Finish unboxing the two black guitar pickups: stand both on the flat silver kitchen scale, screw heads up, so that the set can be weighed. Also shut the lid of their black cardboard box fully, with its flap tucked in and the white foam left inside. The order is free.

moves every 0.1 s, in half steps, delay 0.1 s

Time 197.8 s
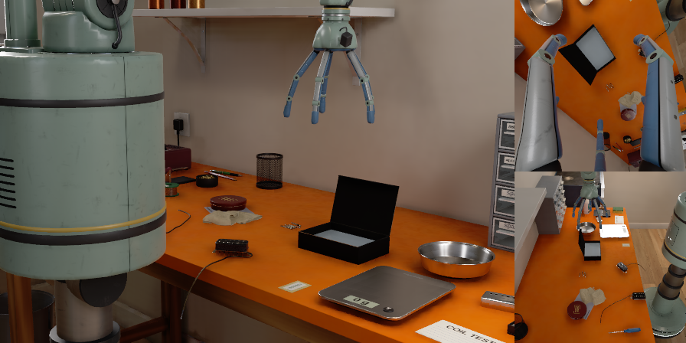C512 R542544639500600500430500571182t500400692i595469692m559581692r441581692l405469692e508435613

hold
R506506500502510499500t500502501i498501501m498498501r502498501l502501501
R513516500502524499500t500514504i480506506m488483506r512483506l520506506
R517522501501534497500t500502500i498501500m499498500r501498500l502501500
R518522503503538497500t500500498i502499497m501501497r499501497l498500497
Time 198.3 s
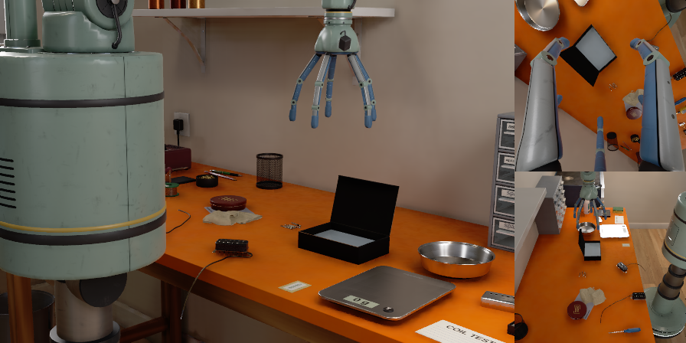C512 R544546640500600501439499579166t500409694i584473695m552571695r448571695l416473695e509437613

R517522501503538497500t500498497i505498496l495498496
R516524499504538499500t500503499i499500499m499499499r501499499l501500499
R517526501504536499500t500506500i496501500m497496500r503496500l504501500
R515526501504536499500t500506500i495502500m497496500r503496500l505502500
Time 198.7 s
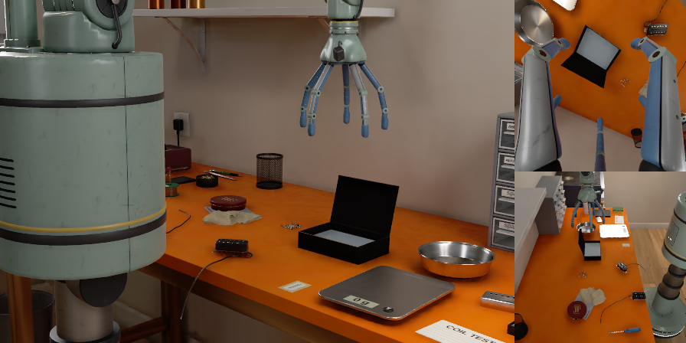C512 R548551640502600503463498593172t500408691i588471692m554575691r446575691l412471692e512441613

R515524501503538497500m497496500r503496500
R517524501503538497500t500502500i496501500m497496500r503496500l504501500
R517524501506536498500t500501500i496501500m497496500r503496500l504501500
R517524501506536498500t500502500i496501500m497496500r503496500l504501500
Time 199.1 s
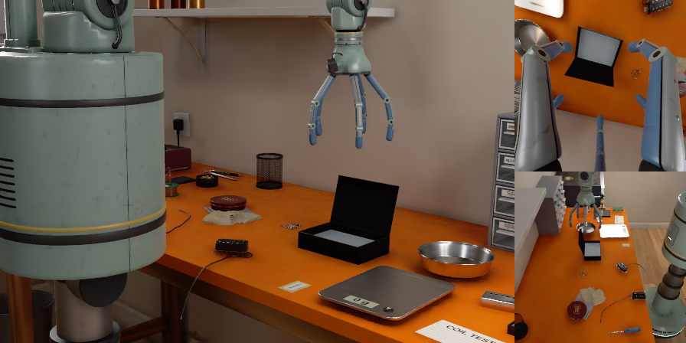C512 R552557640504600504491496599158t500414691i582473692m550569692r450569692l418473692e514446614

R517524501504538499500t500508500i496501500m497496500r503496500l504501500
R515524501504538499500t500504500i496501500m497496500r503496500l504501500
R517524501504536499500t500507500i496501500m497496500r503496500l504501500
R518522498506536498500t500502500i495502500m497496500r503496500l505502500
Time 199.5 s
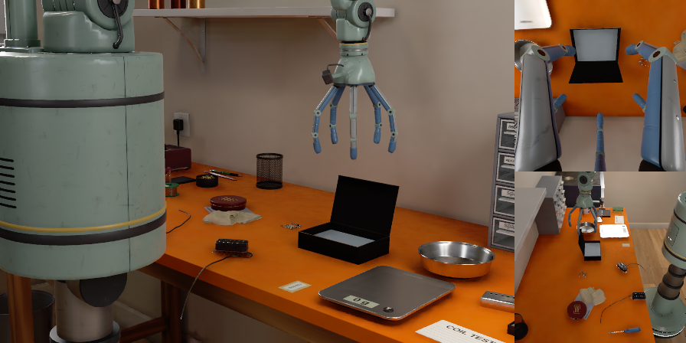C512 R555562641506600506519493598146t500420691i577475692m546563691r454563691l423475692e516451614

R519522500506538500500t500506500i495501500m497496500r503496500l505501500
R517524501506538500500t500502500i495502500m497496500r503496500l505502500
R515526501506536500500t500507500i495502500m497496500r503496500l505502500
R516524499506536498500t500502500i495502500m497496500r503496500l505502500
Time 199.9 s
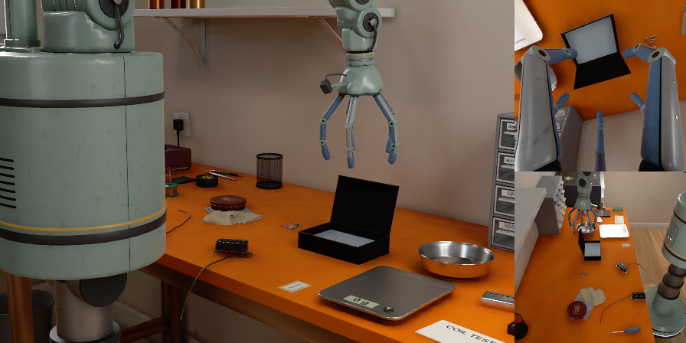C512 R559567641507599508545489588133t500425691i570477691m542558691r458558691l430477691e517456614

R519522500506536498500t500506500i495502500m497496500r503496500l505502500
R518522503506536500500t500502500i495502500m497496500r503496500l505502500
R513516502504526501500t500502500i496501500r502498500l504501500
R506508498502512499500t500502500m499499500
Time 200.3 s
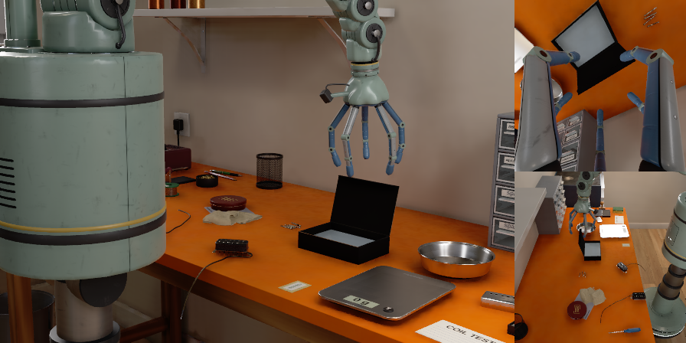C512 R563572641509599510567487573121t500431691i564479691m539553691r461553691l436479691e518462614

R500502500t500504500
Rt500509500i486505500m492488500r509488500l514505500
Rt500499500i499500500m500500501r500499500l501500500
R493514498t500498500m502503500
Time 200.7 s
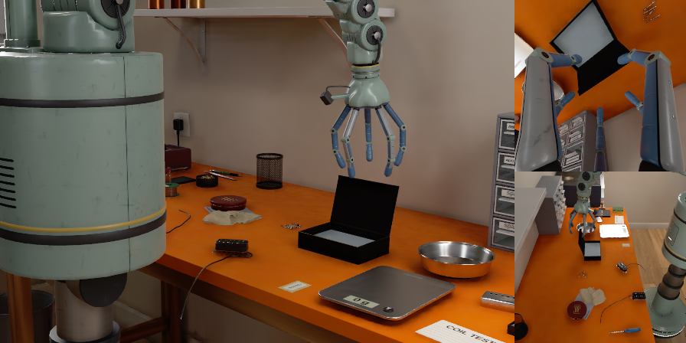C512 R563572641510599510569486571106t500438691i555482692m534547691r466546691l445482692e518463614

R485534492
R477552488500502500500
R474560485r499501500
R468552479500502500500
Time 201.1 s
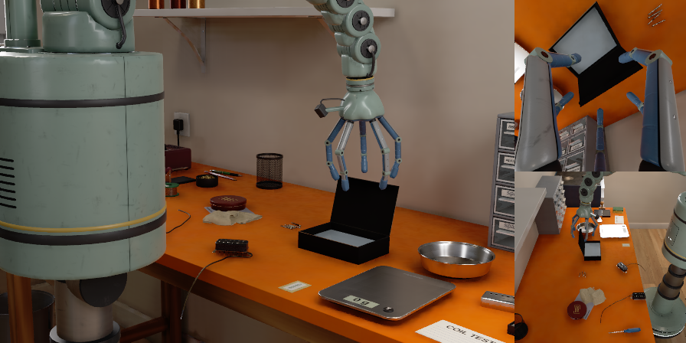C512 R560580640510599510569486570117t500434691i562480691m538552691r462552691l439480691e518466614

R458538467499502503500
R455514458497500503500
R448498450496500506500
R447496448494500506500
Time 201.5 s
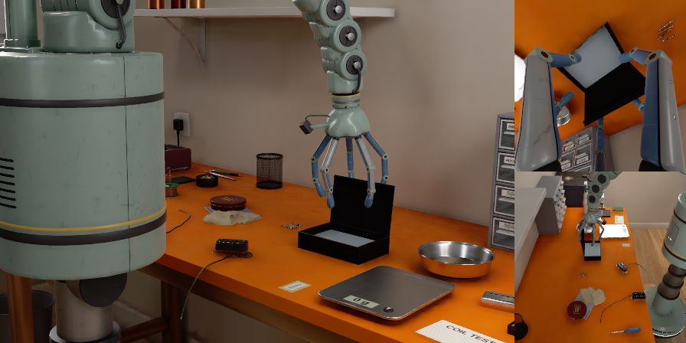C512 R551587632509599508570488570118t500434691i562480691m538552691r462553691l438480691e517468611

R450504449494500506500
R449522452494500508500
R454534454494500508500
R465540463494500506500
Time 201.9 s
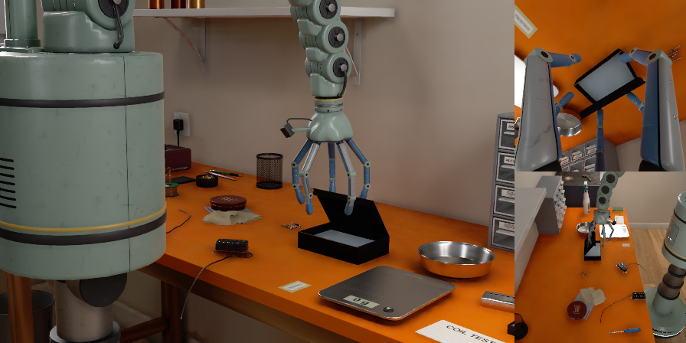C512 R539590621505600505570493571118t500434691i562480691m538552691r461553691l438480691e516464604

R472542471496500506500
R479540480496500506500
R485540486
R489538491497500503500
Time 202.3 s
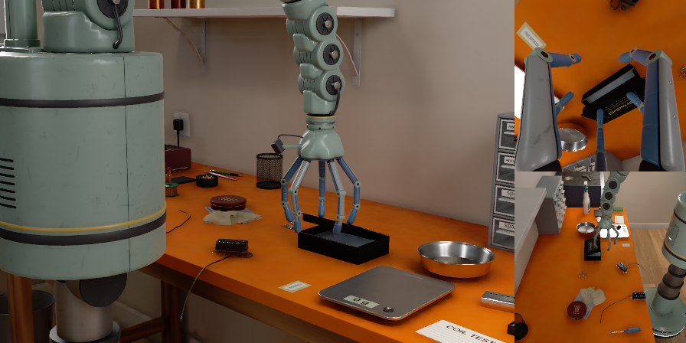C512 R534598615501600501570498571118t500434691i562480691m538552691r461553691l438480691e517470603

R491532492
R496522495
R499514498
R500508500
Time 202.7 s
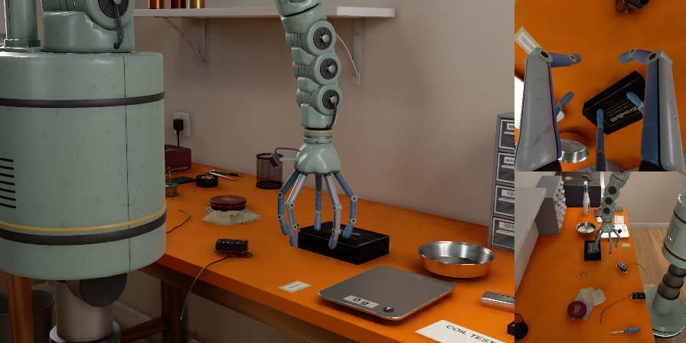C512 R532605613500600500571500571118t500434691i562480691m538552691r461553691l438480691e517476604

R500508500
hold
hold
R500500500m500501500
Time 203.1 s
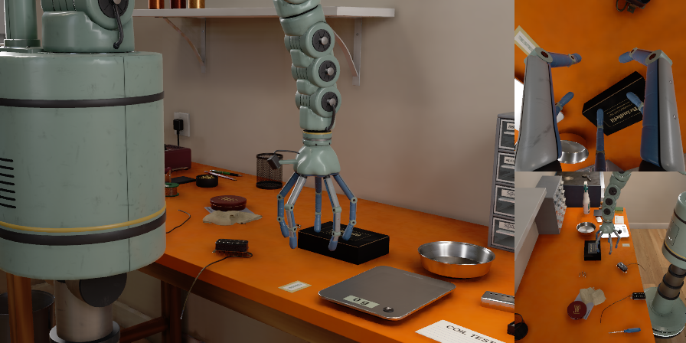C512 R532605614501600501571499571118t500434691i562480691m538552691r462553691l438480691e517477604

R500478500
R492452502498504501500t500501500r501499500
R470444512500516500500
R446452522501526502500t500501500i499500500m499498500l501500500
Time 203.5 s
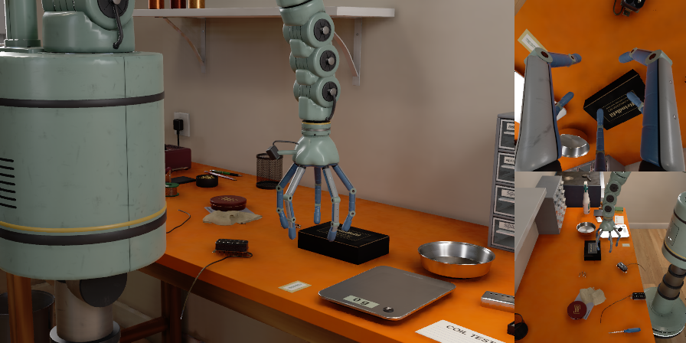C512 R531599614501600500572499569118t500435691i562480691m538553691r462553691l438480691e517472603

R430474525499534503500t500501500m499499500
R427492528499536503500t500502500r501499500
R423504527501538504500t500505500i492503500m495493500r505493500l508503500
R423504527501538504500t500501500i498501500m499499500r501499500l502501500
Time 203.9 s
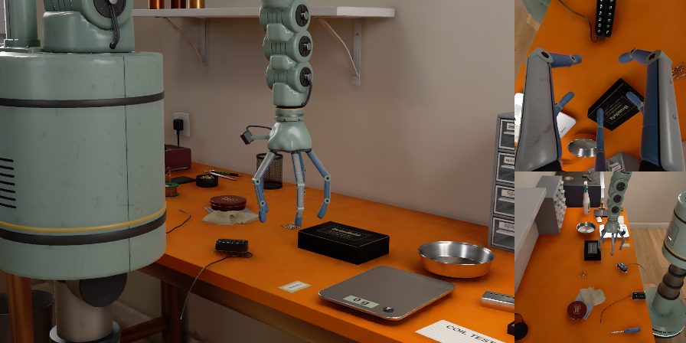C512 R516594620502600499587499549114t500437691i561480691m537551691r463551691l439480691e509464611

R423504529501538504500t500506500i490503500m494492500r506492500l510503500
R421504530501538502500t500499500i502499500m501502500r499502500l498499500
R426504530503538501500
R428502530503536501500t500498500i504499500m502503500r498503500l496499500
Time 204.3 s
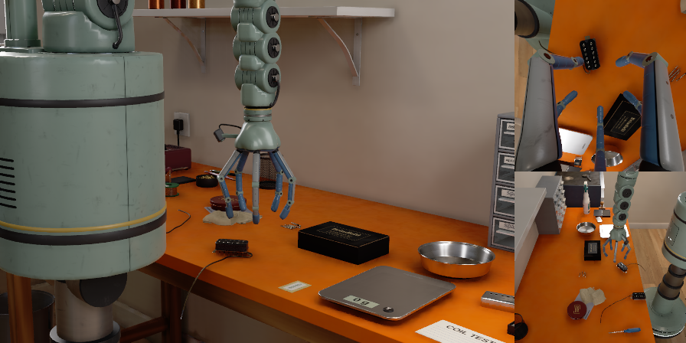C512 R500595626501600499597499523105t500440692i555482692m534547691r466547691l445482692e498464621

R425502529501536502500i501500500m501501500r499501500l499500500
R424504531501536502500t500501500
R424504533501536502500
R426504532501536502500t500501500i499500500m499499500r501499500l501500500
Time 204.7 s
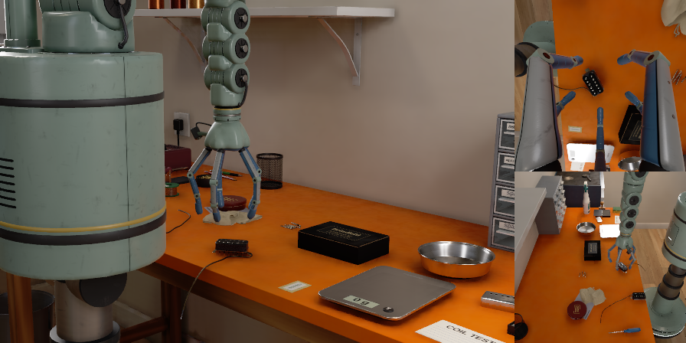C512 R484596632501600499600499495109t500439692i558481691m536549691r464549691l443481691e484465631

R426502530503536501500t500506500i492503500m495493500r505493500l508503500
R426502530503538501500t500502500i499500500m499499500r501499500l501500500
R425502529501538502500i501500500
R425504529501536502500i502499500m501502500r499502500l498499500
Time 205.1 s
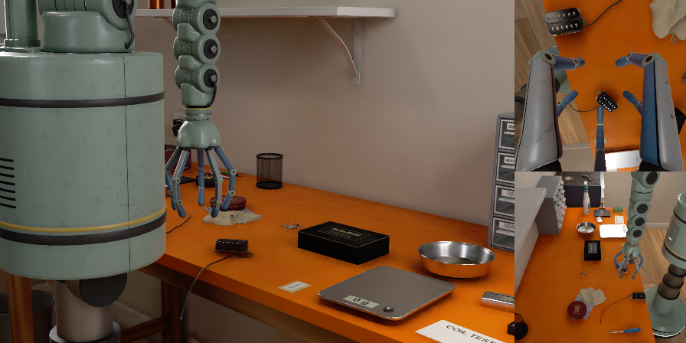C512 R468597639501600500594499467102t500443692i554482692m533546691r466546691l446482692e469465638

R425504529501536502500
R427502528501536502500t500501500i499500500m499499500r501499500l501500500
R428502530501536502500
R431502529501534502500
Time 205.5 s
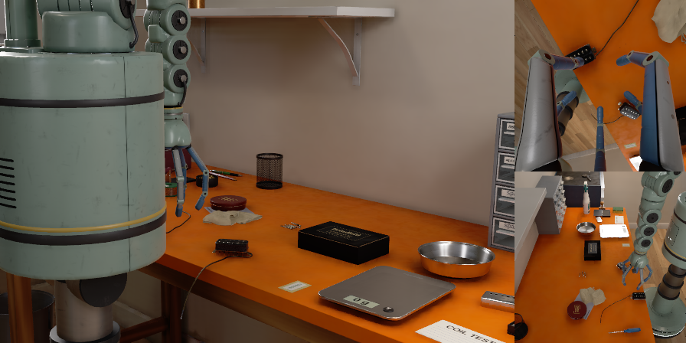C512 R451597645501600499582499443103t500442692i555482692m534547691r466547691l445482691e452466645

R447502524503526501500
R463502516503518501500
R480500509501510502500
hold
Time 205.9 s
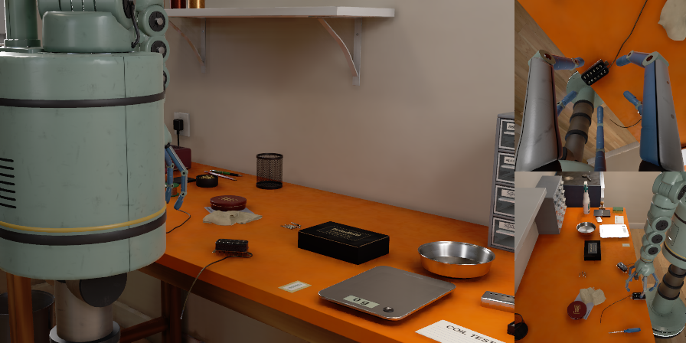C512 R441598650501600500571500429102t500442692i555482692m534546691r466546691l445482691e439466647

hold
hold
hold
R491520499500492500500t500501500i499500500m499499500r501499500l501500500
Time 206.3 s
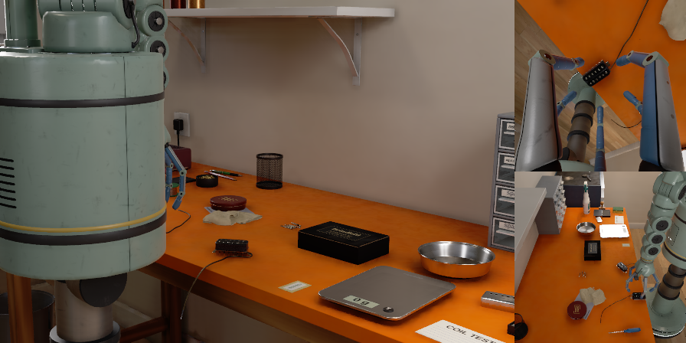C512 R441598650500600500570500429102t500442692i555482692m534546691r466546691l445482691e438466647

R483538499500486500500t500503500i497501500m498498500r502498500l503501500
R484550501500486500500i496501500m497496500r503496500l504501500
R492552501t500509499i488504499m492490499r508490499l512504499
R498548501t500504500i497501500m498497500r502497500l504501500
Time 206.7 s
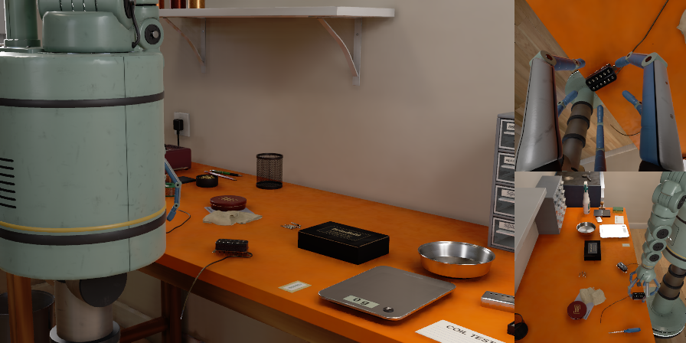C512 R437606650500600499576499435095t500446691i551483691m531543691r469543691l449483691e436473649

R501538502t500507499i491503499m495493499r505493499l509503499
R501520504t500498501i503499501m502503501r498503501l497499501
Ri503499500
R499500498500498500500t500497500
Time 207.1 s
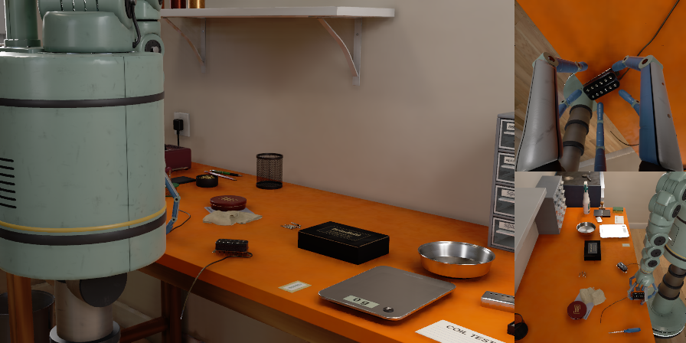C512 R438613650500600500576500435085t500450692i546485692m528539691r472539691l454485692e437481650

Rt500504500i496501500m498497500r502497500l504501500
R500500500t500510500i490503501m494492500r506492500l510503500
Rt500512500i489504500m493490500r507490500l512504500
Rt500512500i488504500m493490500r507490500l512504500
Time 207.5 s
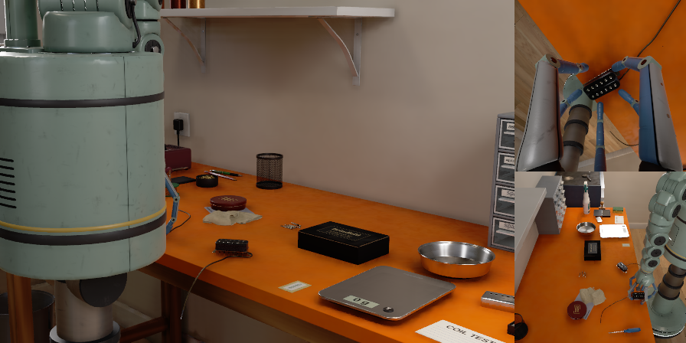C512 R437613650500600500576500435074t500457692i541487692m525535692r475535692l459487692e437481650

Rt500512500i501500500m493490500r507490500l513504500
Rt500512500m492490500r508490500l500500499
Rt500501499i495501499m498498499r501498499l504501498
Rt500502498i485505497m495493496r504495497l511503496
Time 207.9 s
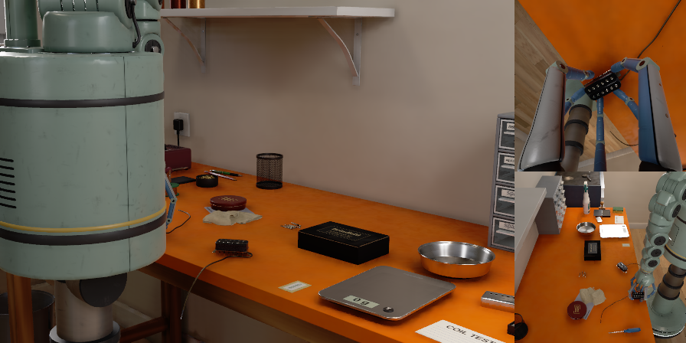C512 R437613650500600500576500435046t500472692i541487692m518525693r483523692l464488692e437481650

Rt500509496i476508494m490486493r508489494l521507494
Rt500517494i467511490m484478490r514481491l530510490
Rt500513496i466511490
Rl530510490
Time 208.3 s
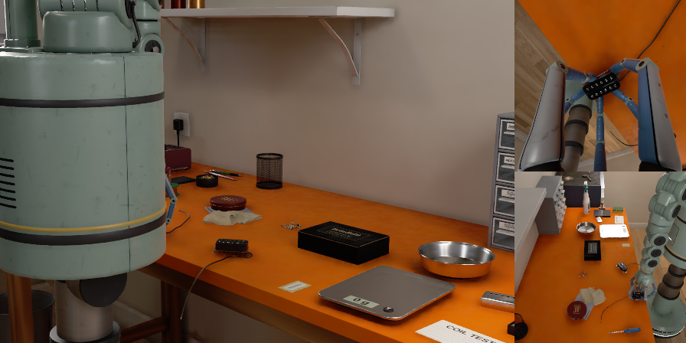C512 R437613650500600500576500435039t500477689i540487692m517524690r486519689l466489691e437481650

Rt500510497
Rm485479491r512484493
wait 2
R502474499
R506448498500498500500
R517428494500492500500
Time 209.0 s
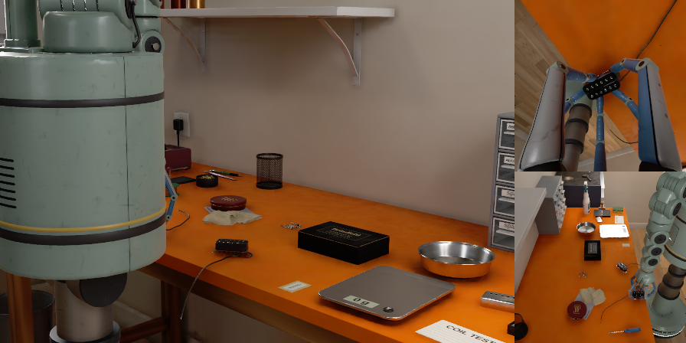C512 R438609650500600500576500436038t500477689i540487692m517524690r486519689l466489691e437480650

R533420491500484500500
R552422485500476500500
R567430480499470498500
R574436480497466499500
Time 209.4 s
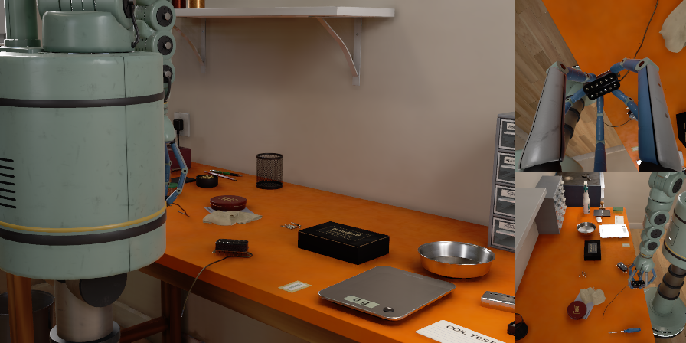C512 R446593647499600501585501447038t500477689i540487692m517524690r486519689l466489691e444464645

R574438476497464499500
R577438479497466499500
R577440477497466499500r512485494
R578440481499464498500
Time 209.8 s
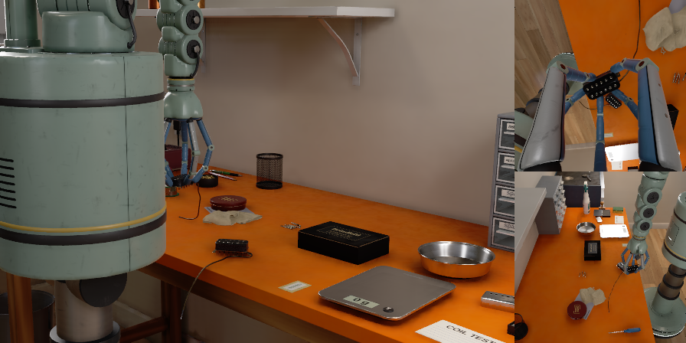C512 R461580642499600500595501470038t500477689i540487692m517524690r486519689l466489691e457450638

R578440481499464498500
R577438479497466499500
R575438478497466499500
R575440478499464498500
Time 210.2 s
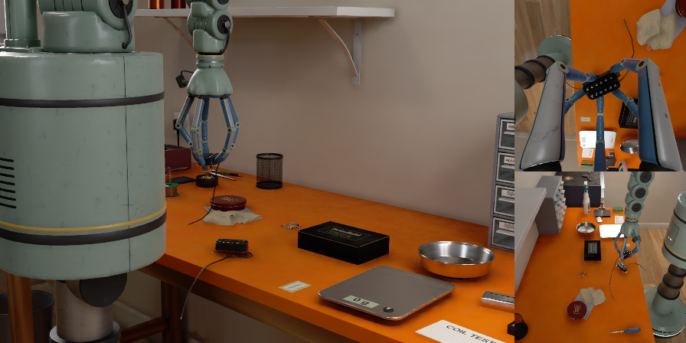C512 R477567637499600501600501496038t500477689i540487692m517523690r486519689l466489691e469438628

R574440480499466498500
R562450484499472498500
R546464487497480499500
R525480494497488499500t500511496m486479492r512486494l530509491
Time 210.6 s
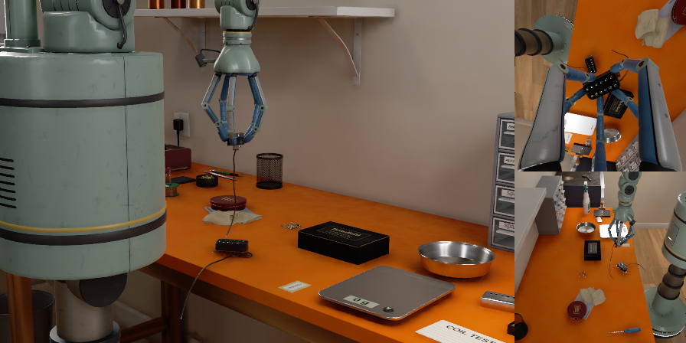C512 R491556633500600501598500518038t500477689i540487692m517523690r486519689l466489691e479429618

R508492498m486479492r512486494l530509491
Rm486479492r512486494l530509491
Rm486479491r512486493
Rm486479491r512486493l530509490
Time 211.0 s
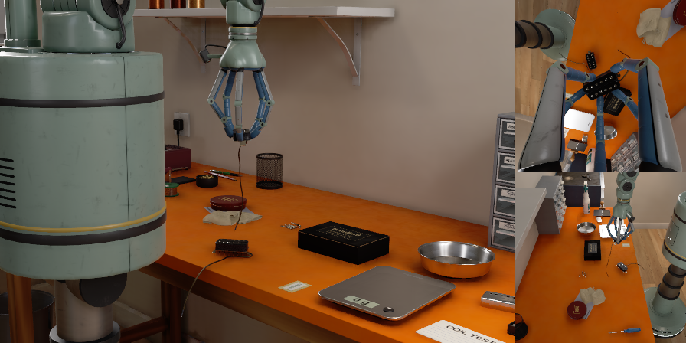C512 R493554632500600500598500522038t500477689i540487692m517523690r486519689l466489691e480427616

Rm486479491r512486493l530509490
Rm487479491r512486493l530509490
R499500503m487479491r512486494l530509491
Rm487479491r512486494l530509491
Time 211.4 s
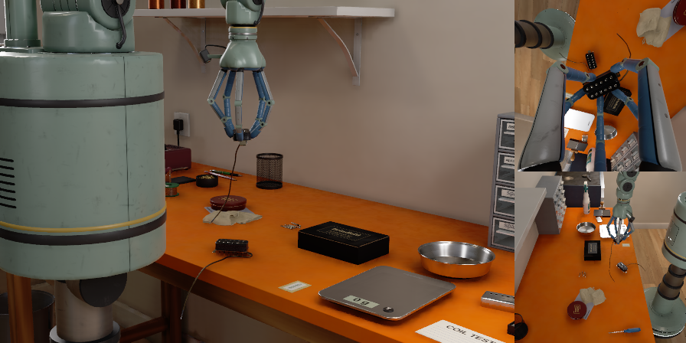C512 R493554633500600500598500522038t500477689i540487692m517523690r486519689l467489691e480427616

Ri466511489m487478491r512486493l530509490
Rm487478491r512486493l530508490
Rm487478491r512486493l530508490
Rm487478492r512486494l530508491
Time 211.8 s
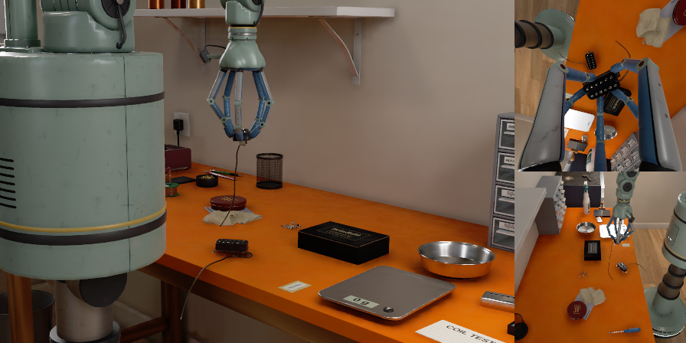C512 R493554633500600500598500522038t500477689i540487692m517523690r486519689l466489691e480427617

Rm487478492r512486494l530508491
Rm487478491r512486493l530508490
Rm487478491r512486493l530508490
Rm487478491r512486493l530508490
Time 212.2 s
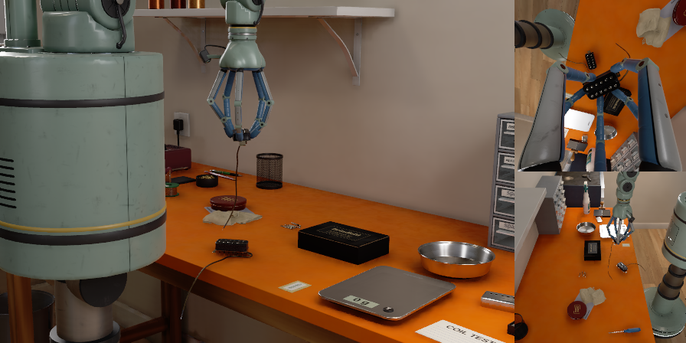C512 R493554633500600500598500522038t500477689i540487692m517523690r486519689l466489691e480427617

Rm487478491r512486493l530508490
Rm487478491r512486494l530508491
Rm487478491r512486494l530508490
R504500499m487478491r512486494l530508490
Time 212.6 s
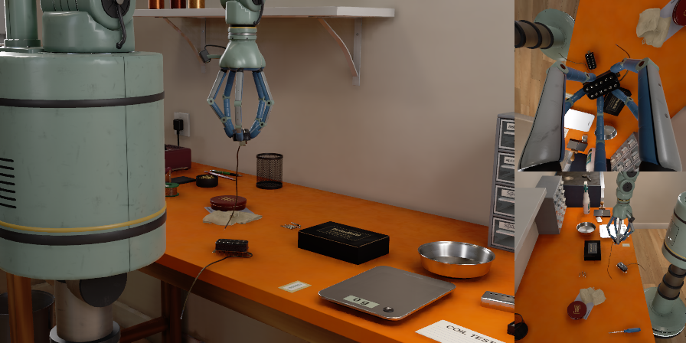C512 R493554633500600500598500522038t500477689i540487692m517523690r486519689l466489691e480427617

R517506488500496500500m488478491r512486493l530508490
R532514475500492500500m488478491r512486493l530508490
R553524457500486500500m488478491r512486493l530508490
R569534446500482500500m488478491r512487494l530508490
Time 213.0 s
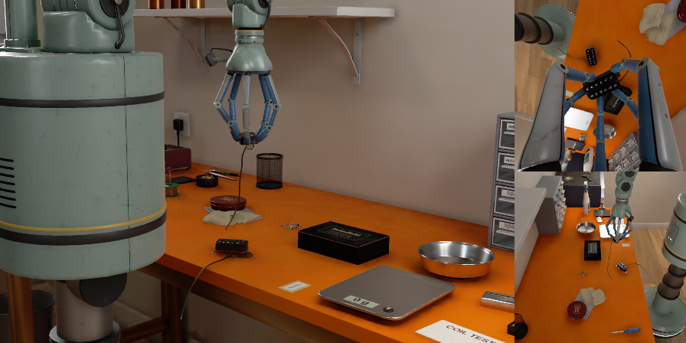C512 R498556629500600500597500526038t500477689i540487692m517523690r486519689l467489691e484428615

R575538440500482500500m488478491r512487494l530508490
R574538438499480498500m488478491r512487494l530507490
R575536440501480497500m488478491r512487494l530507491
R576538437499480498500m488477491r512487494l530507491
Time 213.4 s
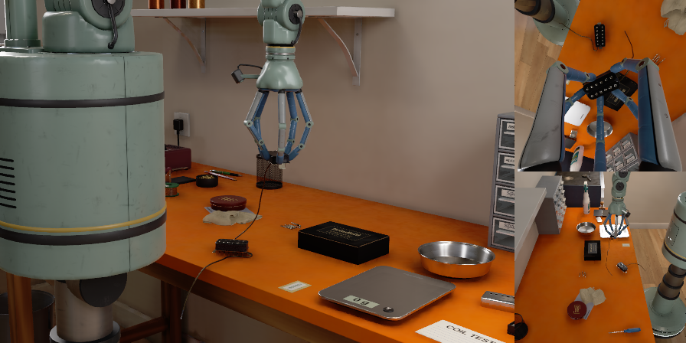C512 R514564617500600500592500540038t500477689i540487692m517523690r486519689l467489691e500435605

R578538437499480498500m488477491r512487494l530507490
R580536441499480498500m488477491r512487494l530507490
R578538441499480498500m488477491r512487494l530507491
R578540441499478498500m488477491r512487494l530507491
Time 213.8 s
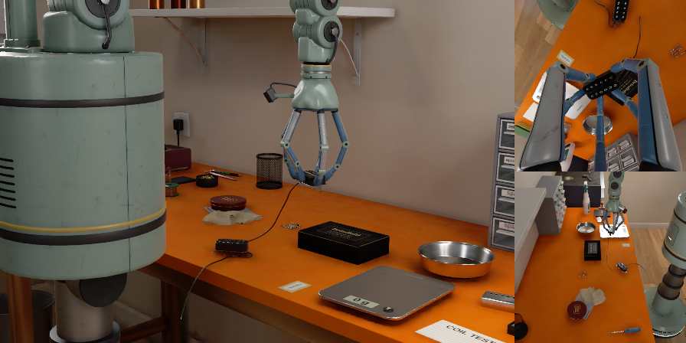C512 R531573603499600500585501553038t500477689i540487692m517523690r486519689l467489691e514444592

R580538441499478496500m488477491r512487494l530507491
R577538439499480496500m488477491r512487494l530507491
R577536439499480496500m488477491r512487494l529507491
R580538436499480496500i465511489m488477491r512487494l529507491
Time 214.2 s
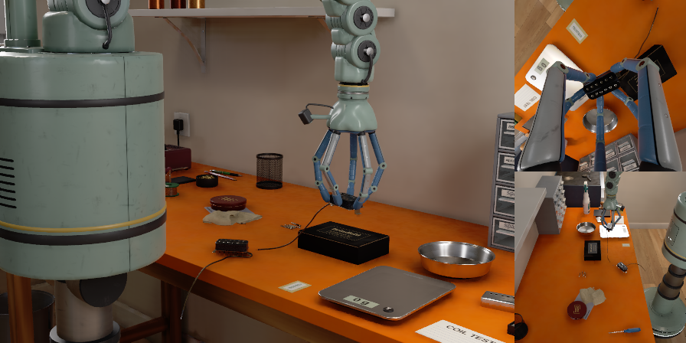C512 R548581590499600501576500565038t500477689i540487692m517523690r486519689l467489691e524455580

R577542439499482496500m488477491r512487494l529507491
R572548443497482497500m488477491r512487494l529507491
R560554451497486497500m489478491r512487494l529507491
R550558461499490496500m489478491r512488494l529507491
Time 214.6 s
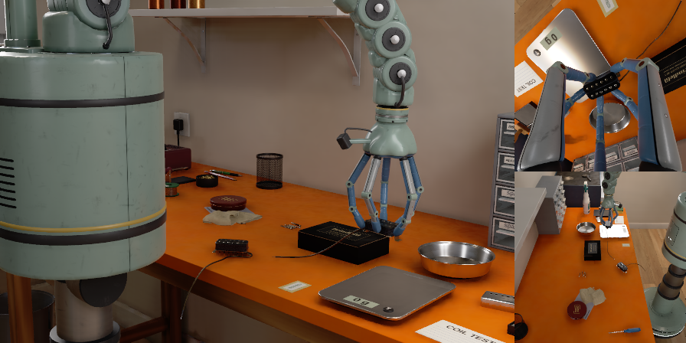C512 R564590577499600500566501575038t500476689i540487692m517523690r486519689l467489691e531469575

R537560471499492496500m489478492r512488495l529506491
R529560478m489478492r512488495l529506491
R518550486m489478492r512488495l529506491
R510540492501498497500m489478492r512488494l529506491
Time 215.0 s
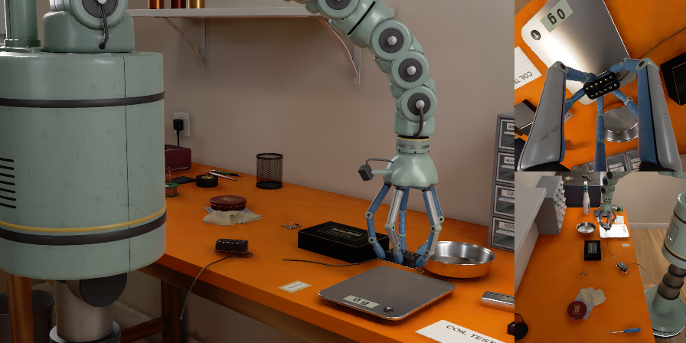C512 R571603571499600500563501578037t500476689i540487692m517523690r486519689l467489691e535485573

R504528499m489478492r512488494l529506491
R501518502i465511489m489478492r511488494l529506491
R499508503i465510489m490478492r511488494l529506491
Ri465510490m490478492r511488495l529506491
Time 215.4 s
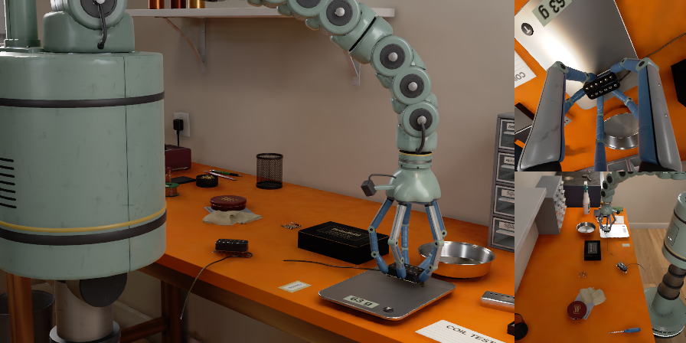C512 R572608570500600500562500579037t500476689i540487692m516523690r486519689l467489691e536492572

Ri466510490m490478492r511488495l529506491
Ri466510490m490478492r511488495l529506491
Rt500509497i474508493m492483494r509491496l522504494
Rt500503499i491503499m497494499r503497499l508502499
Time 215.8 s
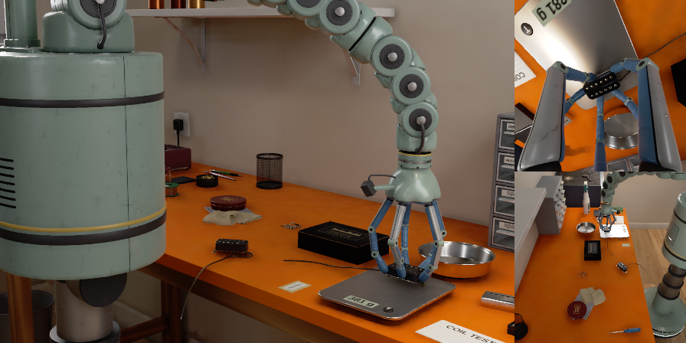C512 R572608570500600501562500579037t500476689i540487692m517523690r486519689l467489691e536492572

R500500500t500499500i501500500m500501500r500501500l499500500
Rt500499500i501500500m501501500r499501500l499500500
Rt500498500i501500500m501501500r499501500l498500500
Rt500498500i501500500m501501500r499502500l498499500
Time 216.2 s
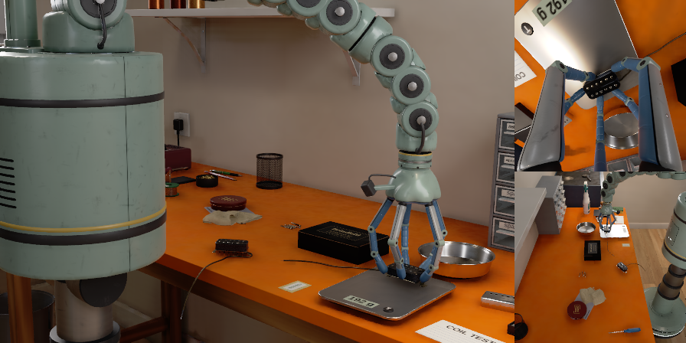C512 R572608570500600500562500578042t500474689i542486692m518525690r485520690l465489692e536492572

Rt500492501i504499500m504505500r495506501l495498500
Rt500485501i510497499m508511500r490513501l491497500
Rt500487501i507498499r491512501l494498500
Rt500492501i502499500m504505501l498499500
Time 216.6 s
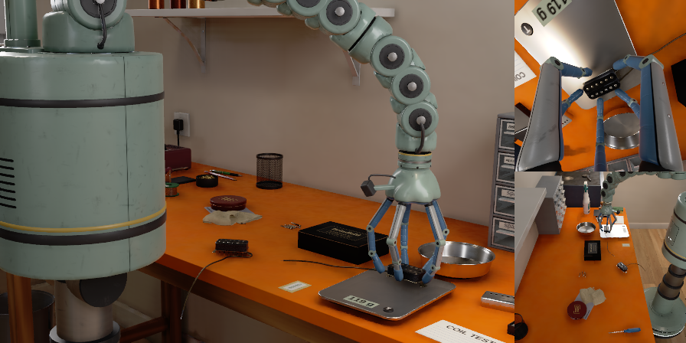C512 R572608570500600500562500578065t500461690i549484692m524533691r478530691l458486692e536492572

Ri497501500l501500500
Rt500498501i495501500r499501501
Ri495502500
Ri496501500
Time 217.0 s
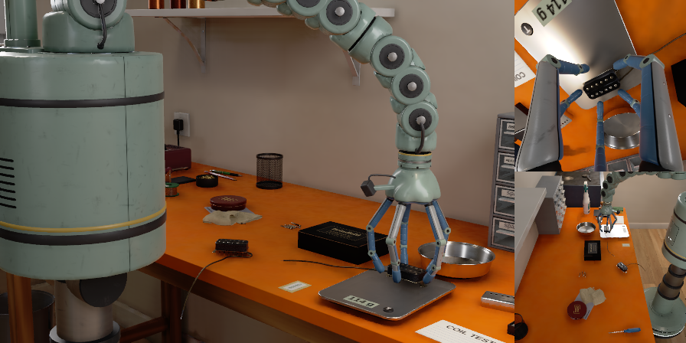C512 R572608570500600500562500579075t500456692i547485692m526536692r474535692l457486692e536492572

Ri496501500
hold
hold
R500476500
R496450501t500499500i500500499m500501500r499501500
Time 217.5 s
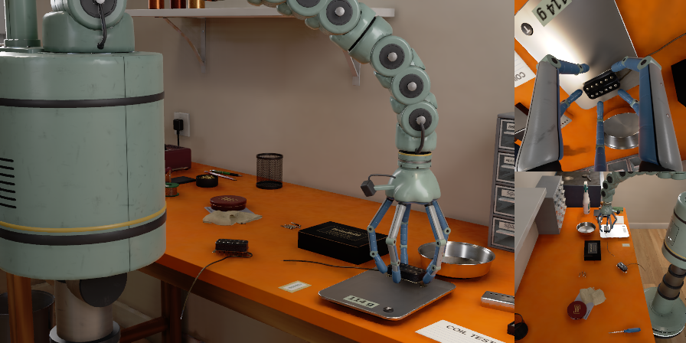C512 R572608570500600500562500579076t500456692i543486692m526536692r474535692l457486692e536492572

R480432511500498500500i501500500
R463436522498494501500t500498500i502499500m501502500r498502500l498499500
R442460540498488501500
R422488551499486503500t500498500i502499500m501502500r499502500
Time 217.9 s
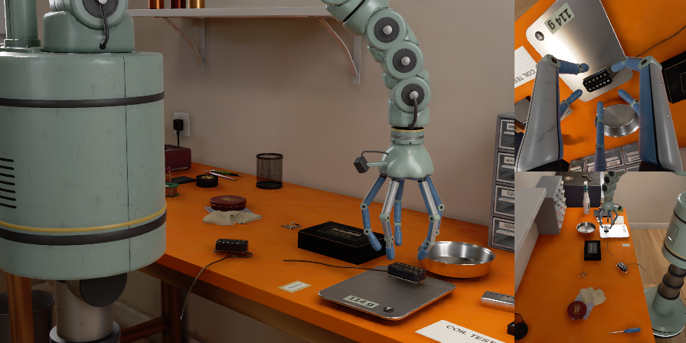C512 R568596572501600500560499580078t500455692i543486691m527536692r473537692l457486692e534477573

R413502556501486504500t500498500m501502500l498499500
R412504558501484504500t500498500i502499500r499502500
R410504559501484502500t500498500i502499500m501502500r498502500l498499500
R410504559501484502500t500498500i502499500m501502500l498499500
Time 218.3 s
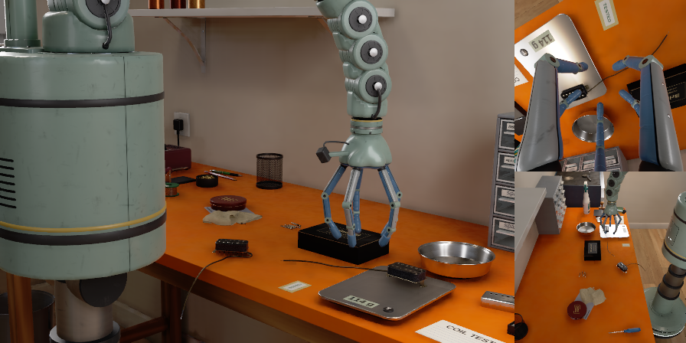C512 R550595584501600500551500586083t500452692i545485691m528538691r472538692l455485691e527469578

R409504557501486504500t500497500i503499500m502502500r498502500l497499500
R411502556503486503500
R411502556503484501500t500497500i503499500m502502500r498502500l498499500
R410504554501484504500m502502500l498499500
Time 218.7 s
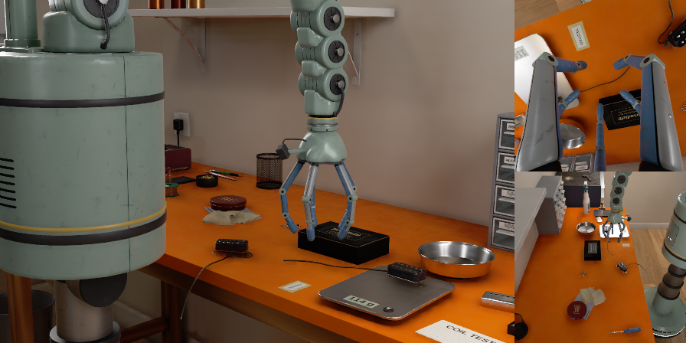C512 R531596597501600499541500591089t500449692i548484691m530541691r470541692l452484691e521466590

R411506556501486504500t500498500i502499500m502503500r498502500l497499500
R411506556503486503500t500498500i502499500r498502500
R412506558503484501500t500497500i503499500m502502500r498502500l497499500
R411506556501484502500
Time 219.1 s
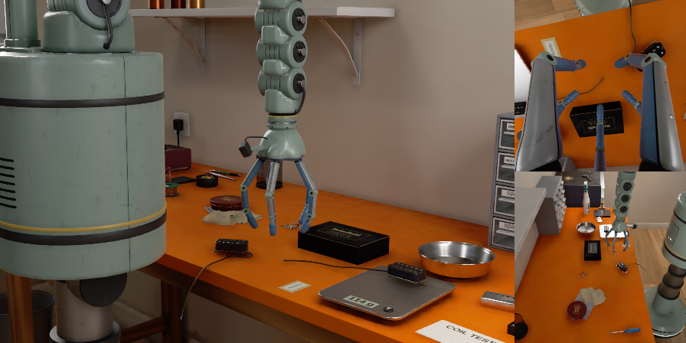C512 R512597608501600499531500595095t500446692i551484691m532544691r469543692l449483691e509465607

R417504556503486501500t500498500i502499500m501502500r499502500l498499500
R424504552503488503500t500498500i502499500m501502500r499502500l498499500
R441504538501490504500
R464502526501494502500
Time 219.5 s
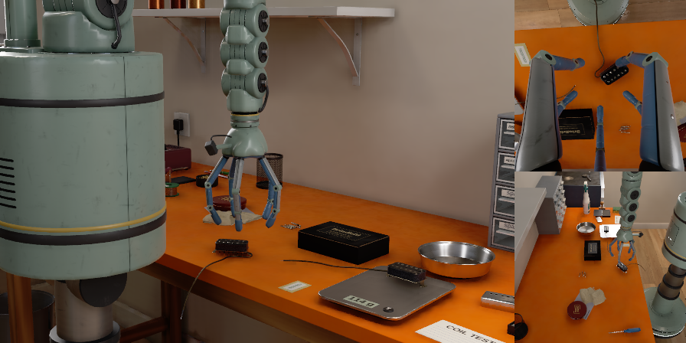C512 R493597620501600500520500598100t500443692i554483691m533546691r467545692l446483691e493466622

R483500514
R495500504
hold
hold
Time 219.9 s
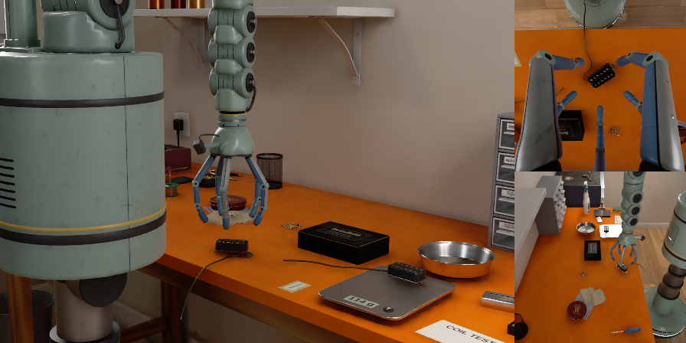C512 R488598623500600500518500598101t500443692i554482691m533546691r467546692l446482691e489466626

R498520501t500502500i498501500m499499500r501499500l502501500
R498540501t500505500i493502500m496494500r504494500l507502500
R496552501500502500500t500502500i498501500m499498500r501498500l502501500
R496554501500504500500t500503500i496501500m498497500r502497500l504501500
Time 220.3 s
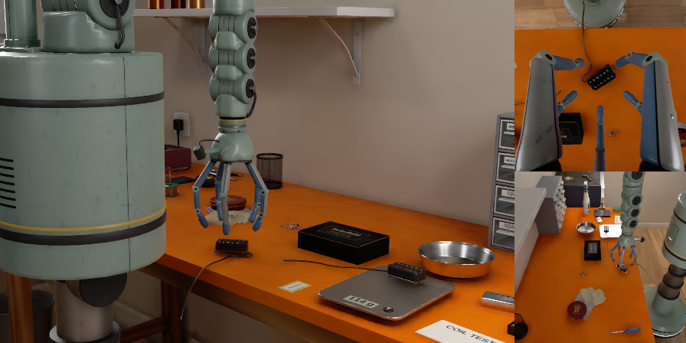C512 R488602623500600500518500598097t500445692i552483691m532544691r468544692l448483691e490471626

R497546503t500510498i487504498m492489498r508489498l513504498
R498536501502502499500t500502500i497501500m498497500r502497500l503501500
R497518499i503499500m502503500r498503500l497499500
Ri507498501
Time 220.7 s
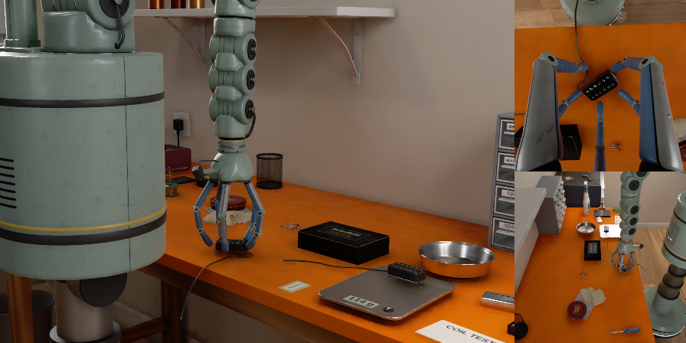C512 R487612623500600500520500598078t500452691i542486690m526536690r474536691l458486691e490481628

Rl497499500
Rt500503500i497501500m498497500r502497500l503501500
Rt500509499i491503500m494492500r506492500l509503500
Rt500512499i489504500m493491500r507490500l511504500
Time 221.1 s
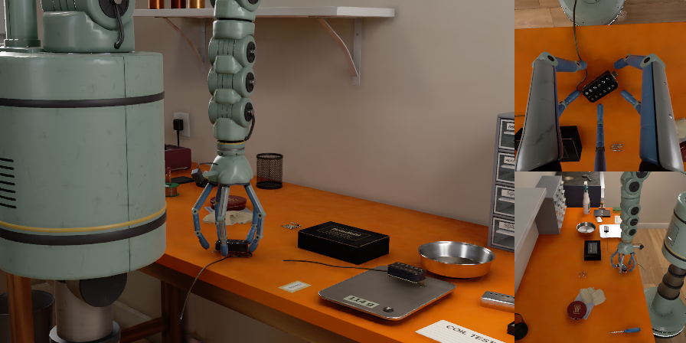C512 R487613623500600500520500598088t500449692i548484691m530541691r471541691l452485691e490482628

Rt500512500i489504500m493491500r507490500l511504500
Rt500511500i489504500m493491500r507491500l499500500
Rt500511500i501500500m493491500r507490500
Rt500511500m494491500r501499500l497499500
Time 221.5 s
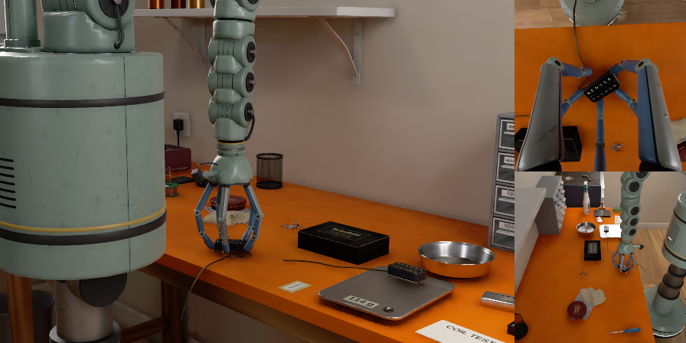C512 R487613623500600500520500598057t500465691i536488692m521528691r480528691l461487691e490482628

Rt500499500i495502499m499499500r502498499l504501500
Rt500502498i484505497m496494497r506492497l514505498
Rt500509496i475508494m490486494r512483494l524508495
Rt500516494i469510490m486481491r515479491l530510491
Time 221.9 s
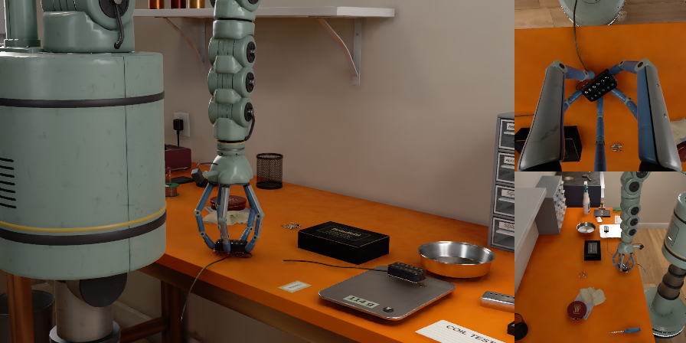C512 R487613623500600500520500598044t500472690i536488692m516522691r483523691l459487692e490482628

Rt500512496l530510491
hold
Rm489484493r513482492
hold
Rl530510491
hold
R500496500
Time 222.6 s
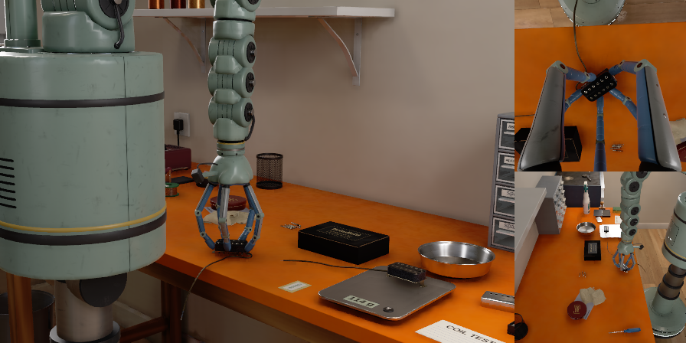C512 R487613623500600500520500598037t500476689i535489691m514520689r485521690l460487691e490482628

R502472499
R505442496500502500500
R517420488500508500500
R531414477498512501500
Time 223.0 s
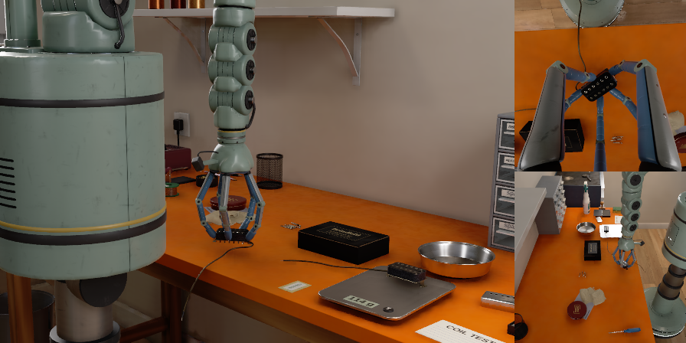C512 R488604623500600501521499598036t500476689i535489691m514520689r485521690l460487691e490475627

R545414464498518501500
R556422459500522500500
R554434459500520500500
R544446467498516501500
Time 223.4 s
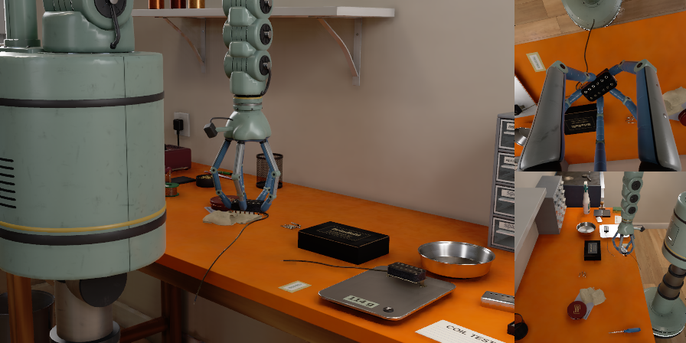C512 R498587615501600501534499594036t500476689i535489691m514519689r485520690l460487691e496457615

R525470481498510501500
R511490494498504501500
hold
hold
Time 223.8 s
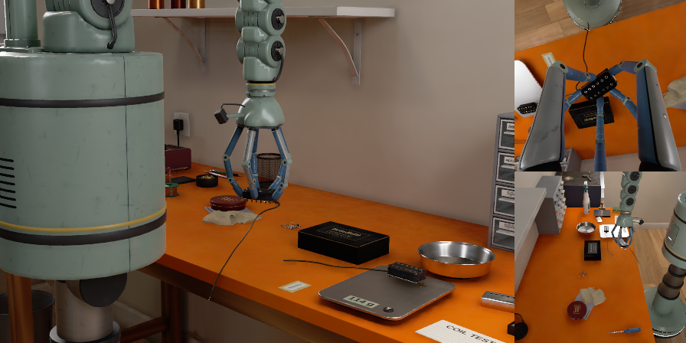C512 R503581611500600500540500592036t500476689i535489691m514519689r485520690l460487691e500450607

hold
Ri469509490r512482492l531509491
hold
R506500494500502500500
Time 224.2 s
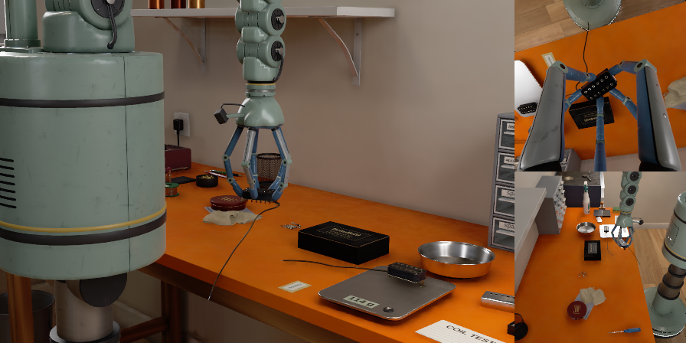C512 R503581611500600500540500592036t500476689i535489691m514519689r485520690l460487691e500450608

R524504476500506500500i469509489m489485493r512482492l531509491
R543508459500510500500i469509490r512482493l531509491
R563508442500514500500i469509490r512482493l531509491
R575510432499516498500i469509490m490485494r512482493l530508492
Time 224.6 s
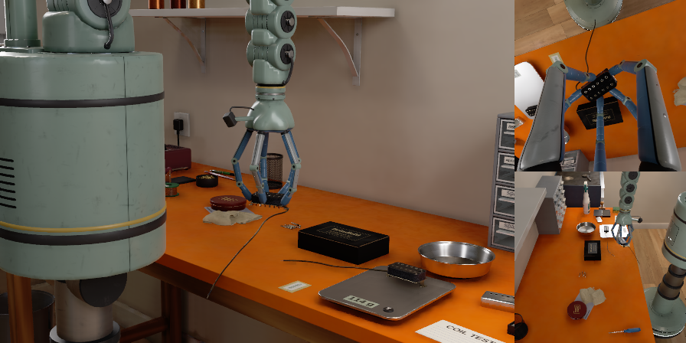C512 R509583605499600500544500590036t500476689i535489691m514519689r485520690l460487691e505451603

R577512427499518498500i469508490m490485494r511482493l530508492
R572514424499518498500i469508490m490485494r511482493l531508491
R575516425499518498500i469508490m490485494r511482493l531509491
R578516428499518498500i469508490m490485494r511482493l531508491
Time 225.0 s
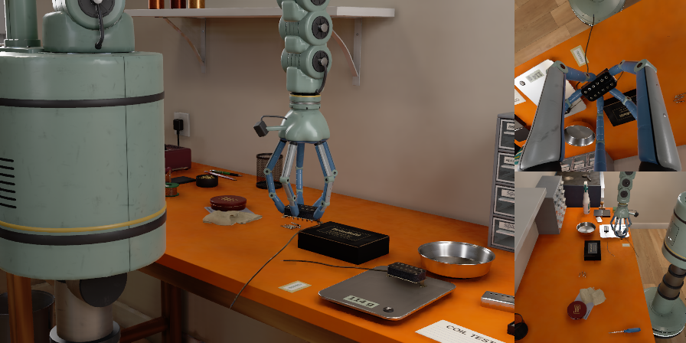C512 R525585589499600501556500583036t500476689i535489691m514519689r485520690l460487691e517454585

R578516428497518499500i469508490m490485494r511482493l531508492
R578516428497518499500i469508490m490485494r511482493l531508491
R575518427497518497500i469508490m490485494r511482493l531508491
R570524431497516497500i469508490m490485494r511482493l531508491
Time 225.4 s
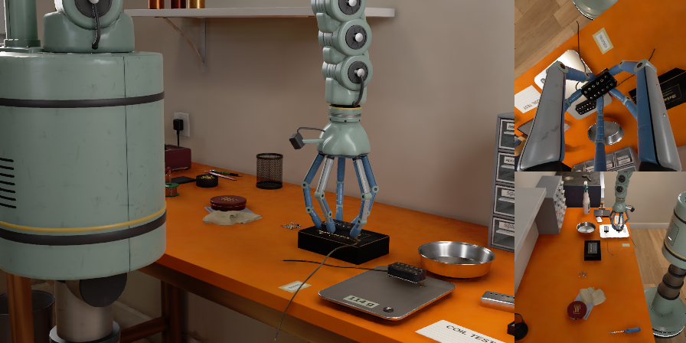C512 R542589573498600501567500575036t500476689i535489691m514519689r485520690l460487691e526460568

R563536442499512496500i469508490m490485494r511483493l531508491
R553550451497510497500i469508490m491485494r510483493l531508491
R541556464i469508490m491486494r510483493l531508491
R525558475497502499500i469507490m491486494r510483493l531508491
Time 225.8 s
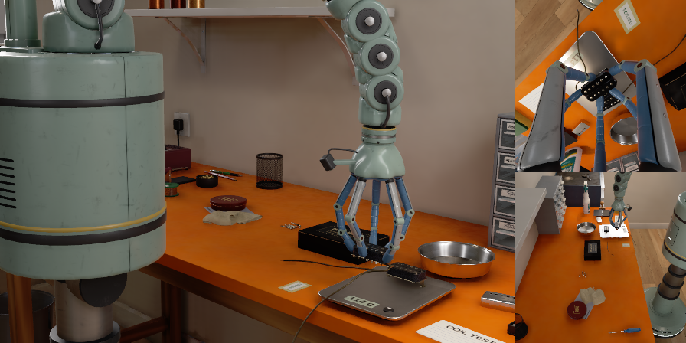C512 R554597561499600501573500568036t500476689i535489691m514519689r485520690l460487691e530470560

R518550484i468507490m491486494r510483493l531507491
R511538490i468507489m491486494r510483493l531507491
R501528497i468507489m491486494r510483493l531507491
R498516501i468507490m491486495r510483494l531507492
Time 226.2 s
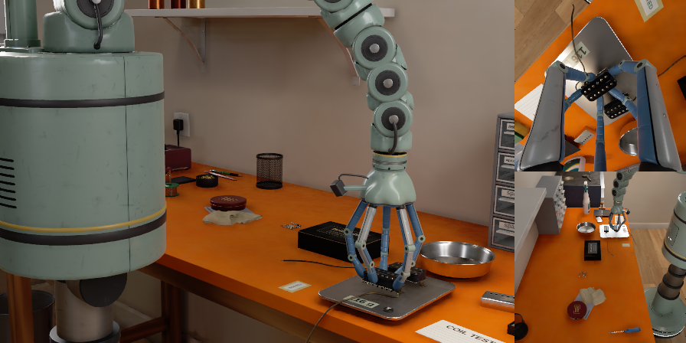C512 R558607558499600500573501568036t500476689i535489691m514519689r486520690l460487691e533482560

Ri469507490m491486494r509483493l531507491
Ri469506490m492486494r509483493l531507491
Ri469506490m492486494r509483493l531507491
Ri468506490m492486495r509483494l531507492
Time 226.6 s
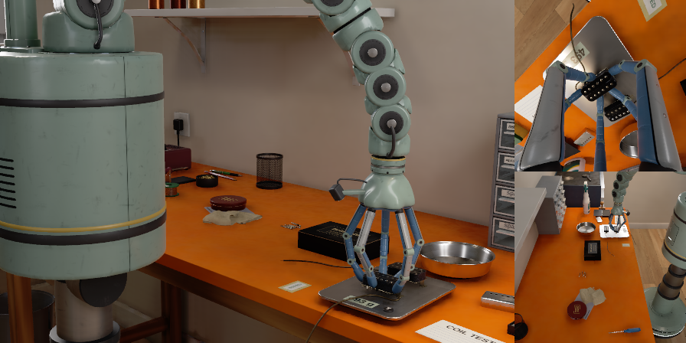C512 R558608558500600500573500568036t500476689i535489691m514519689r486520689l460487691e533484561

Rt500508498i480504495m495491497r505490497l519504496
Rt500501500i497501500m499499500r501498500l503501500
Rt500499500i501500500m500501500r500501500l499500500
R499502498t500499500i501500500m501501500r499501500l499500500
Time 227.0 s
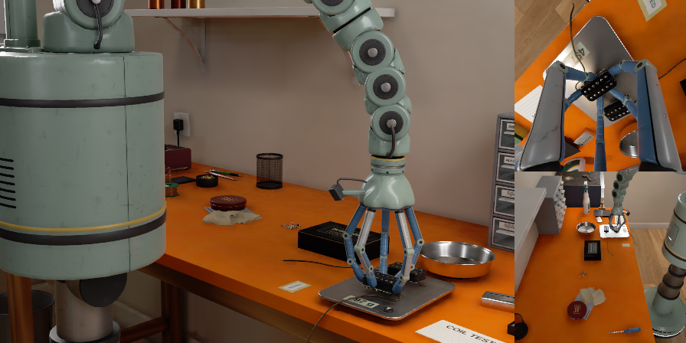C512 R558608558500600500573500568038t500474690i536488692m514520689r485521690l459487692e533483561

R497502497t500498500i501500500m501501500r499501500l499500500
R496500495t500498500i502499500m501502500r499502500l498499500
R497490497t500490501i507498500m507510501r493510501l493498500
R499468498t500486501i509497500m509513501r491513501l491497500
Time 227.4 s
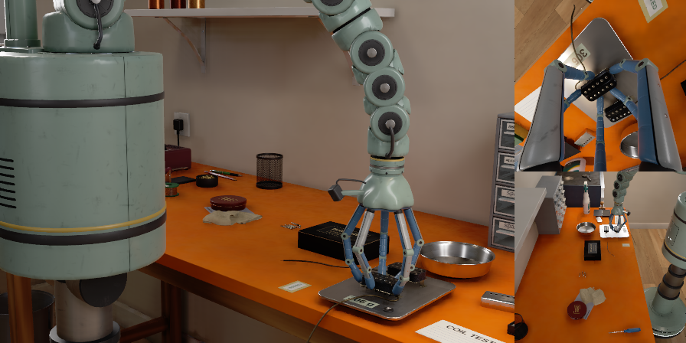C512 R557608557500600500573500568044t500471690i538488692m516522689r483523690l456486692e533483560

R497442499t500493501i501500500m505506501r496506501l499500500
R493422498500502500500t500493501i503499500m504506501r496505500l497499500
R487412498t500493501i505498500m504506501r496505500l496499500
R474414498t500488501i511497500m507510501r493510501l490497500
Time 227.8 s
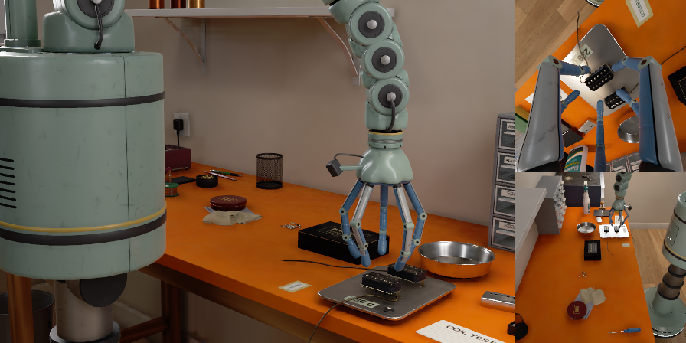C512 R556595557501600500574499568071t500458691i544486692m524534691r475534691l450484692e531472557

R472418497t500496500i504499500m503504500r498503500l497499500
R472428497t500494500i506498500m504505500r497505500l494498500
R477444495t500491500i509497500m506508500r494508500l491497500
R488472495t500488500i511497500m507510500r493510500l489496500
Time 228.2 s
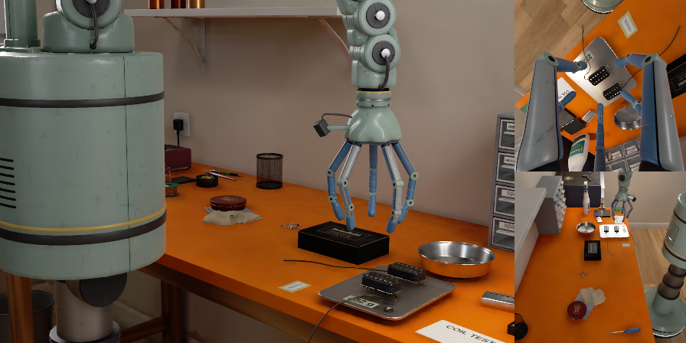C512 R551578557502600500574499568091t500448692i554483692m530542692r470542692l442481692e526455552

Ri506498500l494498500
Ri500500499l500500499
Ri498501500l503501500
Rl503501500
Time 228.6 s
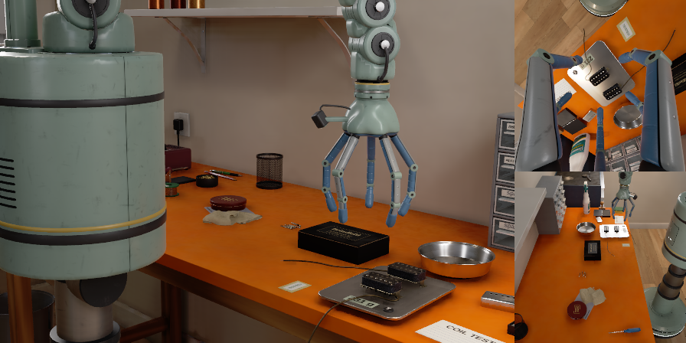C512 R550576556500600500574500567111t500438692i560480691m536550691r464550691l435479691e525452550

Rl504501500
Rl504501500
hold
hold
hold
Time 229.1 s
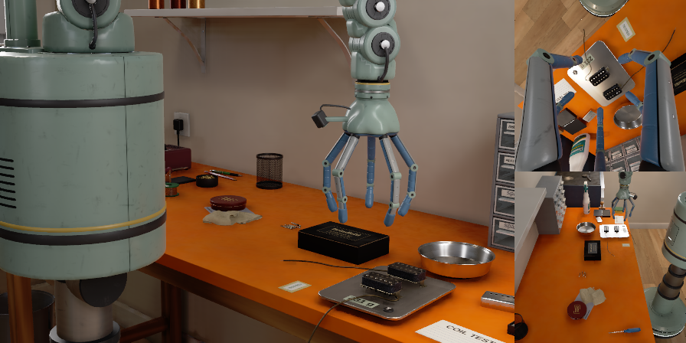C512 R550576556500600500574500567111t500438692i559481692m536550691r464550691l440481692e525452550

hold
hold
hold
hold
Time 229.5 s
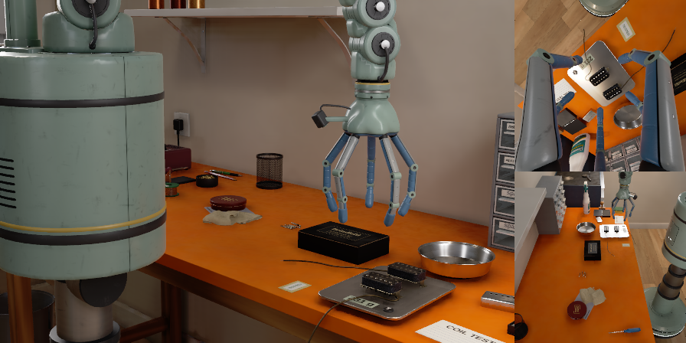C512 R550576556500600500574500567111t500438692i559481692m536550691r464550691l440481692e525452550

hold
hold
hold
hold
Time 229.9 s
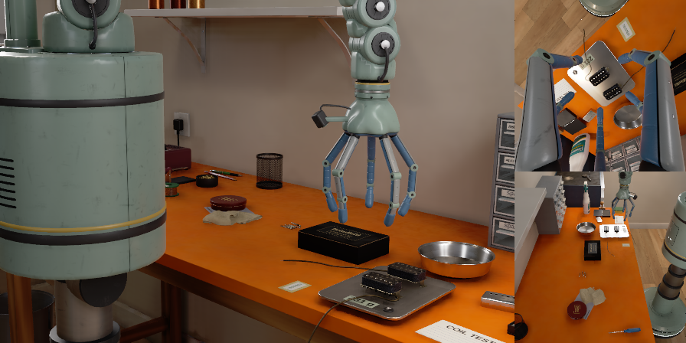C512 R550576556500600500574500567111t500438692i559481692m536550691r464550691l440481692e525452550

done
